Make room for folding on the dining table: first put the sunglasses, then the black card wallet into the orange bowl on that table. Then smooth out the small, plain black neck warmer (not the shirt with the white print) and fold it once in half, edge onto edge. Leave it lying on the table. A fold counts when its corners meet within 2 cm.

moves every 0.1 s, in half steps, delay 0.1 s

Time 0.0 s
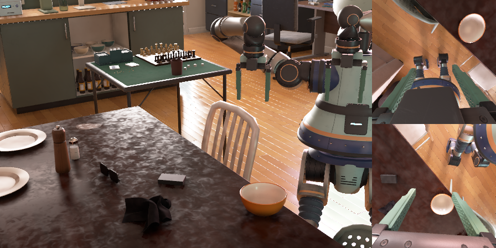C521 R551628639500600499596500471080e531582706 L610617594500600501404500529080e681569593

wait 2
R497498497498504499500
R489496493496510501500
R483494487493516502500e496506501
R477492484491524502500e494510500
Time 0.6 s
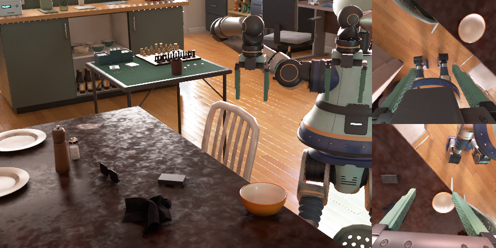C521 R549627638500600497594499466080e531582707 L610617594500600501404500529080e681569593

R468490479489530501500e494512500
R461488475485536500500e493516502
R455486474483544502500e491518502
R447484473481550501500e489522501
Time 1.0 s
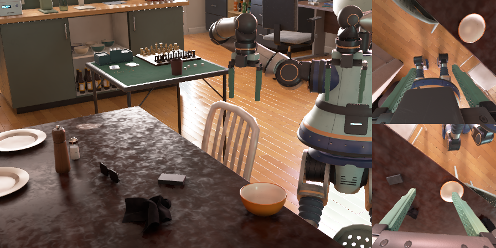C521 R542625633497599488583496444080e530585707 L610618594500600501404500529080e681569593

R437482471480556499500e489522501
R431482471478562496500e490522499
R424480474476568496500e488526499
R416480475475572493500e486528496
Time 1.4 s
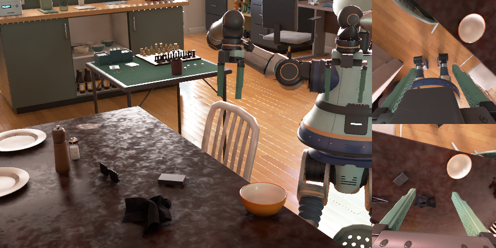C521 R528621627491597476551483416080e527590707 L610617594500600501404500529080e681569593

R408482480473578491500e486530496
R403486484472582488500e486532496
R399490490473584486500e487532494
R396492495471588484500e486532490
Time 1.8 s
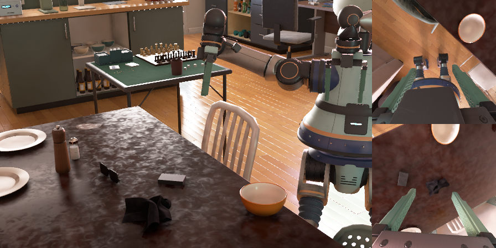C521 R507618623481592465494463407080e524597707 L610617594500600501404500529080e681569593

R392498500471590484500e487532488
R391504506470590482500e487536488
R390510510468594481500e487536486
R392516517468596479500e487532480
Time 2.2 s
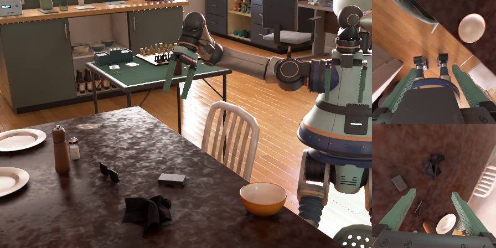C521 R484618624469587462434451443080e521604704 L610617594500600501404500529080e681569593

R397522522470594480500e487532478
R398530526470594482500e487532478
R405534529471594484500e490530477
R413538531473592485500
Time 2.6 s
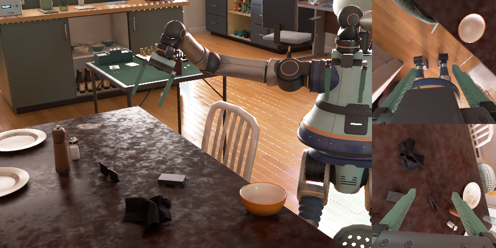C521 R461624630457585469410459512080e519611700 L610617594500600501404500529080e681569593

R418542534473592486500
R424544536474590489500e493524473
R432544536475586493500e495522474
R439544533476584496500e495520472 Le499500502
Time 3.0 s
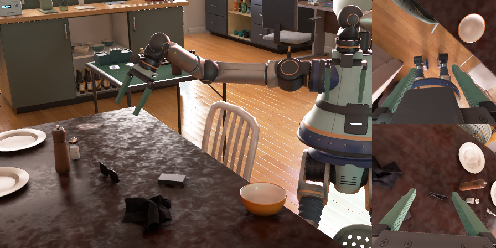C521 R444633637450585483436476573080e517618693 L610617594500600501404500529080e681569593

R448544534480580499500e496518470
R456538534481576501500e496516470
R463536531484570504500e498514470
R468532529486566507500
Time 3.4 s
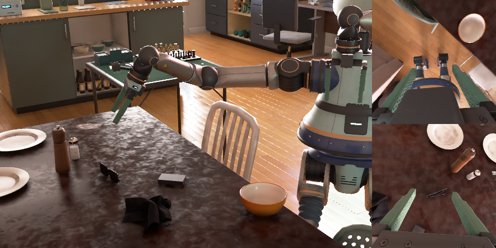C521 R433643646446584504494492599080e515622685 L610617594500600501404500529080e681569593

R474530526487560509500
R479526523487556509500
R482522522489550511500
R485518519493544512500
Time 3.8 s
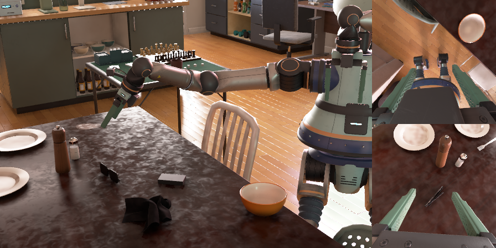C521 R429648651445582518532501595080e515624680 L610617594500600501404500529080e681569593

R489514518495540511500
R492510514493534511500
R493508512495528511500
R493506511497524510500
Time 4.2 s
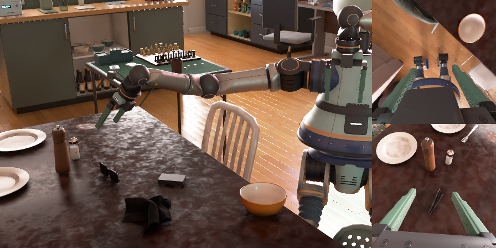C521 R426652655445578530558510581080e515626675 L610617594500600501404500529080e681569593

R496504507498518508500
R498504506498512506500
R499502504499508504500
hold
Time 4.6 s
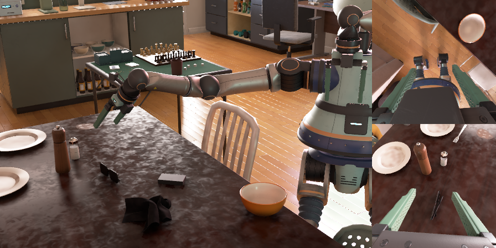C521 R425652656445576535565514574080e516627673 L610617594500600501404500529080e681569593

hold
hold
R500502500
R500508500e499502504 L500508500e500512500
R499522502e499516502 L500522500e500526500
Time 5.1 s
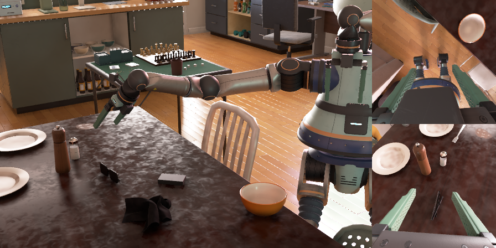C521 R425653656445576535566514574080e515627673 L610618594500600501404500529080e681570593

R499536502e500534500 L500538500e500538500
R500548500e500542500 L500548500e501544498
R500554500e499546502 L500552500e501546496
R500550500e499544502 L500550500e501544496
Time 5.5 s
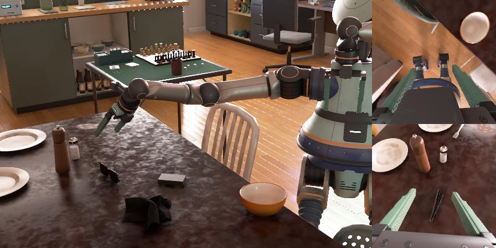C521 R425663656445576535566514574080e515635674 L610628594500600501404500529080e681579592

R500540500498500499500e500540500 L500542500e500540500
R500538500e500538500 L500540500e500540500
R500540500e500538500 L500538500e500540500
R500538500e501538498 L500538500e500540500
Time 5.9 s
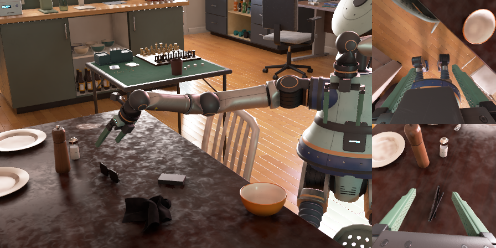C521 R425671656445576535566514574080e515642674 L610636594500600501404500529080e681585592

R500538500e500540500 L500538500e500540500
R500540500e500542500 L500540500e500540500
R500538500e500538500 L500538500e499540502
R500528500e499536496 L500528500e498538506
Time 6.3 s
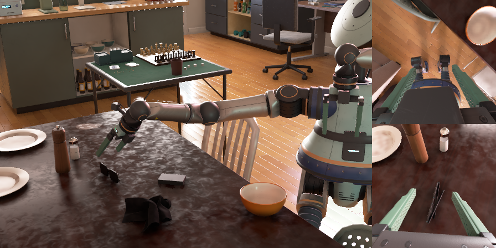C521 R425680656445576535566514574080e515651674 L610645594500600501404500529080e681594592

R500512500 L500514500
hold
hold
hold
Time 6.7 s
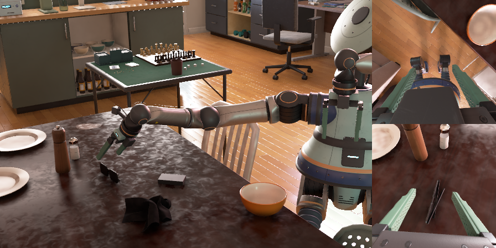C521 R425682656445576535566514574080e515655673 L610647594500600501404500529080e681599593

hold
R502530501500506500493 L500500500
R502556501500514500500e501506490
R502566501502514501493e499504487
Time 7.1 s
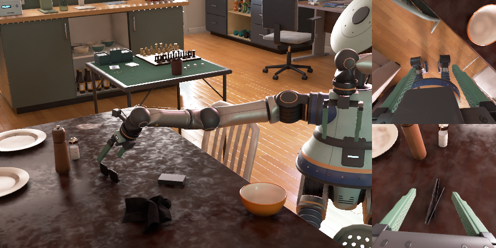C521 R425688656447576538570514570073e516656672 L610647594500600501404500529080e681599593

R502554501500512500493e502506486
R502544501e498506491
R500534500500502500500e499504498
R499518502
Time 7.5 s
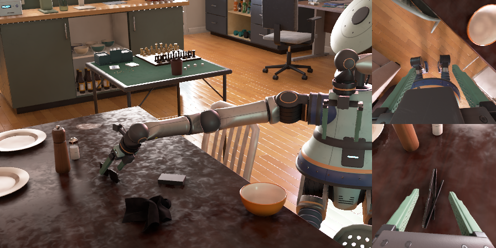C521 R426697656449576541573514567066e516657671 L610647594500600501404500529080e681599593

hold
hold
R500500500500500500493
hold
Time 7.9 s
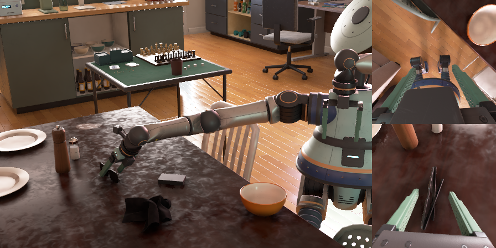C521 R426699656449576541573514566064e516658671 L610647594500600501404500529080e681599593

R500500500500500500493
hold
R500500500500500500493
hold
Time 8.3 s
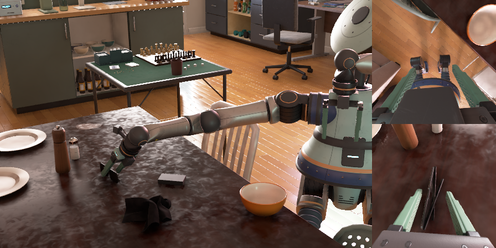C521 R426699656449576541573514566046e516658671 L610647594500600501404500529080e681599593

R500500500500500500493
hold
R500500500500500500493
hold
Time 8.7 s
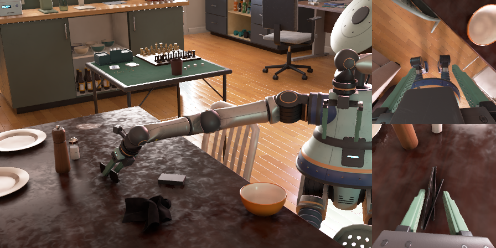C521 R426699656449576541573514566032e516658671 L610647594500600501404500529080e681599593

R500500500500500500493
hold
R500500500500500500493
hold
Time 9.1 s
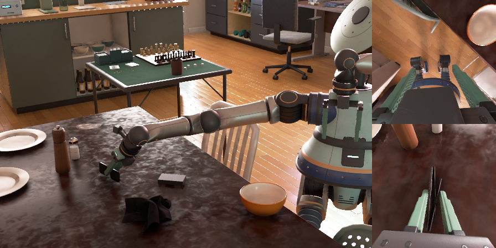C521 R426699656449575541573514566023e516658671 L610647594500600501404500529080e681599593

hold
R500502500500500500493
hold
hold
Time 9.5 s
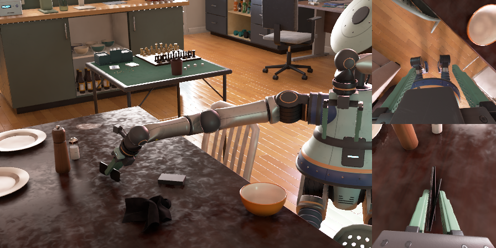C521 R426698656449575541573514566022e516658671 L610647594500600501404500529080e681599593

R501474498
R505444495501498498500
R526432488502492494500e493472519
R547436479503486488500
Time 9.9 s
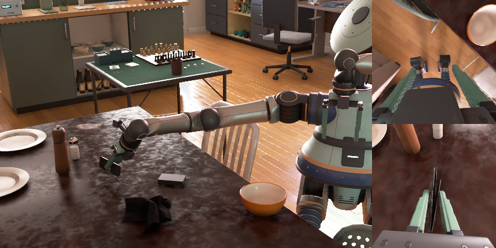C521 R428689654449576540572512569022e515654673 L610647594500600501404500529080e681599593

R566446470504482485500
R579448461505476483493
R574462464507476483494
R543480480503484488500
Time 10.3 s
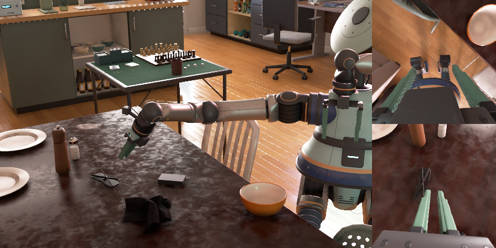C521 R441679648451580535562504578010e515652678 L610647594500600501404500529080e681599593

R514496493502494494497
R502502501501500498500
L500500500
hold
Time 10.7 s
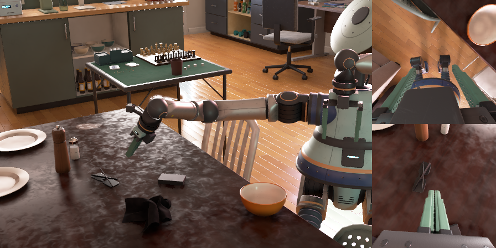C521 R445678646453581534559501581001e515651680 L610647594500600501404500529080e681599593

R487506501501502502540
R458518503501504511540
R436528508502508515536
R427532509502510517500
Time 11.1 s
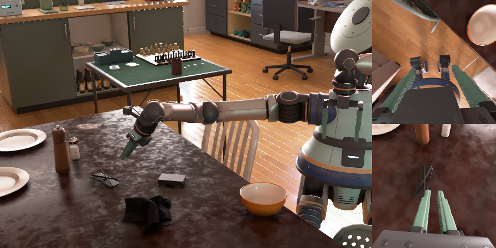C521 R437681648449578536561503579024e515652676 L610647594500600501404500529080e681599593

R428530508502508517500
R428532508501508519500
R440524507502506515500
R470510502502502509500
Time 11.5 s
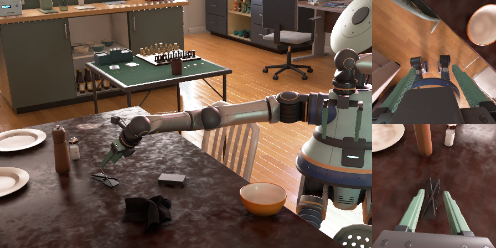C521 R424687649444572540565509575042e516653667 L610647594500600501404500529080e681599593

hold
hold
R498500499
hold
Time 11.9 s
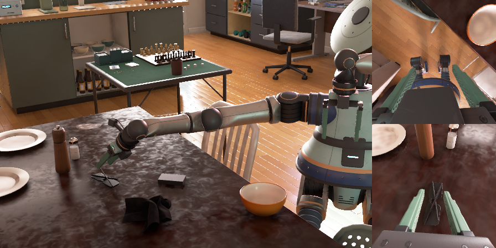C521 R421688650442570541565510575042e517653662 L610647594500600501404500529080e681599593

hold
R499528502e497502510
R499554504
R498556506
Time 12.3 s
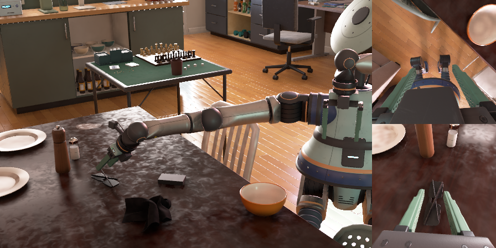C521 R421691650442570541565510575042e517653663 L610648594500600501404500529080e681599593

R500542500498500499500
R500524500
hold
hold
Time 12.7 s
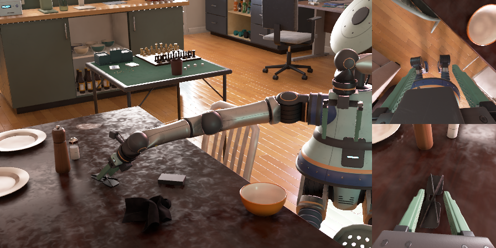C521 R421699650442570541565511575042e517656664 L610647594500600501404500529080e681599593

R501498498500500500492
hold
R500500500500500500492
R502502501500500500492
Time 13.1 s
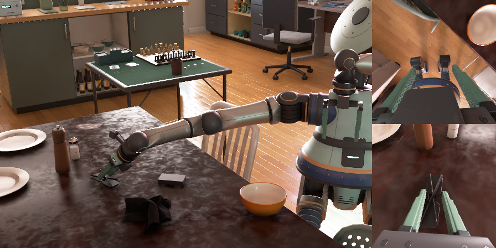C521 R421698650441570541565511575031e517656663 L610647594500600501404500529080e681599593

hold
R500506500501500498492
hold
hold
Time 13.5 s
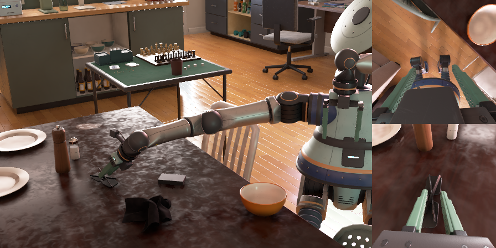C521 R421698650441570541565511575028e517656664 L610647594500600501404500529080e681599593

hold
R501510498501500498492
hold
hold
R506486500
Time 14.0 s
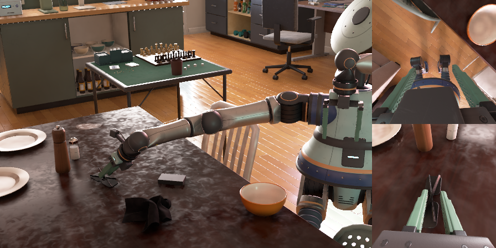C521 R421698650441569541566511575027e517656664 L610647594500600501404500529080e681599593

R513464499501498496500
R524450496502494494492
R532446490502492492492
R522466494502496494493
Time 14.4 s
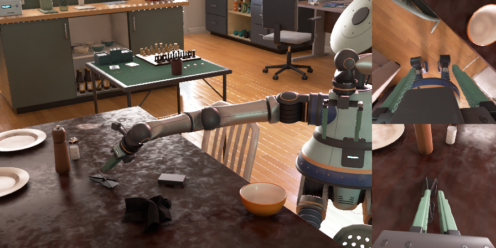C521 R425690649442571540563509577012e516654669 L610647594500600501404500529080e681599593

R507490498501498498495
R500500500500500500497
R499500502500500500497
R500500500
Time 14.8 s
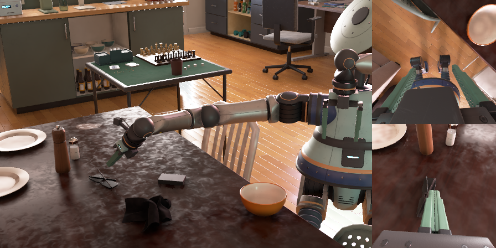C521 R427687649442572539563508578000e515653671 L610647594500600501404500529080e681599593

R500500500500500500540
R497502497502498501540
R493502494506498502540
R490504491508496500540
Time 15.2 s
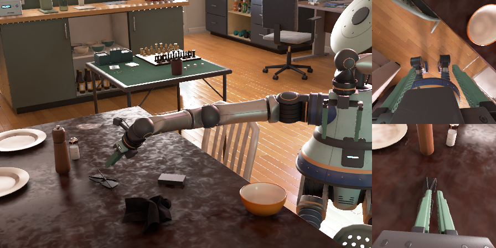C521 R426687648442571540562507578020e516653670 L610647594500600501404500529080e681599593

R489504489508496500540
R488506491508496502500
R490506489508496502500
R490508491508496500500
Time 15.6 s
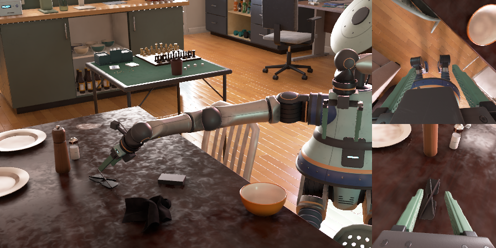C521 R424688646440568542560503580052e516653665 L610647594500600501404500529080e681599593

R492510492508496500500
R493518494506496502500e502498486
R495528497504498501500e505500491
R496534499
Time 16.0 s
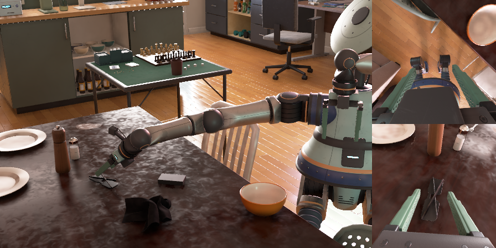C521 R422692645439566544558498582060e518653659 L610647594500600501404500529080e681599593

R499540498
R501530498
hold
hold
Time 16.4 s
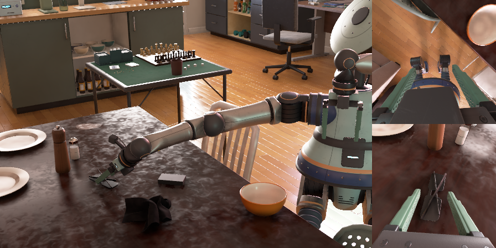C521 R422698645439566544558498582060e518655657 L610647594500600501404500529080e681599593

hold
hold
R502504499
R505508497
R505508497
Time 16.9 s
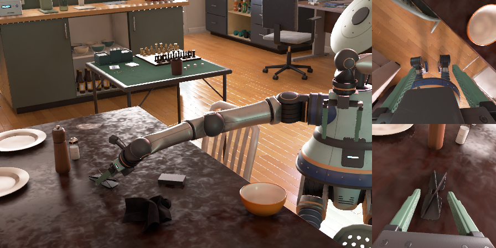C521 R422698644439566544557498582060e518655658 L610647594500600501404500529080e681599593

R502506499
hold
R500502500
R500502500
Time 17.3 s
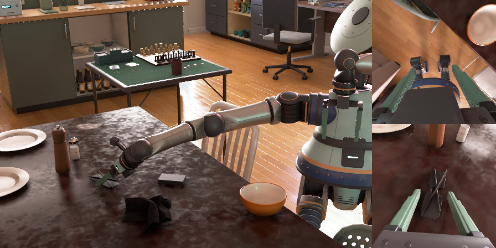C521 R423700644439566544557498582060e518656658 L610647594500600501404500529080e681599593

R500502500
R500502500
R500502500500500500493
R500502500
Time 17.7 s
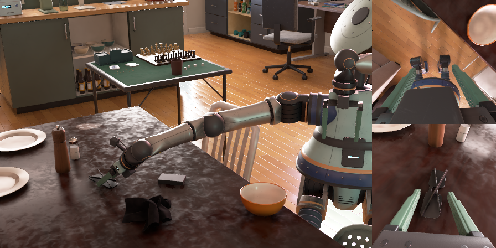C521 R423700644439566544558498582060e518656658 L610647594500600501404500529080e681599593

R500502500500500500493
hold
R500500500500500500493
hold
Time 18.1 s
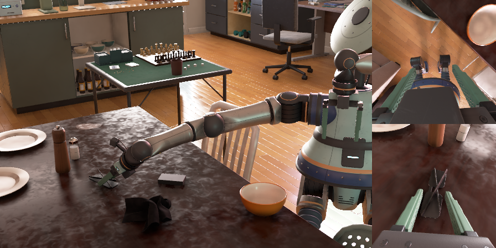C521 R423700644439566544558498582045e518656658 L610647594500600501404500529080e681599593

R500500500500500500493
hold
R500502500500500500493
R500502500500500500504
R500504500
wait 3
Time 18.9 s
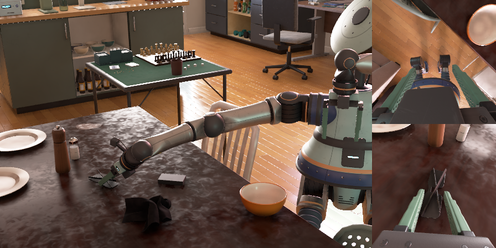C521 R423700644439566544558499582043e518656658 L610647594500600501404500529080e681599593

R502488501
R504472501
R510454503501498498500
R519444499501496498500
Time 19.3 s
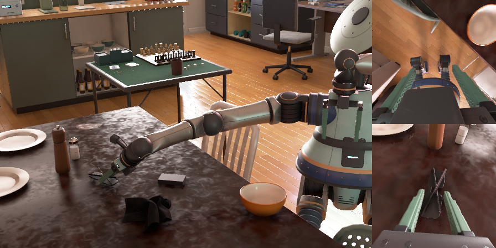C521 R424696644439566544557498582043e518655660 L610647594500600501404500529080e681599593

R538440489502492492500
R557440480504486486500
R572442472505480483500
R579448469505478481500
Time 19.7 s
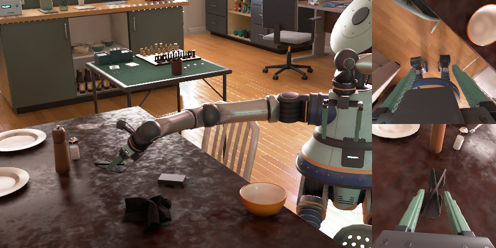C521 R435682640440570539548492587043e515650672 L610647594500600501404500529080e681599593

R581458468504474478500
R581468470504472478500
R579478469503470480500
R579486469503468480500
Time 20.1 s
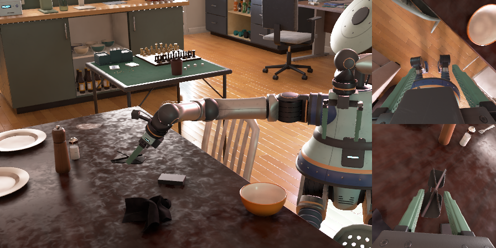C521 R452674633444578529527484595043e515648678 L610647594500600501404500529080e681599593

R579488469501468480500
R579488469501468480500
R579488469503468480500
R579490469503468480500
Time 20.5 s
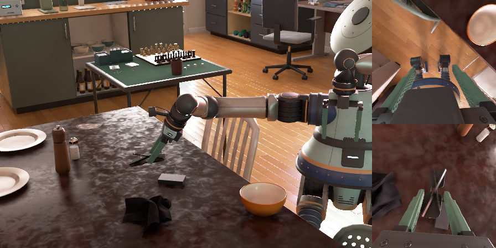C521 R469672626449585517501481598043e515647681 L610647594500600501404500529080e681599593

R579490469501466482500e501490502
R581490470500466484500e503482505
R582492470500466484500e503482505
R583496468500466485500e501490498
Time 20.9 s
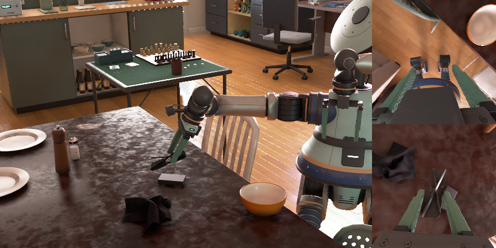C521 R484670621456589507477481596043e515645681 L610647594500600501404500529080e681599593

R584498466497464489500e501496498
R586500465496464491500
R585502467496464491500
R585502467496464493500
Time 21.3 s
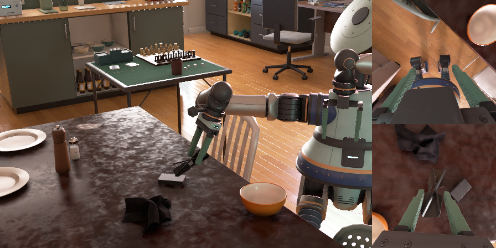C521 R505669612464593493448486584043e515644680 L610647594500600501404500529080e681599593

R585502467494464492500
R587502467494464492500
R587504467496464493500
R585504467495464495500
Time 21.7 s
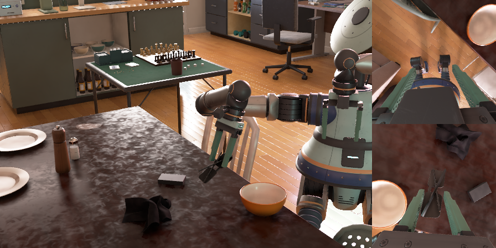C521 R522670606471594481429492570043e515644678 L610647594500600501404500529080e681599593

R585504467493464494500
R584506471493466494500e502494476
R580516474495470495500e502494476
R571528475497476497500e503498474
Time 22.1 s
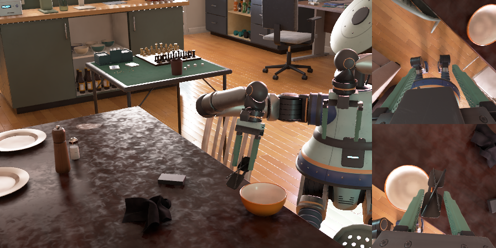C521 R542671598481593470412498547043e516643671 L610647594500600501404500529080e681599593

R564542478497480497500
R555544480494484498500
R534528488
R511510497
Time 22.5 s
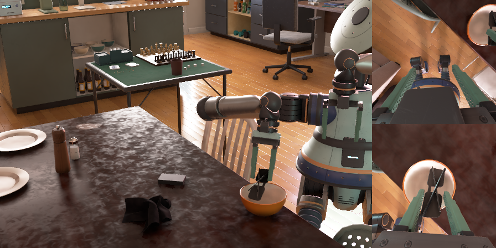C521 R554679594486593465407500537042e516644666 L610647594500600501404500529080e681599593

hold
hold
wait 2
R500502500
R500506500
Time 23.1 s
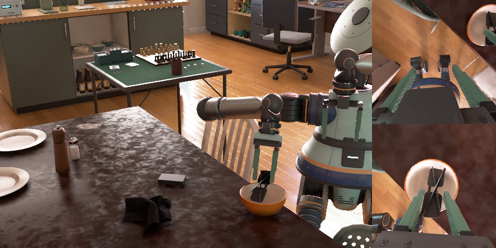C521 R554680594486593465407500537042e516644666 L610647594500600501404500529080e681599593

R500510500
R500512500
R501512498
R501510498
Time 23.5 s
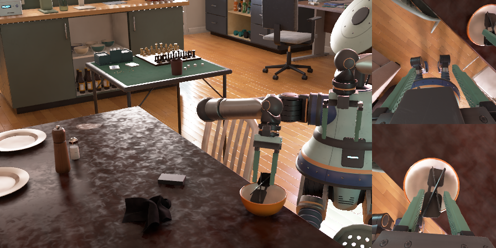C521 R554682594486593465407500537042e516645666 L610647594500600501404500529080e681599593

R502510501
R502510501
R500510500
R500510500
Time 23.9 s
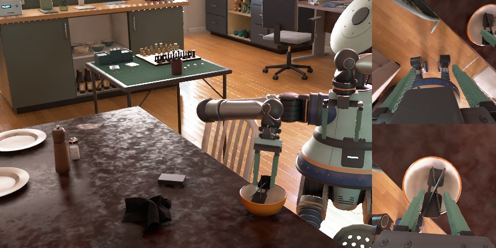C521 R554684594486593465407500537042e516646666 L610647594500600501404500529080e681599593

R500512500
R500512500
R501510498
R502510499500498500504
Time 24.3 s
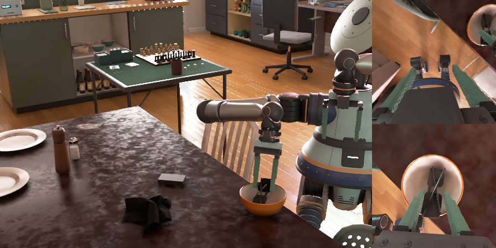C521 R554687594486593465407500537042e516646667 L610647594500600501404500529080e681599593

R502512501
R500512500500500500500
R501512498
R500498500
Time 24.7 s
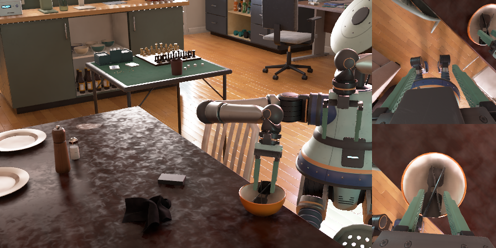C521 R554688594485592465407499537042e516647667 L610647595500600501404500529080e681599593

hold
hold
hold
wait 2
R501500498500500500516
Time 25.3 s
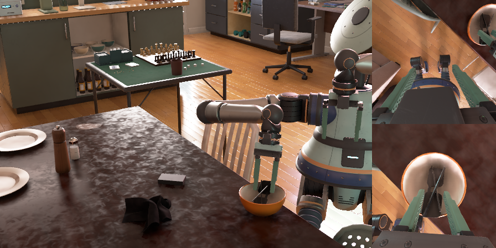C521 R554688594486593465407500537042e516647667 L610647594500600501404500529080e681599593

hold
R500500500
hold
R501490502
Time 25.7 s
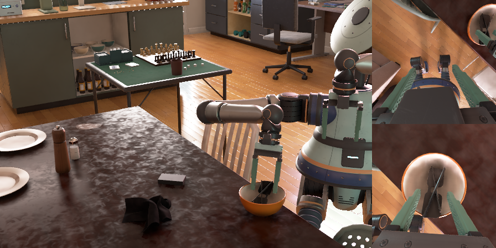C521 R554688594486593465407500537058e516647667 L610647594500600501404500529080e681599593

R502470507
R503450511
R501436511
R490440514499506502514
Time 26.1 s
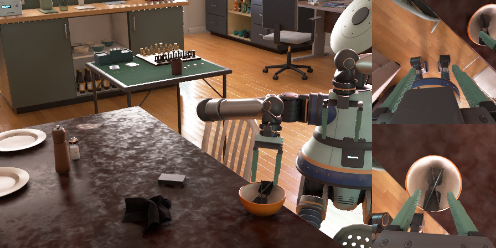C521 R555681595486593465407500537058e516645666 L610647594500600501404500529080e681599593

R467462522498520506500
R447484529495530509500
R437496535495534509500
R434498538495536509500
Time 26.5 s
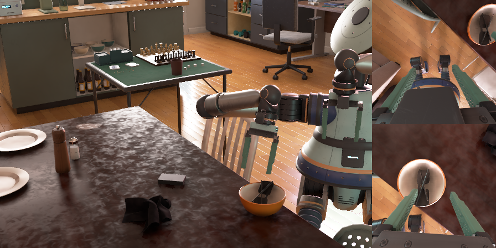C521 R545673602475591466416497554072e515643672 L610647594500600501404500529080e681599593

R434500538495536511500
R436500537495534511500
R436500539495534509500
R436500539495536509500
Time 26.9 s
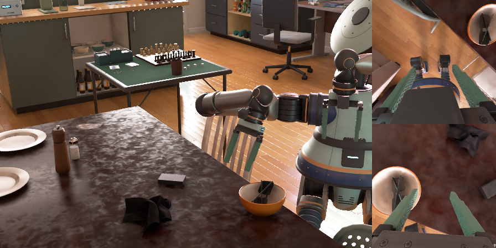C521 R533673609462588471431494572072e515645679 L610647594500600501404500529080e681599593

R435502541495536511500
R438502539495534511500
R438500539495536509500
R438498539495536509500
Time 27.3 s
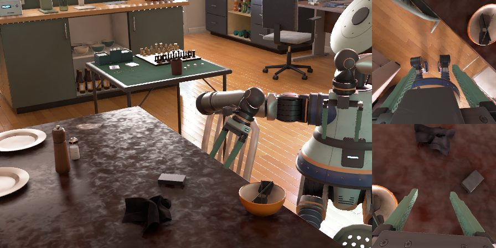C521 R517673619447583481456493590072e516646690 L610647594500600501404500529080e681599593

R438500539495534511500
R437500541495536511500
R437500541495536509500
R438498539495534509500
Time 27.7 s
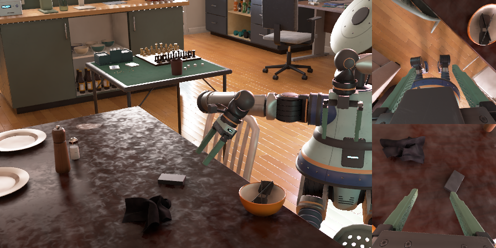C521 R505673627439579492479494598072e517647695 L610647594500600501404500529080e681599593

R440498540495534511500
R440504540495536511500
R442514540495534509500
R447534536495532509500
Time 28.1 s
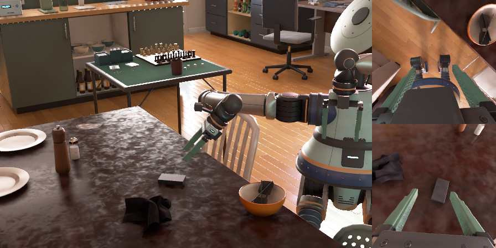C521 R492674636433574506505497600072e518648700 L610647594500600501404500529080e681599593

R452560531495528509500
R464568526498522506500e503506513
R482540514499512504500e500506506
R495510503e499502502
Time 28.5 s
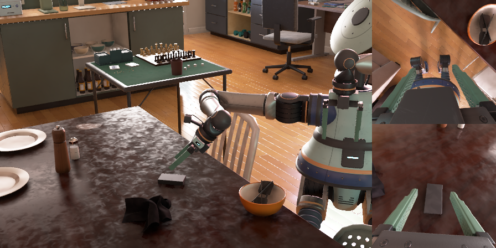C521 R482686642432571518525499597072e519648703 L610648594500600501404500529080e681600593

Re499500502
hold
hold
R500522500
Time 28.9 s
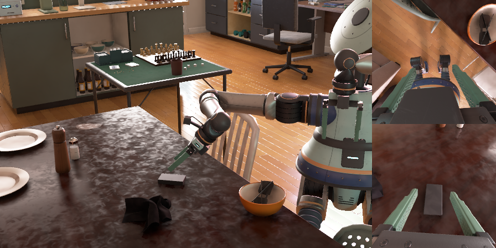C521 R482686642431570517525500597072e519648703 L610647594500600501404500529080e681600593

R500544500500498500500
R498550499
R498544499
R500538500
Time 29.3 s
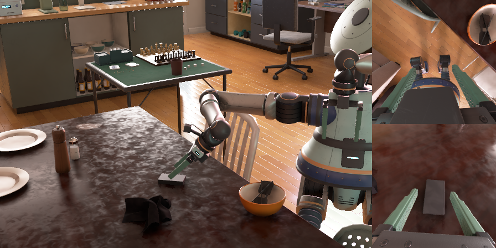C521 R482694642431570517524500597072e519648703 L610647594500600501404500529080e681600593

R500528500
R500514500
hold
hold
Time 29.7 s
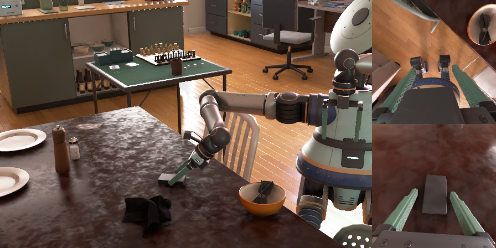C521 R482699642431570517524500597072e519648703 L610647594500600501404500529080e681600593

R500500500501500498493
hold
R500500500500500500493
R500500500500500500493
R500500500500500500493
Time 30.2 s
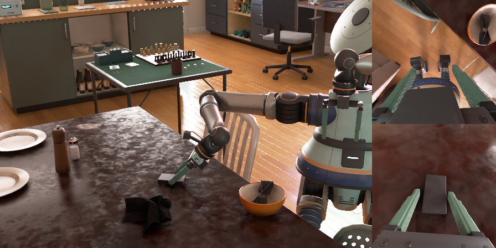C521 R482699642431571517524500597058e519648703 L610647594500600501404500529080e681600593

R500500500500500500493
R500500500500500500493
R500500500500500500493
hold
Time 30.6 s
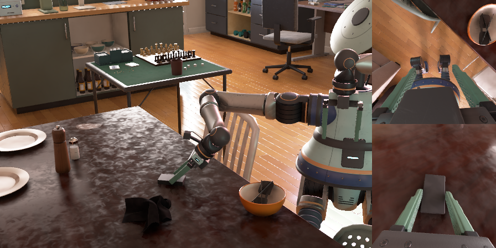C521 R482699642431571517524499597049e519648703 L610647594500600501404500529080e681600593

hold
R500500500500500500493
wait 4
Re502494501
hold
Re502484501
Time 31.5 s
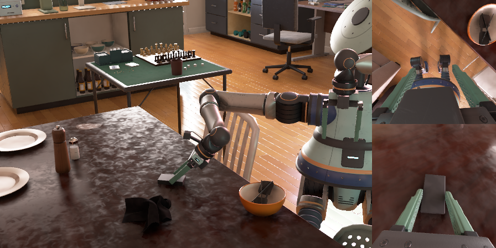C521 R482699642431571517524500597049e519648703 L610647594500600501404500529080e681599593

Re502484501
Re502484501
Re502484501
Re502484501
Re502484501
Re502484501
Re502484501
Re502482501
Re502482501
Re502482501
Re500482500
Re501462496
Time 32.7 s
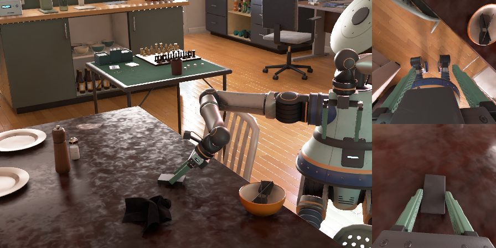C521 R482699642431571517524500597049e519648703 L610647594500600501404500529080e681599593

Re505388472
R500500500e508386469
R502498492e510386461
R507476483e514398464
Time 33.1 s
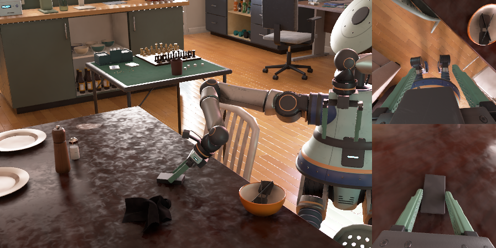C521 R481699645432571518526500597049e520639703 L610647594500600501404500529080e681599593

R510450480e517416476
R515434481499496496500
R521434485496500491500
R538438475493504486500e507480498
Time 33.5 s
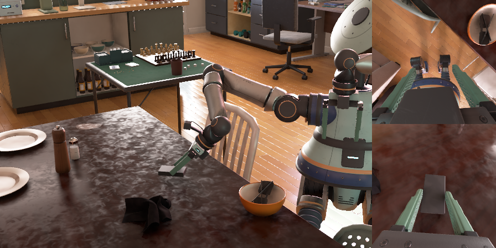C521 R484687641434573516523500597049e524622700 L610647594500600501404500529080e681599593

R555442463491506479500e502486486
R566444455490506475500e497490479
R571446451489506472500e500482471
R574452449490506475500
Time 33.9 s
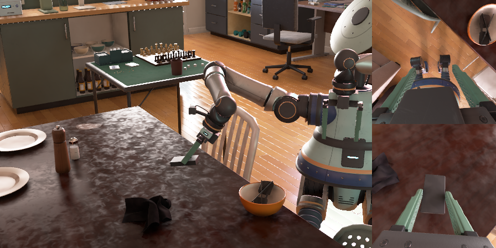C521 R498674631448585512528503596049e524619695 L610647594500600501404500529080e681599593

R576458448490506475500
R579468446490504475500
R581476443488506474500
R582490441490506475500
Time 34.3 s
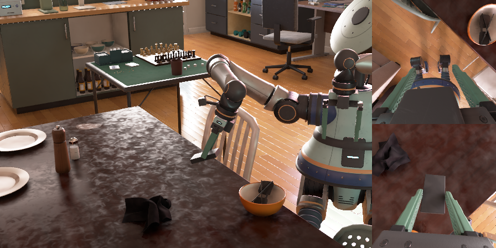C521 R513667621463592508532505595049e526611688 L610647594500600501404500529080e681599593

R584498440492506475500
R587504438492506475500e513482445
R589508437492506477500e509492444
R589510437492506477500
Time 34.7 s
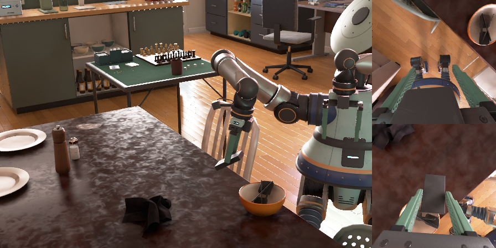C521 R532667608481598503536504593049e530605677 L610647594500600501404500529080e681599593

R587508438492506477500
R587508436492508475500
R587508436492508475500e514498446
R584508440492506477500e504514447
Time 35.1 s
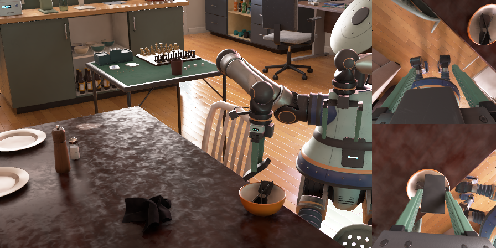C521 R551669594498600499541502591049e533602665 L610647594500600501404500529080e681599593

R580510443491506479500e503518449
R565518451493506481500e505514458
R545524464495504486500
R520532480496502491500
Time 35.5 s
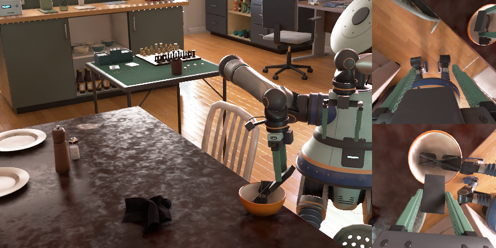C521 R567671583512599494544500590049e535605654 L610647594500600501404500529080e681599593

R500538494497502495500
R486544505499502498500
R481546509
R486530507
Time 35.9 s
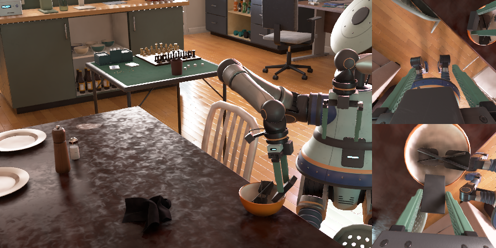C521 R567680582515598492545500589049e534607652 L610647594500600501404500529080e681599593

R495510503
hold
hold
R500500500
R498504501
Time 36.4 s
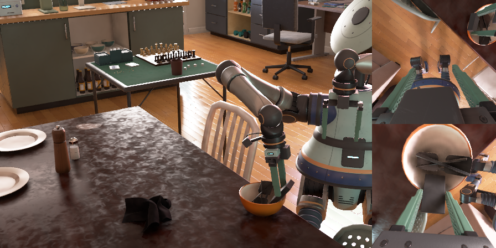C521 R565682582515599492545500589049e532609653 L610647594500600501404500529080e681599593

R495508503
R493508502
R493508502
R493508502
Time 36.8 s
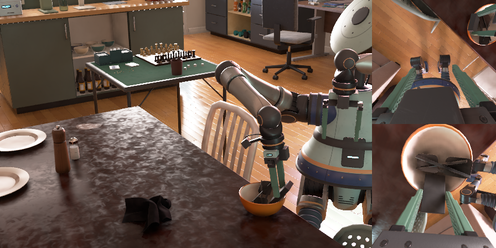C521 R565684583515599492545500589049e532609653 L610647594500600501404500529080e681599593

R493508504
R493508504
R493508502
R495508503e491512504
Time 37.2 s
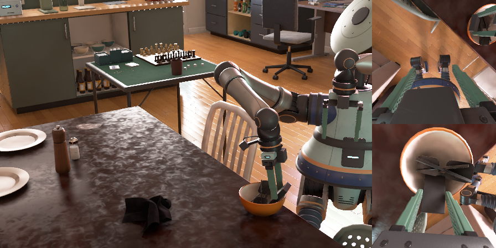C521 R563686583515599492545500589049e531610654 L610647594500600501404500529080e681599593

R495508503e491512504
R493508504e495506503
R493508504
R493506502
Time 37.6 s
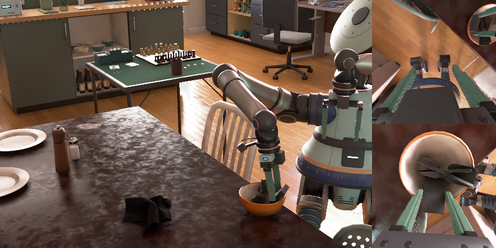C521 R562688584515599492545500589049e529612655 L610647594500600501404500529080e681599593

R493506502
R493508502
R495508503
R497504503
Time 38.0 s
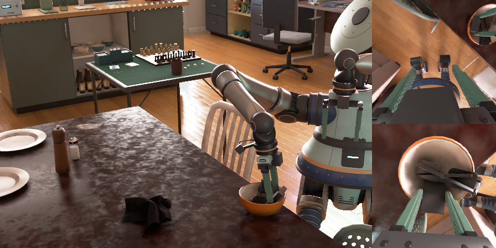C521 R560689585515599492546500589049e529613655 L610647594500600501404500529080e681599593

hold
hold
hold
R500500500500500500513
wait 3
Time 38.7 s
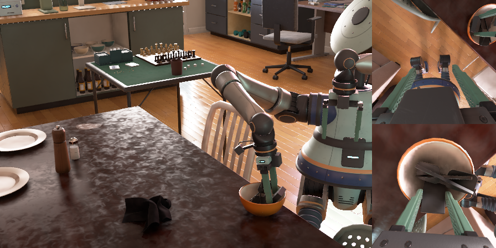C521 R560690585515599492545500589049e528613655 L610647594500600501404500529080e681599593

hold
hold
R498490499
R496468501
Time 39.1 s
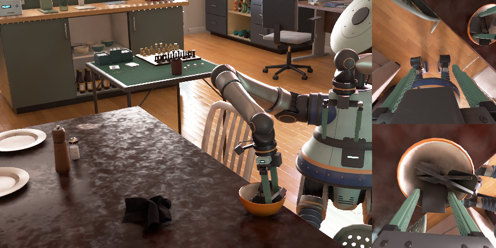C521 R560690585515599492545500589062e528613655 L610647594500600501404500529080e681599593

R492446500498494501500
R488428499495488503500
R478428498494480507500
R463444500493474511500
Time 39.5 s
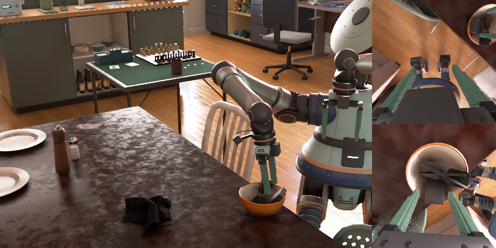C521 R558679585514599491542502591062e529610658 L610647594500600501404500529080e681599593

R448464503493470512500e490508520
R436482508493468512500e483518524
R429492510492466514500e481518526
R427494509492466514500e482518528
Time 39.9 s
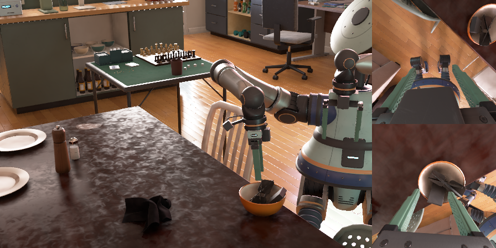C521 R548670586508599488521510597062e528611663 L610647594500600501404500529080e681600593

R429496510492468514500e485520527
R429496510492468514500e485522527
R429494510494468515500e485520525
R427494509494468515500
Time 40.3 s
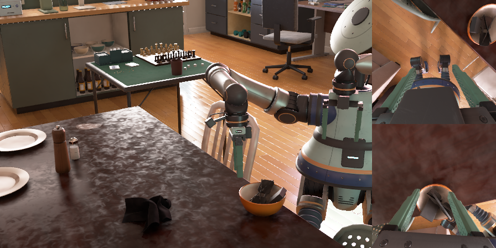C521 R530669589500598483491517598062e523616671 L610647594500600501404500529080e681599593

R429496510494468515494
R427498511494468515500
R425500511493468517500
R423502510495468517500
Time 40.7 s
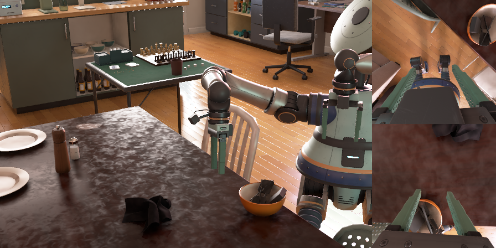C521 R514668591494597478466519592056e521621676 L610647594500600501404500529080e681599593

R423504508497468518500
R421506508497468518500
R421508510497468518500e493522512
R421508510497468520500e491526510
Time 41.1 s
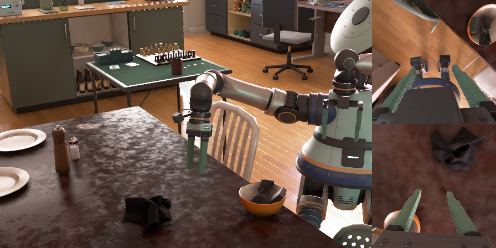C521 R497669594487595473443515581056e519625679 L610647594500600501404500529080e681599593

R421508510497470520500
R421508510497470520500
R421508510499468518500
R421508508499468518500
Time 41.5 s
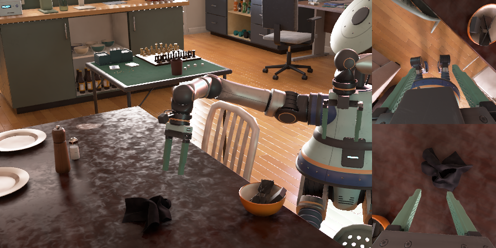C521 R479671596481593468424507565056e518629680 L610647594500600501404500529080e681599593

R436506506498476516500
R468502504497488510500
R491500502499496504500
hold
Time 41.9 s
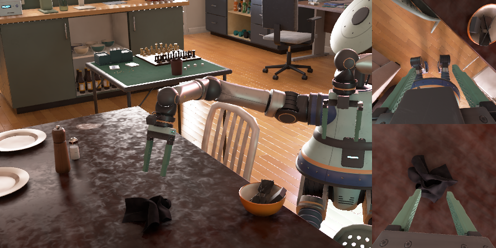C521 R469672598478591464415500553056e518630680 L610647594500600501404500529080e681599593

hold
R503524503507490498500
R505550505512480493500
R504560507515478492500
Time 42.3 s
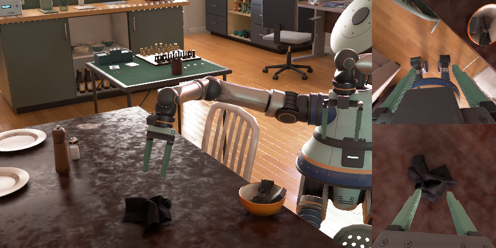C521 R469674598479591465414499550056e518630679 L610647594500600501404500529080e681599593

R504558507514478493500
R506558510514476493500
R504554509512478493500
R503532505507488496500
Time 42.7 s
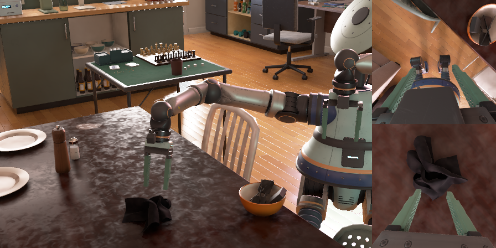C521 R470688600491596474405500533056e517632673 L610647594500600501404500529080e681599593

R502512501
hold
R500500500500500500500
R500502500
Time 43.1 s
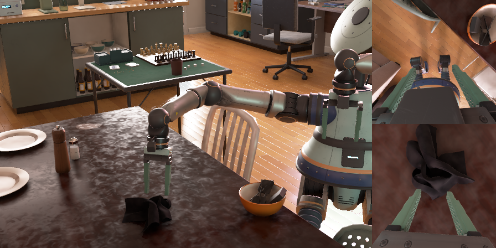C521 R470691600493597476404500529056e517632672 L610647594500600501404500529080e681599593

R500512500
R501524502
R501530502
R501530502
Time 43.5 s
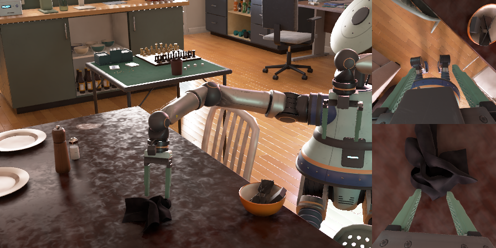C521 R470695600493597476404500529056e517633672 L610647594500600501404500529080e681599593

R501530502
R501528502
R501520502
R500510500
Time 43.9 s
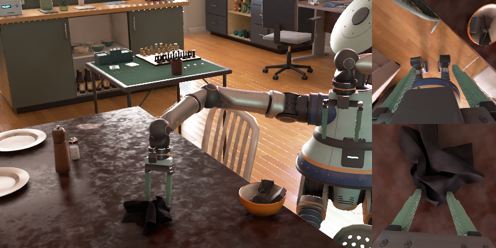C521 R471701601493597476404500529056e517634673 L610647594500600501404500529080e681599593

R500506500
R500506500
R500508500
R500510500
hold
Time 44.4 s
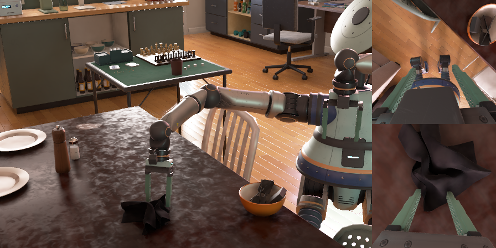C521 R471702601493597475404500529056e516635673 L610647594500600501404500529080e681599593

R500508500501500498493
hold
R502508501501500498493
hold
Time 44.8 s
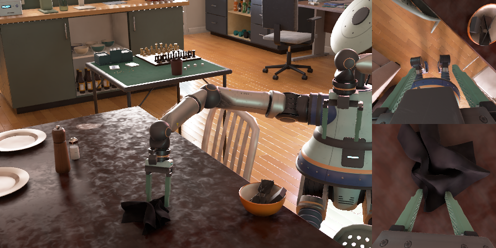C521 R470702601492597476404500530049e517635673 L610647594500600501404500529080e681599593

R502508501501500498493
hold
R502508501501498498493
hold
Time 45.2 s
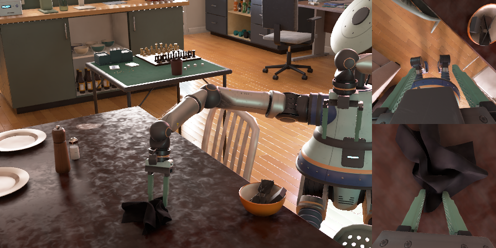C521 R470702601492597476404500530033e517635673 L610647594500600501404500529080e681599593

R501508502501500498493
hold
R501508502501500498493
hold
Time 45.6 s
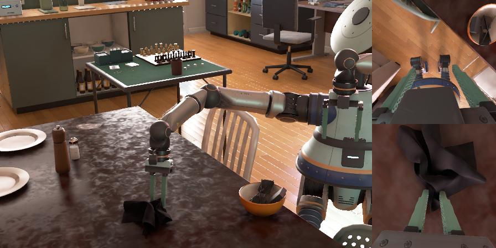C521 R471702601492597475404500529020e517635673 L610647594500600501404500529080e681599593

R502508501501500498493
hold
R499508502501500498496
hold
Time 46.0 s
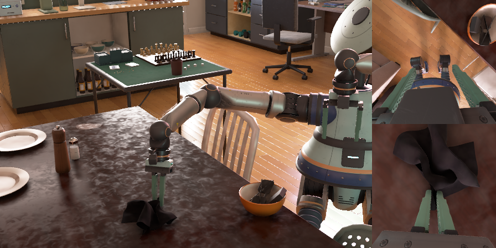C521 R471702601493597475404500529011e517635673 L610647594500600501404500529080e681599593

R499510502502500501497
hold
R499508502
hold
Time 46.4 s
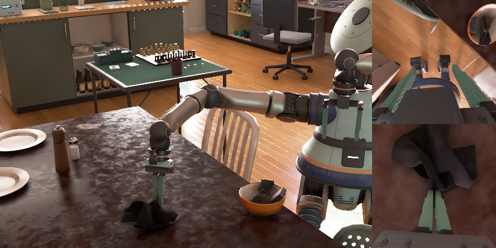C521 R471702601493597475404500529003e517635673 L610647594500600501404500529080e681599593

R499508502501500498497
hold
hold
R501486511502502501504
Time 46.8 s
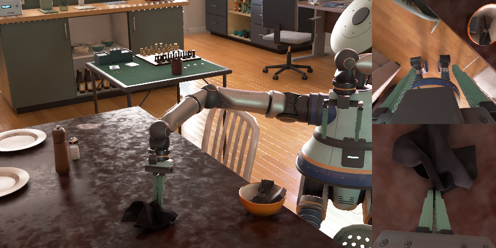C521 R471702601493597475404501529003e517635673 L610647594500600501404500529080e681599593

R504466518
R506454524
R507460535
R509472552
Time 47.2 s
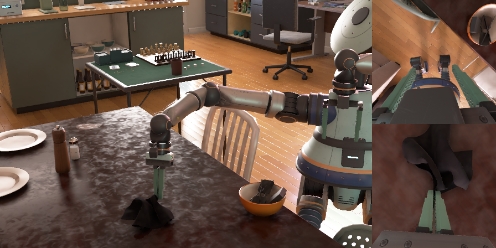C521 R471696604493597475404500529003e517634677 L610647594500600501404500529080e681599593

R512482565
R515494576
R517500583
R517500585e514604556
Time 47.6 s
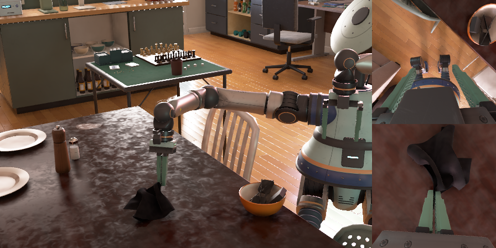C521 R474691617493597475404500530003e517643692 L610647594500600501404500529080e681599593

R516500587e521596545
R516502589502500501500
R516502589
R516504581e528546536
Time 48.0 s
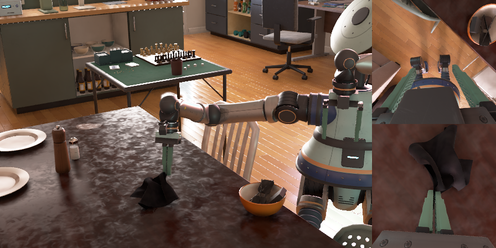C521 R478692636493596475404501530003e521665702 L610648594500600501404500529080e681599593

R516510573e527524545
R511518561e526514542
R508526548e525512538
R507534537e524508535
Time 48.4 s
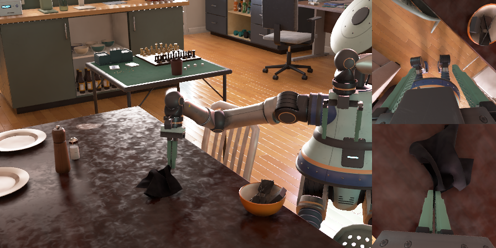C521 R481694651493597475404500530003e527673711 L610647594500600501404500529080e681599593

R507534529500500500540e522506533
R504522516500500500540
R500508506500500500540
R500500500500500500534
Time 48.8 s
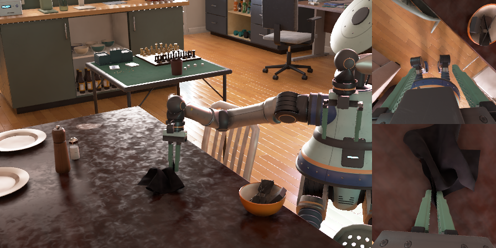C521 R482700658493597475404500530016e532675717 L610647594500600501404500529080e681599593

R500500500
hold
hold
hold
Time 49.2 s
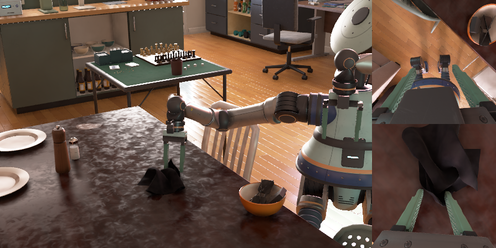C521 R482700658493597475404500530050e532675717 L610647594500600501404500529080e681599593

R500494500
R500468500
R499438498500500500506e480470489
R497424487e474458483
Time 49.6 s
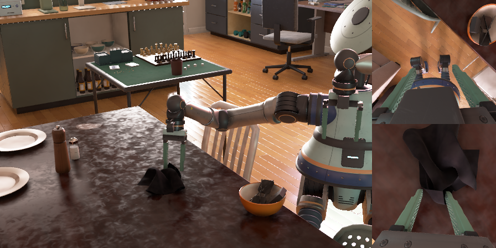C521 R482697658493597475404500530050e531674717 L610647594500600501404500529080e681599593

R494422476498500501500
R490420460495500503500
R487418447493500502500
R485416440491500502500
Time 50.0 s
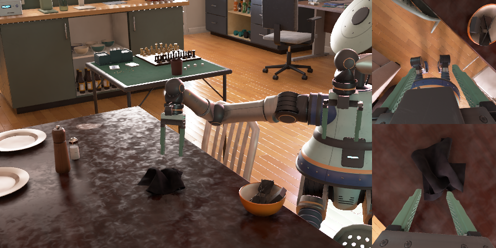C521 R481680653492596473404500530056e525665711 L610647594500600501404500529080e681599593

R485416438491500504500
R485416438491500504500
R486422443491500504500
R491452464
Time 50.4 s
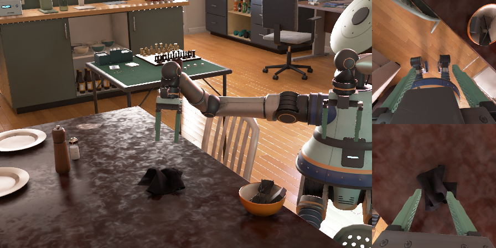C521 R478662639490594467404500529056e519652701 L610647594500600501404500529080e681599593

hold
hold
hold
R486518505499524502500
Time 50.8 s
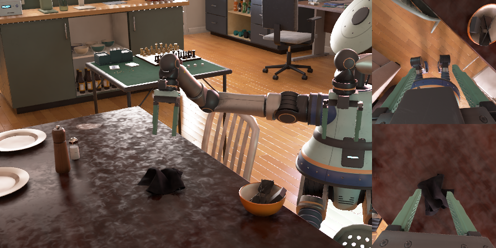C521 R477656635489593465404500529056e517647697 L610647594500600501404500529080e681599593

R473536509499550502500
R468544512499558502500
R470544513499558502500
R469544515499558502500
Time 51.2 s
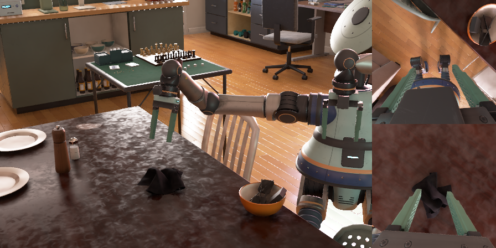C521 R471663637477593471420499560056e518652700 L610647594500600501404500529080e681599593

R469542515499558502500
R470542513499558502500
R470542513498558501500
R471542515498558501500
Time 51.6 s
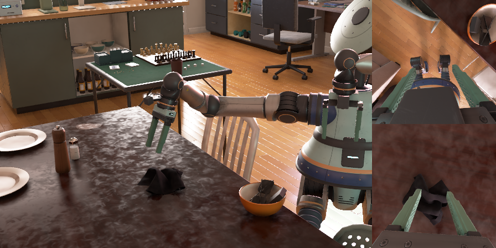C521 R465672640465592483453498588056e519654701 L610647594500600501404500529080e681599593

R471544515499558502500
R472542513499558502500
R473542516499558502500
R473542516499558502500
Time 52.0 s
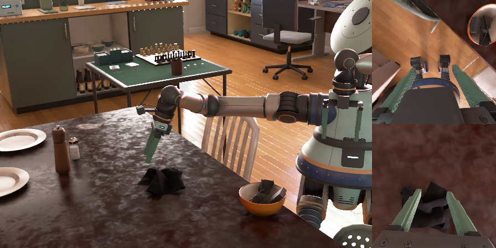C521 R459681643461592497490499599056e518653700 L610647594500600501404500529080e681599593

R477540515499554502500
R485522508499534502500
R495508503
hold
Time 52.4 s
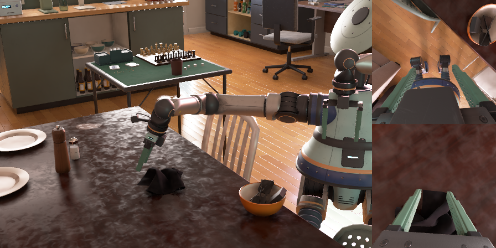C521 R454688646461591511526499597056e517649696 L610647594500600501404500529080e681599593

hold
R500502500500500500496
R498514499
R498530501
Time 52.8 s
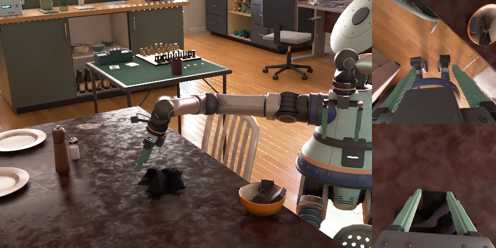C521 R454688646461591511527499596052e517649696 L610647594500600501404500529080e681599593

R496538501
R496538501
R496536501
R498536501
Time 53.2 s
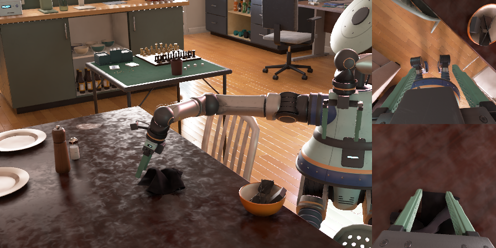C521 R453696646461591512527499596052e517650697 L610647594500600501404500529080e681599593

R498524499
R500514500
R501508498
R500508500
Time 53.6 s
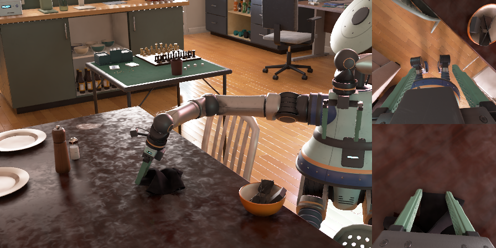C521 R453701646461591512527499596052e518651697 L610647594500600501404500529080e681599593

R500508500
R500510500
hold
R499508502501500498493
hold
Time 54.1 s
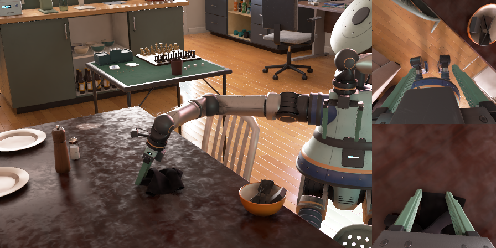C521 R453701646460591511527500596051e518651697 L610647594500600501404500529080e681599593

R499508502501500498493
hold
R499508502500500500493
hold
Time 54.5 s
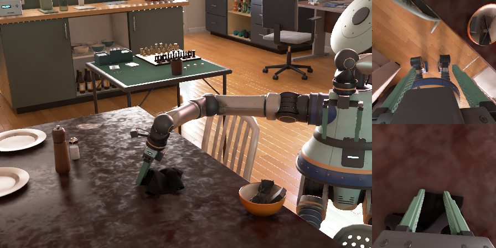C521 R453701645460591511527500596041e518651697 L610647594500600501404500529080e681599593

R499510502501500498493
hold
R501508502502500499493
hold
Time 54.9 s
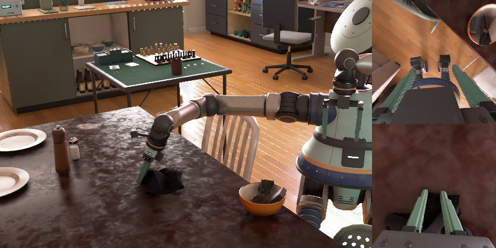C521 R453701645460591511526500596023e518651697 L610647594500600501404500529080e681599593

R499510502501500498493
hold
R499510504501500498495
R499508504
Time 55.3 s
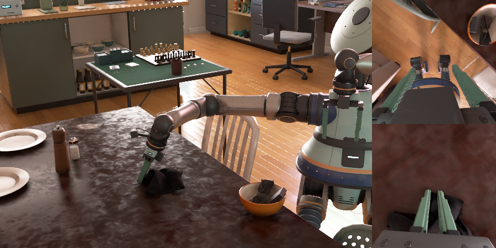C521 R453701645460591511526500596011e517651697 L610647594500600501404500529080e681599593

R499508504500500500497
R499510504
R499510502501500498497
hold
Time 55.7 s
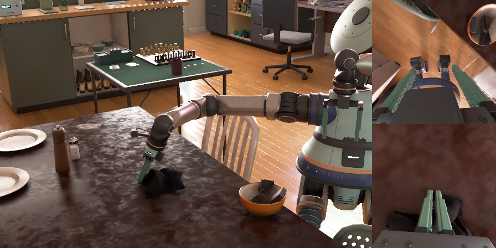C521 R453701646460591511526500597003e518651697 L610647594500600501404500529080e681599593

hold
R499508502
hold
R499508502500500500504
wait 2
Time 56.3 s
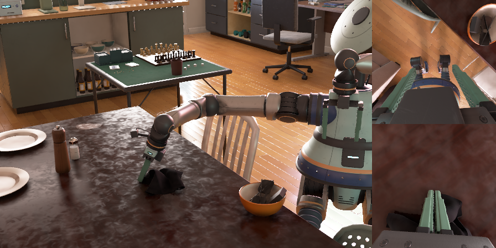C521 R453701646460591511526500597002e518651698 L610647594500600501404500529080e681599593

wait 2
R492486500502500501500
R484462500501498502500
R474444497500496506500
R468442496502494509500
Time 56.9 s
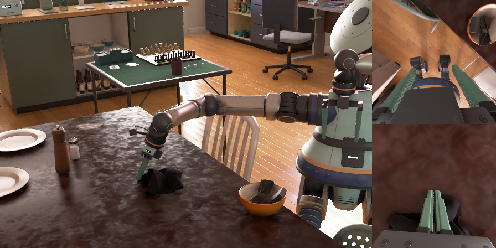C521 R451698646460591511526499597002e517650697 L610647594500600501404500529080e681599593

R456446494503492513500
R446450492504490518500
R438464492503488519500
R432482490503486521500
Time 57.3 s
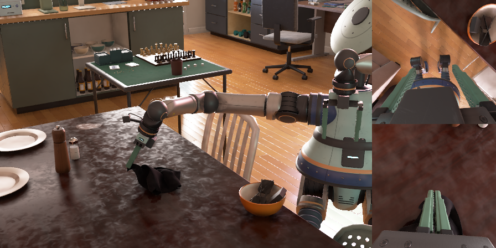C521 R441685644449586510519500598002e516645692 L610647594500600501404500529080e681599593

R430502492503486521500
R432516490501486521500
R442528491502488517500
R455536492501492513500
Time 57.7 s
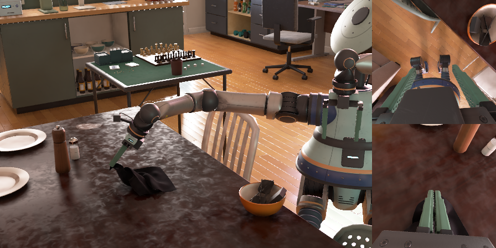C521 R428685643438578506510500599002e516643689 L610647594500600501404500529080e681599593

R464540495500494508500
R472544497e499492473
R474546497499496504500e498490468
R476540498501496504540e499496467
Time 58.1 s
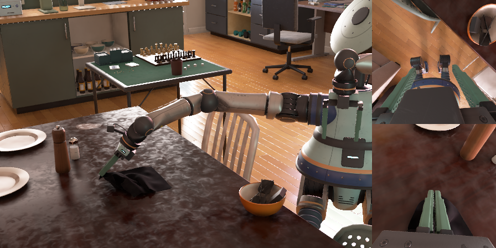C521 R418694641432574504505500600002e515641681 L610647594500600501404500529080e681599593

R485524500501498502540e499502479
R496508499499500502540e498502493
R501500498498500501537e499498502
hold
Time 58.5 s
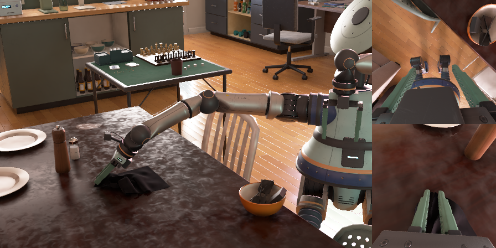C521 R416699641431572503504500600027e515641679 L610647594500600501404500529080e681599593

hold
hold
hold
R502494501
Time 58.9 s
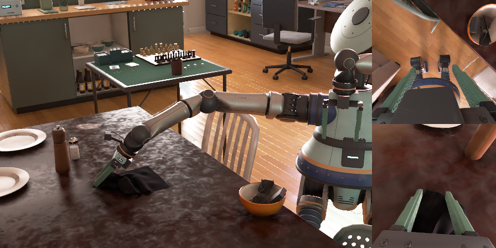C521 R416699641431572503504500600050e515641679 L610647594500600501404500529080e681599593

R506466502501500498500
R512436501501500498530e503478519
R526422503502498494500
R540422505502496486500
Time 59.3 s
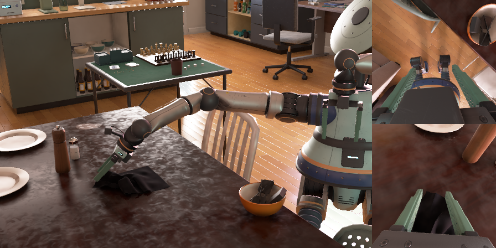C521 R418689641432573503504500600054e516638683 L610647594500600501404500529080e681599593

R555420504501496480500
R567418504501494473500
R571418505501494471500
R574418503501494471500
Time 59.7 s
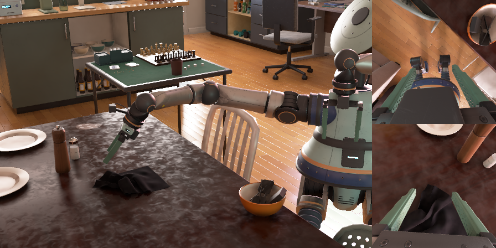C521 R430672642444583500500500600080e517634688 L610647594500600501404500529080e681599593

R576418504502494469500
R571422505501494471500
R545452502501496482500
R516484500
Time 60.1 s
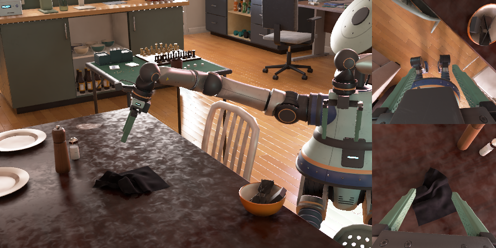C521 R444656643460592499496500600080e519626687 L610647594500600501404500529080e681599593

hold
hold
R518540511502486494500e490546530
R538580521503470490500
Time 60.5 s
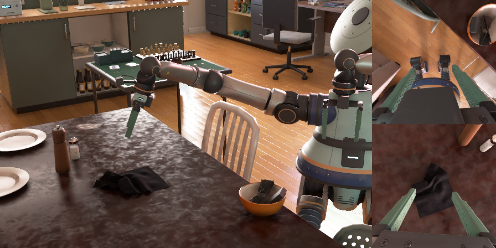C521 R446655643463593498494499600080e519628688 L610647594500600501404500529080e681599593

R544598522503464488500
R547594519503464488500
R545590518503468488500
R540590519503470488500e512608507
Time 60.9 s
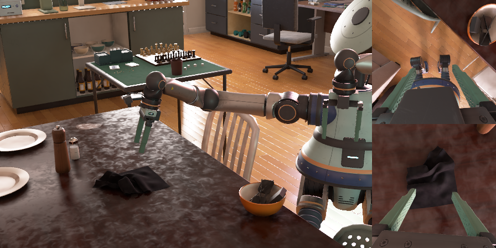C521 R456675647473596492468499595080e517656696 L610647594500600501404500529080e681599593

R533584517504478493500e517578515
R524576513503488495500e518554519
R516570509501494496500e516544517
R511562505e516532519
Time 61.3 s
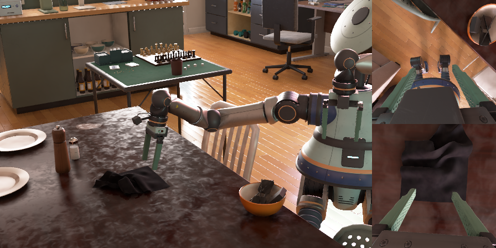C521 R462693650479597490455499589080e521671699 L610647594500600501404500529080e681599593

R505534503
R502510501
hold
hold
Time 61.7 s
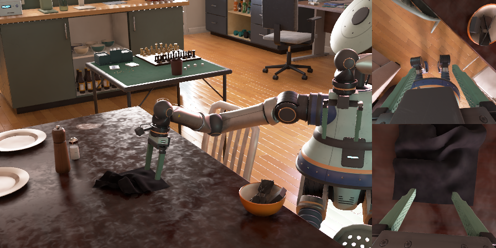C521 R463699651479597490455500589080e523673701 L610647594500600501404500529080e681599593

R500502500
R500504500
R500508500
R500508500
R500506500
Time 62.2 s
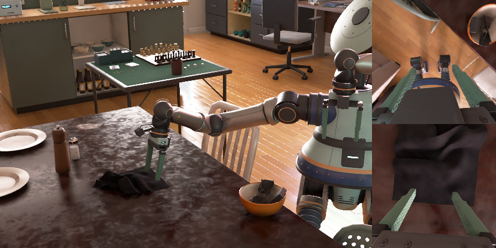C521 R463700651479597490455500589080e523673701 L610647594500600501404500529080e681599593

R500504500
R501504502
R516504509
R535502516
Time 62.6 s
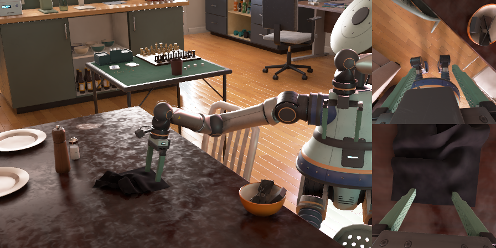C521 R464701651479597490455500589080e523674701 L610647594500600501404500529080e681599593

R554502523
R567504528
R576504535
R579504536
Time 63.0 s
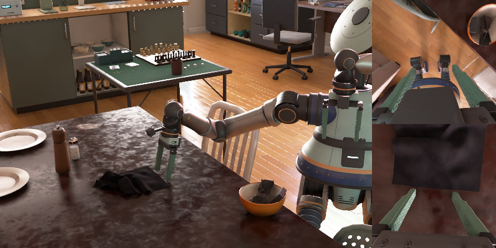C521 R474702656479597490455500589080e529682705 L610647594500600501404500529080e681599593

R578504533
R576504533
R565504528
R552506522
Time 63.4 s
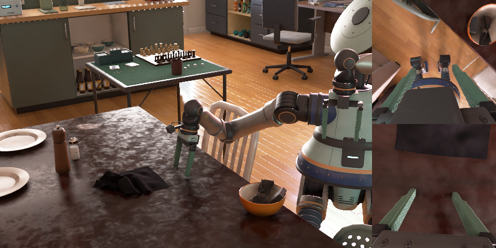C521 R491702663478597489455500589080e538686716 L610647594500600501404500529080e681599593

R530506512
R513506506
hold
hold
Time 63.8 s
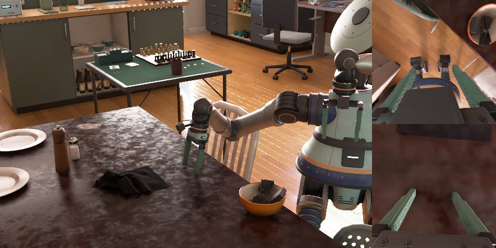C521 R498702666478597489455500589080e542687721 L610647594500600501404500529080e681599593

R483484493e478460506
R459466483e457428505
R434470470e449426488
R419486462e450442470
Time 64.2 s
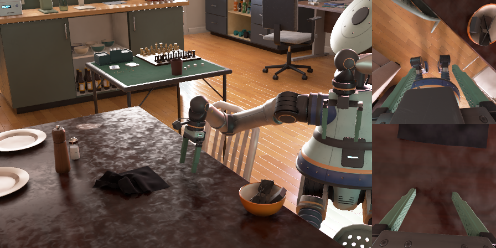C521 R492698663479597490455500589080e535675721 L610647594500600501404500529080e681599593

R411494460
R409496459500498500500
R415500461
R426508466
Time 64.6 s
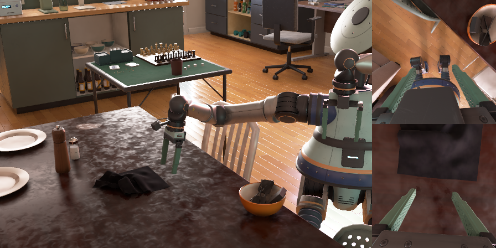C521 R473697655481598490454500589080e525665711 L610647594500600501404500529080e681599593

R441520474
R456526480
R476518489
hold
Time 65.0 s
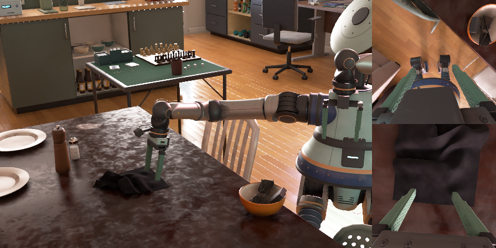C521 R462700650481598490454500589080e521660706 L610647594500600501404500529080e681599593

hold
R500500500500500500500
hold
hold
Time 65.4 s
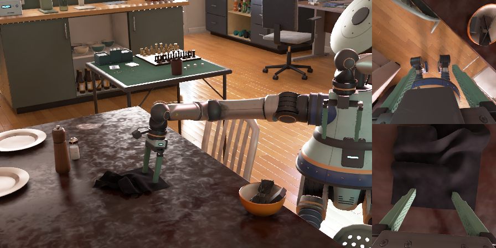C521 R461701650480598490454500589080e521660706 L610647594500600501404500529080e681599593

hold
R498502499
R498504499
R498504499
R499504502
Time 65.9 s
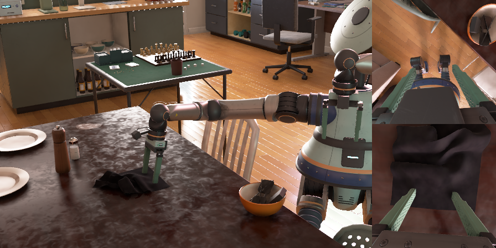C521 R461702650480598490454500589080e521659706 L610647594500600501404500529080e681599593

R500504500
R500506500
hold
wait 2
R509504505
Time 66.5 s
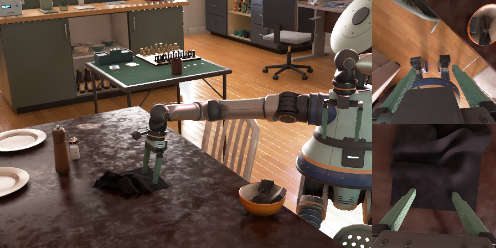C521 R461702650480597490454500589080e521659706 L610647594500600501404500529080e681599593

R522504510
R542504520
R563504529
R576504535
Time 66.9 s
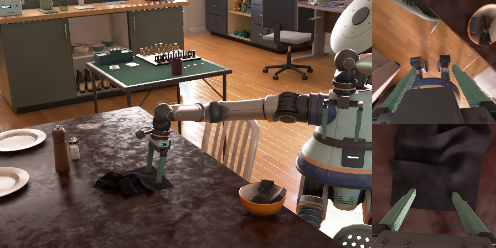C521 R467702652480597490454500589080e525666711 L610647594500600501404500529080e681599593

R579504538
R581504538
R579504536
R574504532
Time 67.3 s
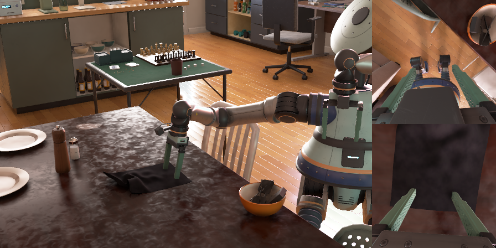C521 R482702659479597489454500589080e532673718 L610647594500600501404500529080e681599593

R563504529
R542504520
R520504510
R507504504
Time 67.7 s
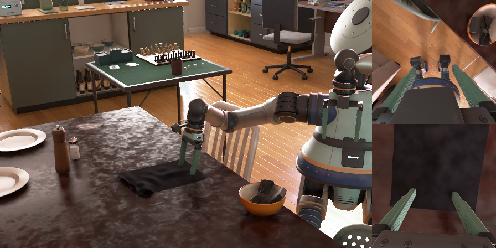C521 R495702664479597489454500589080e539679724 L610647594500600501404500529080e681599593

hold
hold
hold
hold
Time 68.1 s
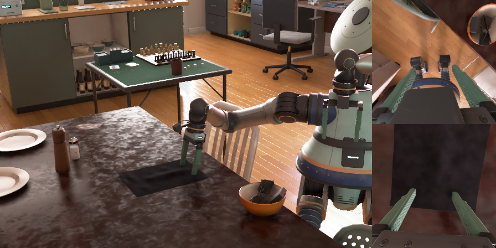C521 R495702664480597490454500589080e539679724 L610647594500600501404500529080e681599593

hold
R502504501
R516504509
R535504518
R543504524
R545504525
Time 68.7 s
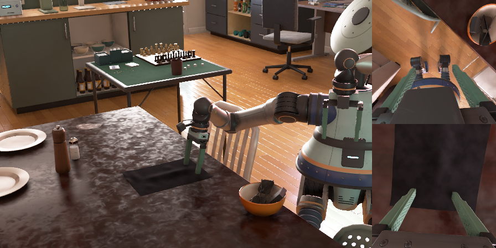C521 R500702667480597490454500589080e541680725 L610647594500600501404500529080e681599593

R543504524
R541504523
R527504515
hold
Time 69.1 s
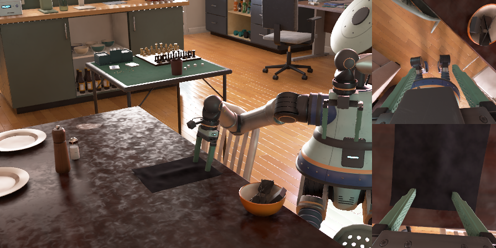C521 R508702671480597489454500589080e548684729 L610647594500600501404500529080e681599593

R504504501
hold
hold
R502496501e502490501 L500490500e500490500
R502478501e502474501 L500474500e500474500
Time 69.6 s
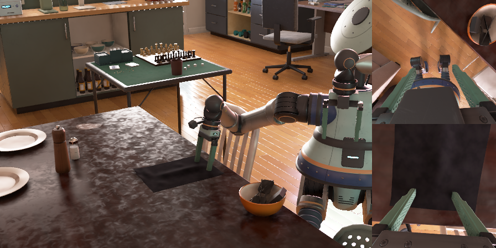C521 R509702671480597490454500589080e549684729 L610647594500600501404500529080e681599593

R500462500e500460500 L500460500e500460500
R500454500e498454499 L500456500e500456500
R500460500e502458501 L500460500e500458500
R500472500e502470501 L500472500e500468500
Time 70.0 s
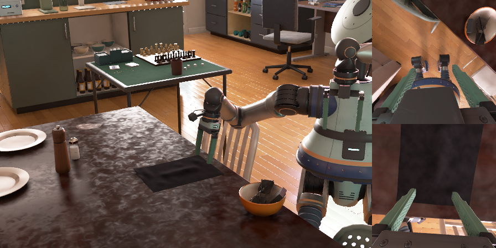C521 R509693671481598490454500589080e549675729 L610638594500600501404500529080e681590593

hold
hold
hold
hold
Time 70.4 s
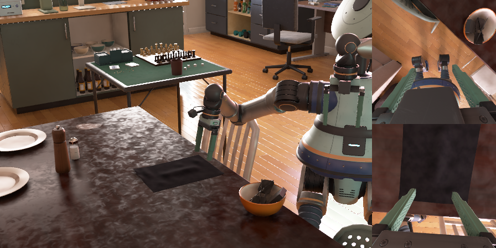C521 R509691671481598490454500589080e549673729 L610636594500600501404500529080e681588593

hold
R502502501502476499493e504476518
R503504503503450497500
R505506503503442497493
R504508501501442496500
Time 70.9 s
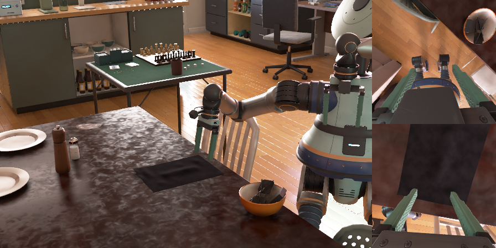C521 R510692672485598487435500576069e550670732 L610636594500600501404500529080e681588593

R504508501501442496493
R506506502501440496500
R506506500499440498493
R504506499497440497500
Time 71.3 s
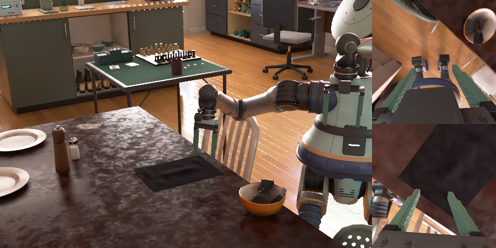C521 R511693672493598484411501546061e551669733 L610636594500600501404500529080e681588593

R504506501496442499493
R504506501496442499500
R504506499494442500493
R504506499492442500500
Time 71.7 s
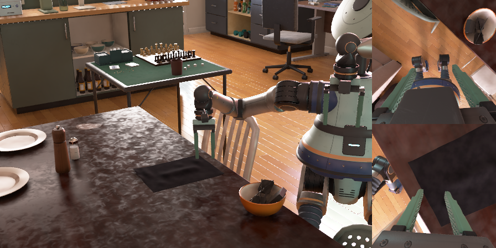C521 R512695672503598480400503497042e551669733 L610636594500600501404500529080e681588593

R504506501492442500500
R504504501492444500497
R502502501496466501500
hold
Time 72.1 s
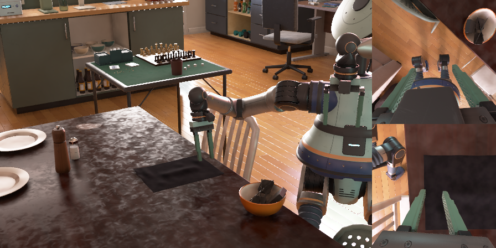C521 R513696672511597477408501460037e550668733 L610636594500600501404500529080e681588593

hold
R500502500500500500500
R500510500
R500518500
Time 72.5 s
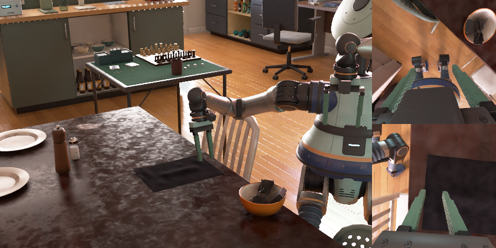C521 R513696672512597477410501456037e550668733 L610636594500600501404500529080e681588593

R500522500
R498522499
R500516500
R500510500
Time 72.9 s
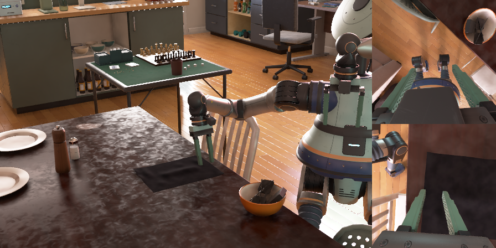C521 R513701672512597477410501456037e551669733 L610636594500600501404500529080e681588593

R500506500
R500506500
R500506500
hold
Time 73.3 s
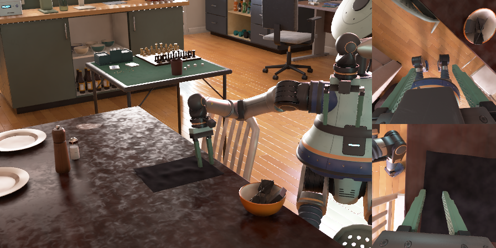C521 R513702672512597477410500456037e552670733 L610636594500600501404500529080e681588593

hold
R499508502500500500493
hold
R501506502501502498493
hold
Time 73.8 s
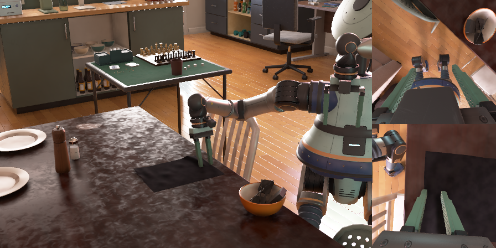C521 R512702672512597477411500455030e552670733 L610636594500600501404500529080e681588593

R502506501500500500493
hold
R502506501500500500493
hold
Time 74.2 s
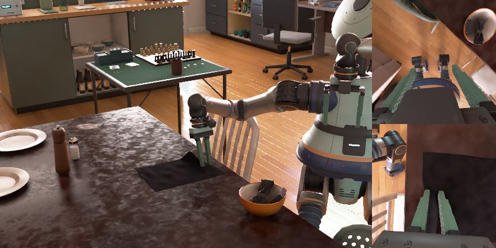C521 R512702672512597477410500456018e552670733 L610636594500600501404500529080e681588593

R499508502500502500496
R499506502
R499506502501500498497
hold
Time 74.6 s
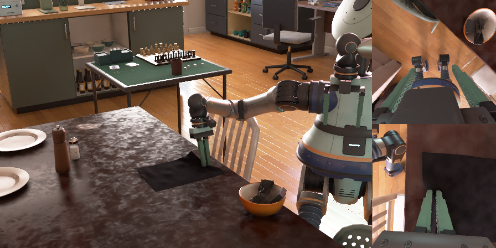C521 R512702672511597477410500456004e552670733 L610636594500600501404500529080e681588593

R501506502500500500497
hold
hold
R501508502501502498504
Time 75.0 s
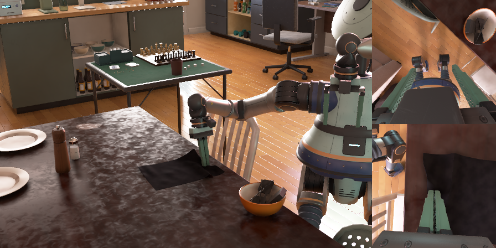C521 R512702672512596476411500455002e552670733 L610636594500600501404500529080e681588593

hold
hold
hold
hold
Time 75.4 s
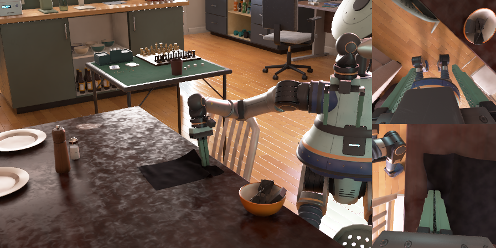C521 R512702672512596476410500456002e552670733 L610636594500600501404500529080e681588593

hold
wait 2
R496482499
R490454497502500499500
R486438492502500501490
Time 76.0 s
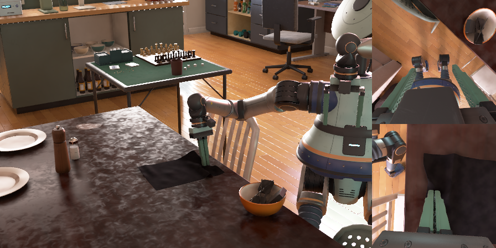C521 R512701672512596476410501456000e551670733 L610636594500600501404500529080e681588593

R486442492
R491466495
hold
hold
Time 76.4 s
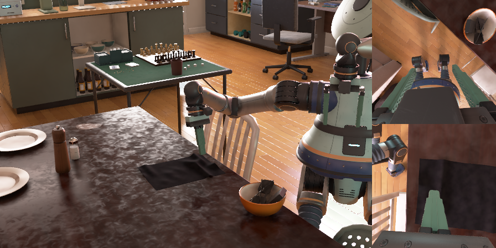C521 R509689670512597477410501456000e545666730 L610636594500600501404500529080e681588593

R500500500 L500500500
R500494500e500494500 L500494500e500494500
R500480500e500480500 L500480500e500480500
R500464500e500464500 L500464500e500464500
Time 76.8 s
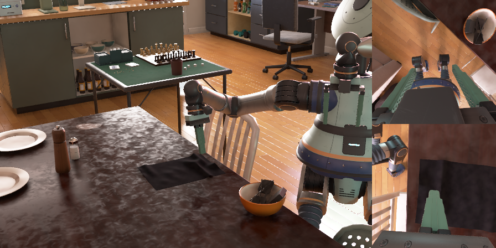C521 R509688670512597477410501456000e545665730 L610635594500600501404500529080e681587593

R500452500e498456499 L500452500e499456502
R500446500e496454499 L500446500e499454504
R500456500e498458499 L500456500e499460502
R500462500e500462500 L500460500e500462500
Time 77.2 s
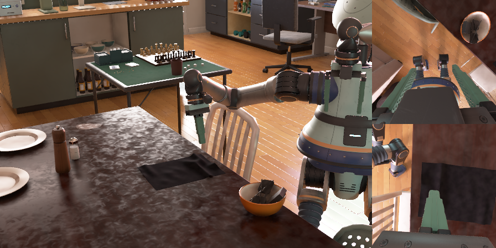C521 R509677670512597477410501456000e544654730 L610623594500600501404500529080e681576594

R500462500e500462500 L500464500e501462498
R500460500e500460500 L500462500e501460498
R500464500e502460501 L500464500e501460498
R500476500e505466503 L500474500e503464497
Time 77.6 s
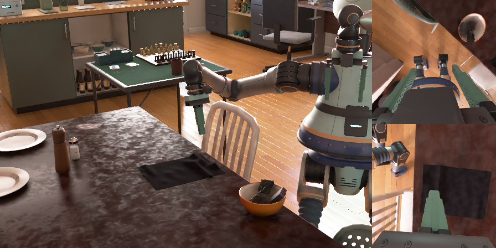C521 R509669671512597477410501456000e544647730 L610616594500600501404500529080e681570594

Le503480497
hold
R500500500
hold
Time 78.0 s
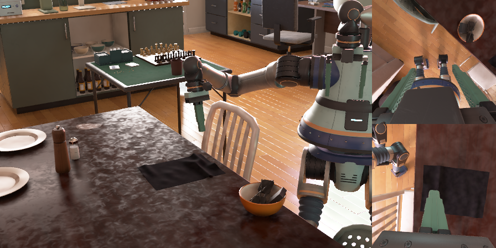C521 R509667671512597477410501456000e545643730 L610614594500600501404500529080e681565593

hold
R466518487504500501540
R431538471508500502540
R418546466509502505540
R418546468509502505534
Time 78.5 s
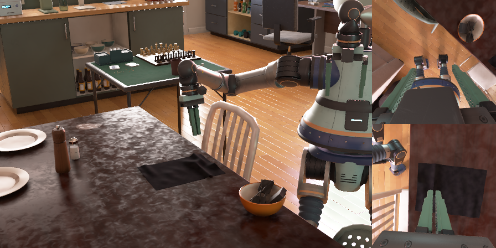C521 R500672667511597481410502456014e538639726 L610614594500600501404500529080e681565593

R420544468507500504500
R418546466507500504500
R416546465509502506500e452474440
R418546466509502506500e455466436
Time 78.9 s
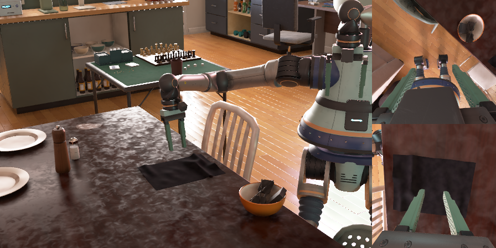C521 R485681661510599486410503457043e529634718 L610614594500600501404500529080e681565593

R424544467507500504500e458454433
R430544469505500503500e461442428
R441542474e466432427
R453538481
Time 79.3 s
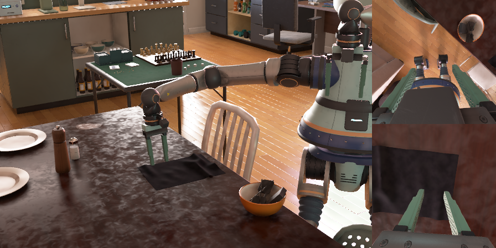C521 R469691654508599493410504457043e520624702 L610614594500600501404500529080e681565593

R468524487
R485508494499502502500
hold
R498500499499500502500
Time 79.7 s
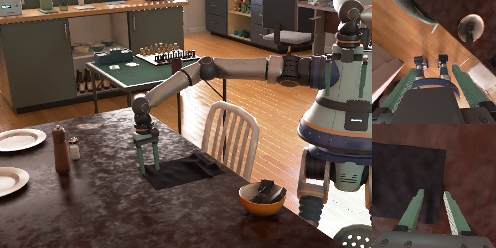C521 R462696652507600493409503458043e516614690 L610614594500600501404500529080e681565593

hold
hold
R500500500
R500508500
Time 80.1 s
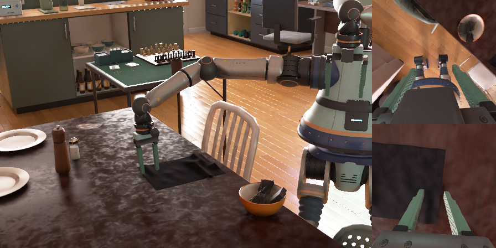C521 R461696651506600493409502458043e516614691 L610614594500600501404500529080e681565593

R500518500
R500522500
R500522500
R500518500
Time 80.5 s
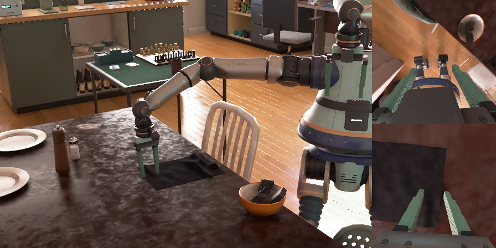C521 R462700651506600493409502458043e516613689 L610614594500600501404500529080e681565593

R500512500
R500506500
R500504500
R500506500
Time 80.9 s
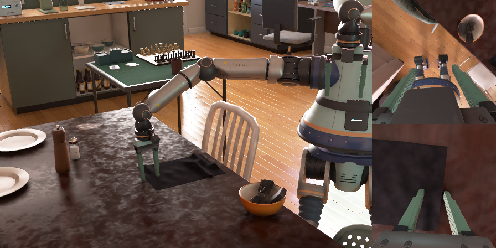C521 R461702652506600493409502458043e516613687 L610614594500600501404500529080e681565593

R501506498
hold
hold
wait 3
R500506500498500499492
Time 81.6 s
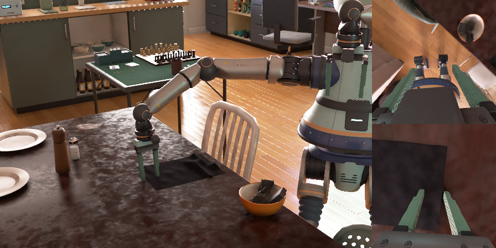C521 R461702651505600493409502458043e515613686 L611614594500600501404500529080e681565593

hold
R502506501501500498500
R502506501500500500492
R502506501500500500500
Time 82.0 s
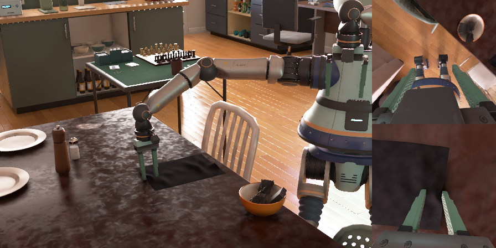C521 R461702651506600493409502458031e515613686 L610614594500600501404500529080e681565593

R499506502500500500492
hold
R500508500500500500492
hold
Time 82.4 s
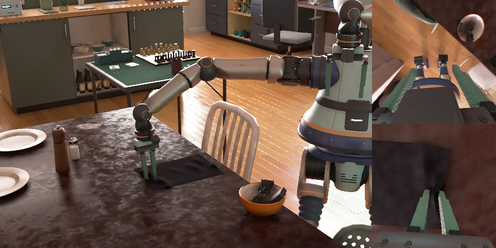C521 R462702651506600493409502458015e515613686 L610614594500600501404500529080e681565593

R499508502500500500495
hold
R499506502500500500497
hold
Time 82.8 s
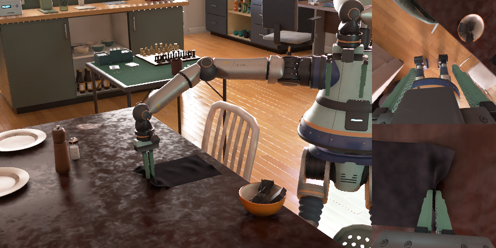C521 R461702651506600493409502458002e515613686 L610614594500600501404500529080e681565593

R501508502
hold
R501508502500500500497
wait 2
R505490505
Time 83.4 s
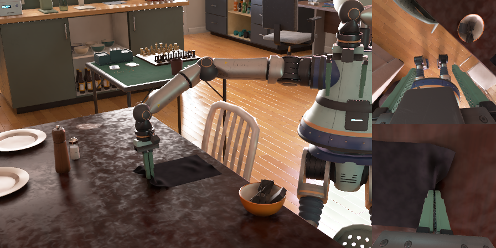C521 R461702651505600493409502458002e515613686 L610614594500600501404500529080e681565593

R512474509
R522466510500498500500
R532466511
R541470517
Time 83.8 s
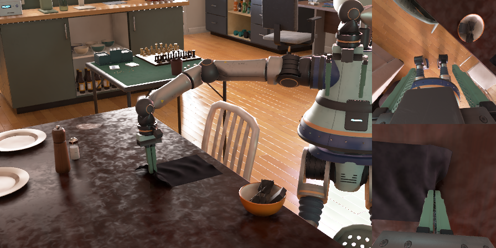C521 R466696653506600492410502457002e519622700 L610614594500600501404500529080e681565593

R549476527
R555484533
R559492534
R560498533
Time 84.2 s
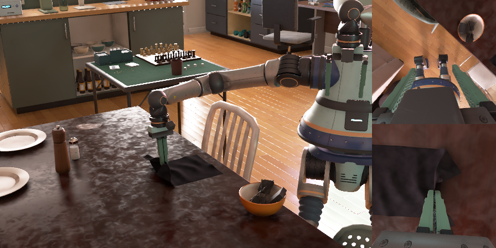C521 R476692658505600493410502457002e524633709 L610614594500600501404500529080e681565593

R560500533500500500500
R560502531
R562504531
R560508531
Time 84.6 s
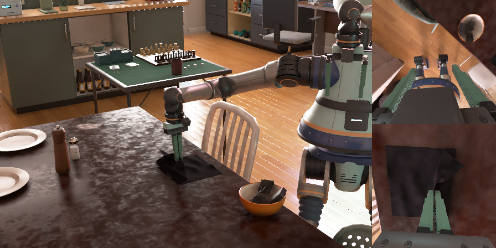C521 R489692665505600492409501458002e534641720 L610614594500600501404500529080e681565593

R558512530
R555516527
R553518527
R548520523
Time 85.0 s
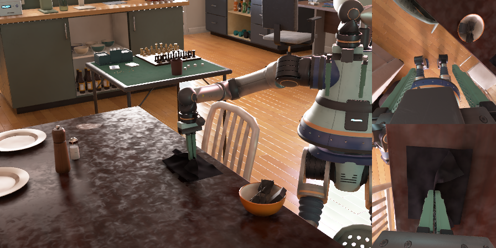C521 R501695671505600493409501458002e543645728 L610614594500600501404500529080e681565593

R540520519
R524514511
R509506505
hold
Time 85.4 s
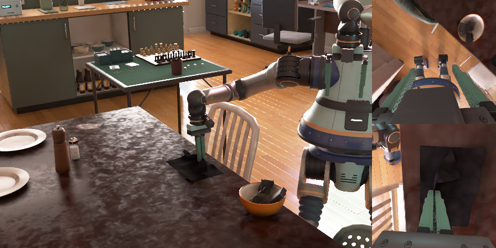C521 R508699674505600493409502458002e551647733 L610614594500600501404500529080e681565593

hold
hold
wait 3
R502500501500500500514
R505500503500500500532
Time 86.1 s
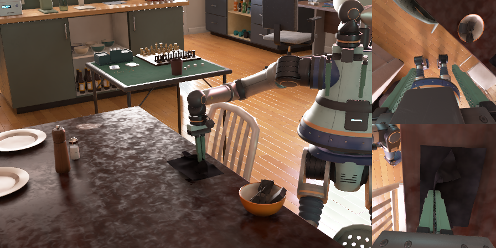C521 R508699675506600493409502458002e551647733 L610614594500600501404500529080e681565593

R509496505
R507488504500500500540
R502470501500500500536
R496450499500500500540
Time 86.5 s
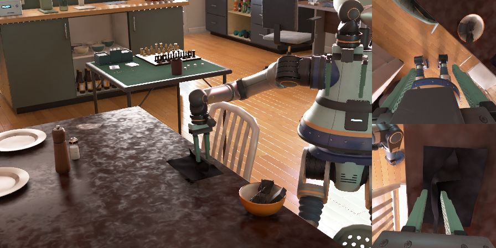C521 R510697675506600493409502458033e552647734 L610614594500600501404500529080e681565593

R489438495500500500538
R486436492
R489458495
R494486498
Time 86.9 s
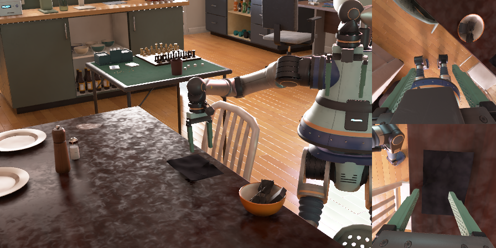C521 R508684674505600492409501458074e547644732 L610614594500600501404500529080e681565593

hold
hold
R492510490502514499492
R487520480505526497500
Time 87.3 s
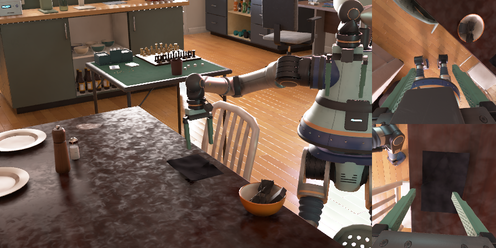C521 R507683674506600493409502459080e546644731 L610614594500600501404500529080e681565593

R484524475507532498492
R482524474506532500492
R482524474504532499500
R483524477504532499492
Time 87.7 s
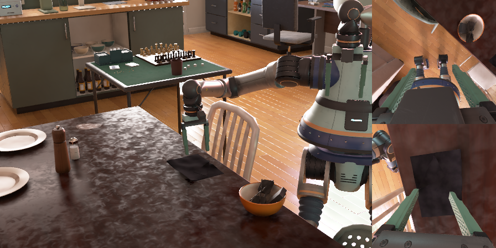C521 R504688669506600496402505478064e542644728 L610614594500600501404500529080e681565593

R483524477504532499500
R484524475504530499492
R484524475505530497500
R483522477505530497492
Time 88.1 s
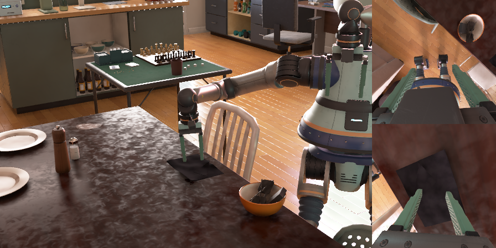C521 R500693664506600498400506502048e537643723 L610614594500600501404500529080e681565593

R490512485502518501500
R497504495499506502492
hold
R499500502500500500492
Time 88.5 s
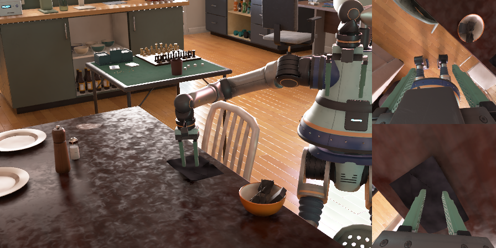C521 R498696661507600499402507517032e534643720 L610614594500600501404500529080e681565593

hold
R500500500500500500492
hold
hold
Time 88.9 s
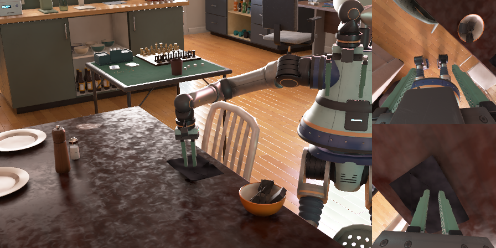C521 R498696661507600499402507517016e535643720 L610614594500600501404500529080e681565593

R496512499
R494522498
R496518499
R498506499499500502497
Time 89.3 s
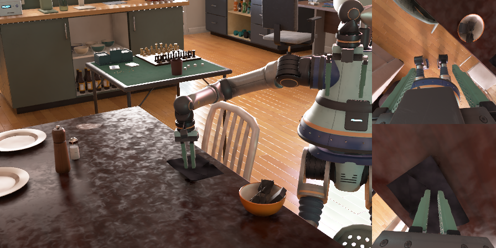C521 R497699661507600499402507517016e534643720 L610614594500600501404500529080e681565593

hold
hold
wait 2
R502504499
R503508497501500498500
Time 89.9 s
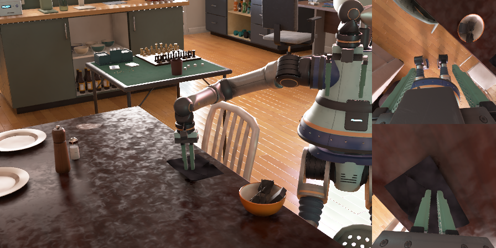C521 R497700661506600499402506517013e535643720 L610614594500600501404500529080e681565593

R502510499
R500508500
R500506500
hold
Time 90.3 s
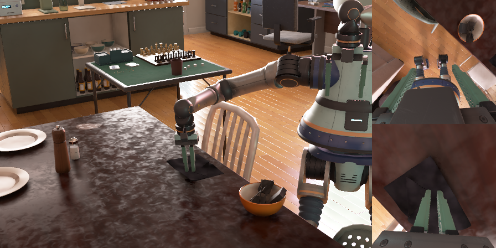C521 R498702660507600499402507517013e534643719 L610614594500600501404500529080e681565593

R500502500
R500504500
hold
R500504500
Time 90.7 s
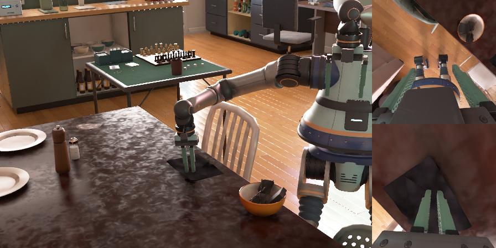C521 R497702660507600499402507517013e534643719 L610614594500600501404500529080e681565593

R502504501500500500507
R504504499499500502500
R506504500501500502512
R506504500
R506504500500500500505
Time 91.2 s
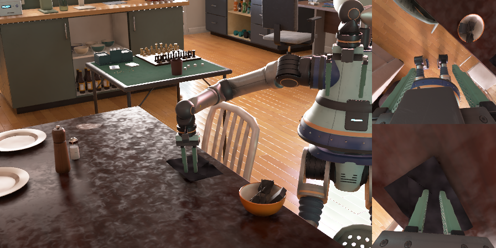C521 R498702660505600499402505517025e535644720 L610614594500600501404500529080e681565593

R508504500500500500500
R506504500499500502506
R508504500
R506504500500500500505
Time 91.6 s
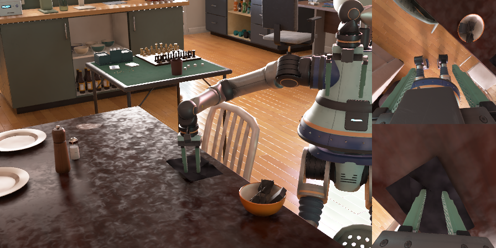C521 R500702660504600499401504517036e536644720 L610614594500600501404500529080e681565593

R508504500
R508504500502500501506
R508504500
hold
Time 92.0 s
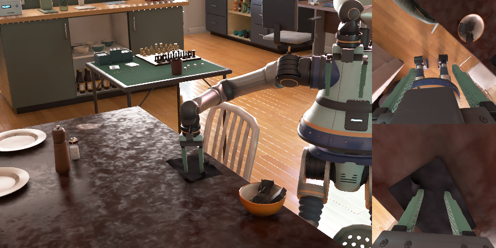C521 R501702659503600500401503517047e536644721 L610614594500600501404500529080e681565593

R504504501
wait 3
R503504503501500498504
R504504501
R506504502500500500509
R508504500
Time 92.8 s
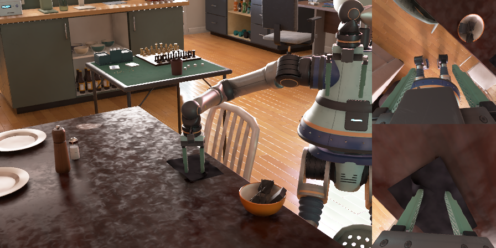C521 R502702659502600500401502516049e536644721 L610614594500600501404500529080e681565593

R508504500500500500513
R506504500
R506504502501500498506
R508504500
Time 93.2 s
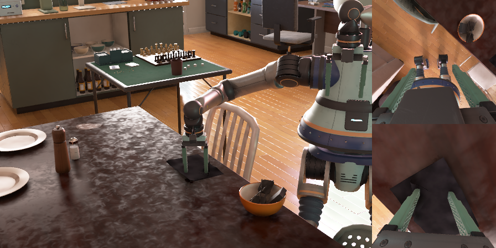C521 R503702659502600500401502516066e537644722 L610614594500600501404500529080e681565593

R508504500500500500506
R508504500
R506504500501500498506
R508504500
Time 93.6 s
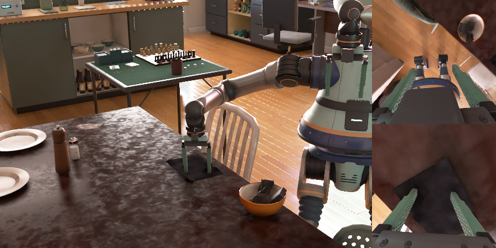C521 R504702659502600499401502516077e537645722 L610614594500600501404500529080e681565593

R508504500
hold
hold
hold
R502490501501500498492
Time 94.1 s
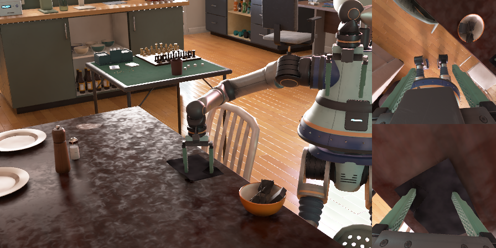C521 R505702659502600500401502516080e537645722 L610614594500600501404500529080e681565593

R502480501
R502482501500500500492
R501494502500500500492
R499500502500502500492
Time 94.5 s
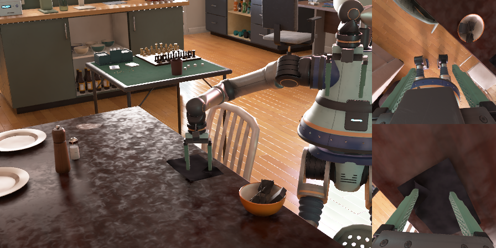C521 R506699659502600500401502516064e537644722 L610614594500600501404500529080e681565593

R499500502500502500492
R500498500500500500492
R502500501501500498492
R499500502501500498492
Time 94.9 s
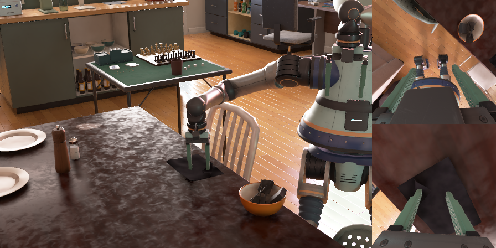C521 R506699659503600500401503517048e537644722 L610614594500600501404500529080e681565593

R499500502500500500492
R499500502500500500492
R502500501500500500492
R500500500500500500492
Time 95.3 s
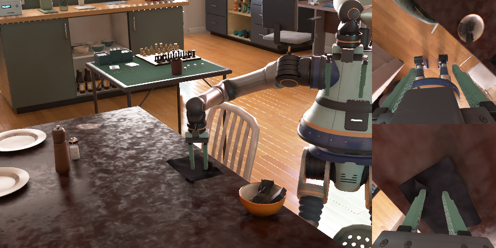C521 R506699660503600500402503517036e538645722 L610614594500600501404500529080e681565593

R500500500500500500492
R500500500500500500492
R500500500500500500492
R500500500500500500492
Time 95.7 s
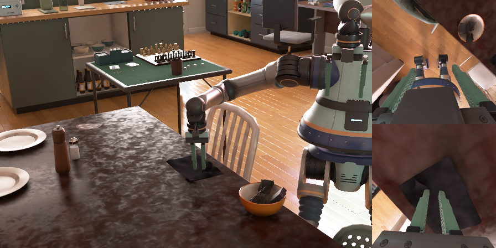C521 R506699660503600500402503517020e538645722 L610614594500600501404500529080e681565593

R500500500500500500493
R500500500500500500495
R501500498
R503502497501500498500
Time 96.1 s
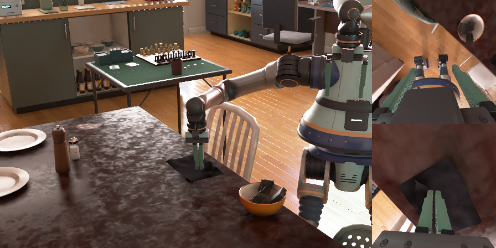C521 R506699660503600500402503517004e538645722 L610614594500600501404500529080e681565593

R503502495
hold
hold
hold
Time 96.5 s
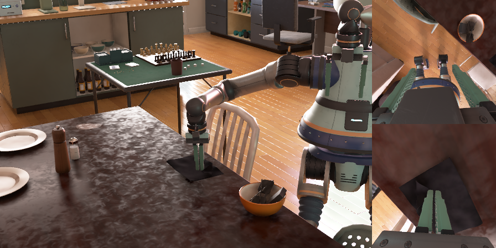C521 R506699659504600500402504517004e537644722 L610614594500600501404500529080e681565593

R500504500
R500508500
R500510500499500502500
R500508500
R500504500
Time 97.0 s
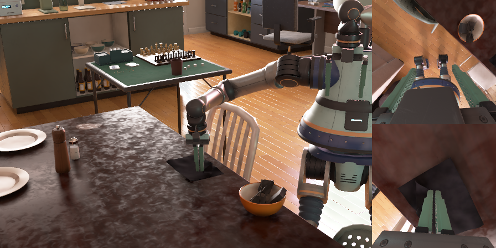C521 R506701659503600500401503517004e537645722 L610614594500600501404500529080e681565593

R500502500
R500504500
hold
R500504500
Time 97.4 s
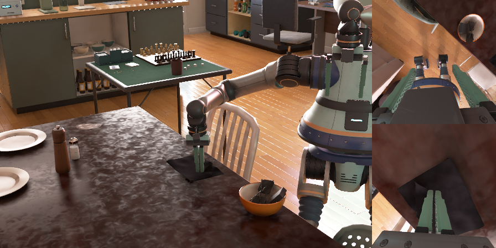C521 R506702659503600500401503517004e537645722 L610614594500600501404500529080e681565593

hold
R500504500500500500505
R504504499
R506504500500500500508
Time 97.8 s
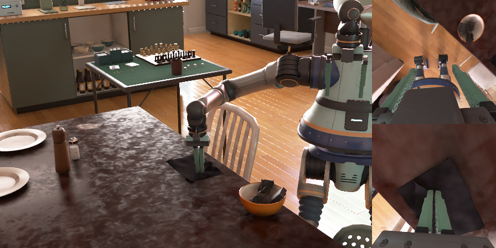C521 R506702659503600500401503517008e538645722 L610614594500600501404500529080e681565593

R506504500
R506504500502500501507
R508504500
R508504500499500502506
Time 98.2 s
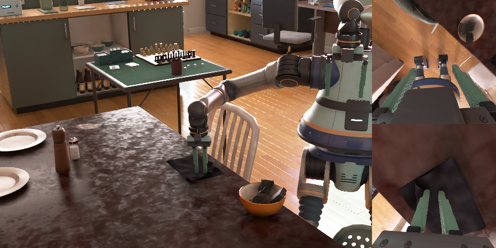C521 R508702658503600500401503517022e538645722 L610614594500600501404500529080e681565593

R508504500
R508504500500500500506
R508504500
R508502500502500501507
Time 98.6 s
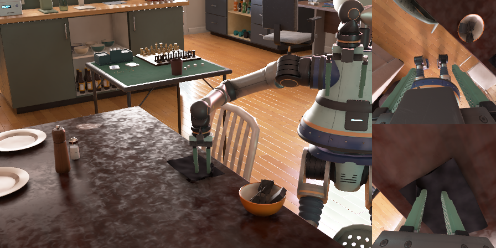C521 R509702658502600500401502517033e539645723 L610614594500600501404500529080e681565593

R508504500
R506504500500500500506
R508502500
R508504500
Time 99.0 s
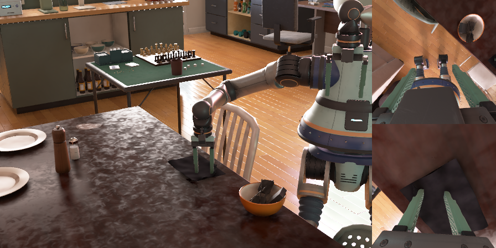C521 R510702658502600500401501517045e539645723 L610614594500600501404500529080e681565593

hold
hold
hold
R504500501
R504494501
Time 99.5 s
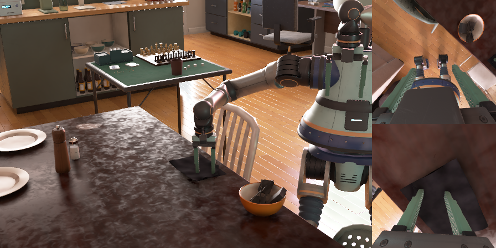C521 R511702658502600500401502517046e539646723 L610614594500600501404500529080e681565593

R498486499
R494478500
R491474502
R491476502
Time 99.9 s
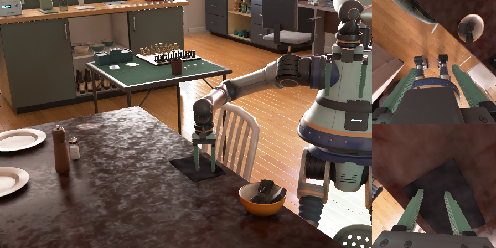C521 R511699658502600500401502517046e539645723 L610614594500600501404500529080e681565593

R496486501
hold
hold
hold
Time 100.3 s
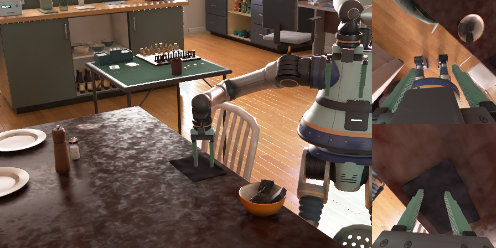C521 R510696658502600500401502517046e538645723 L610614594500600501404500529080e681565593

R499456502500500500534
R500412506
R498396516
R496400524e486478496
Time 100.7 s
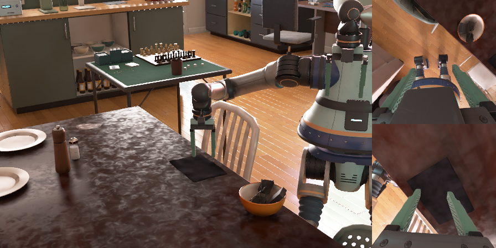C521 R510684659502600500401502517063e537644722 L610614594500600501404500529080e681565593

R495400528502500501500e484454506
R495406528e484432514
R497442518e491448512
R498478506
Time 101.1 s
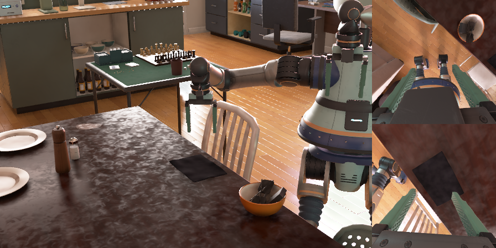C521 R509664665501600500401501517080e534635724 L610614594500600501404500529080e681565593

hold
hold
R500502500
hold
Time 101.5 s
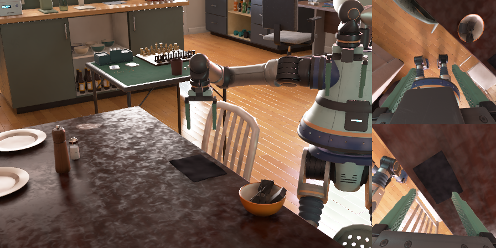C521 R509663665501600500401501517080e534632724 L610614594500600501404500529080e681566593

hold
hold
hold
hold
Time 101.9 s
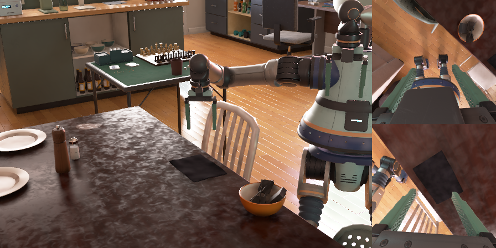C521 R509663665501600500401501517080e534632724 L610614594500600501404500529080e681566593

hold
hold
hold
hold
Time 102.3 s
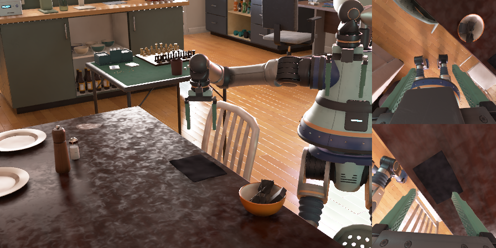C521 R509663665501600500401501517080e534632724 L610614594500600501404500529080e681566593

done
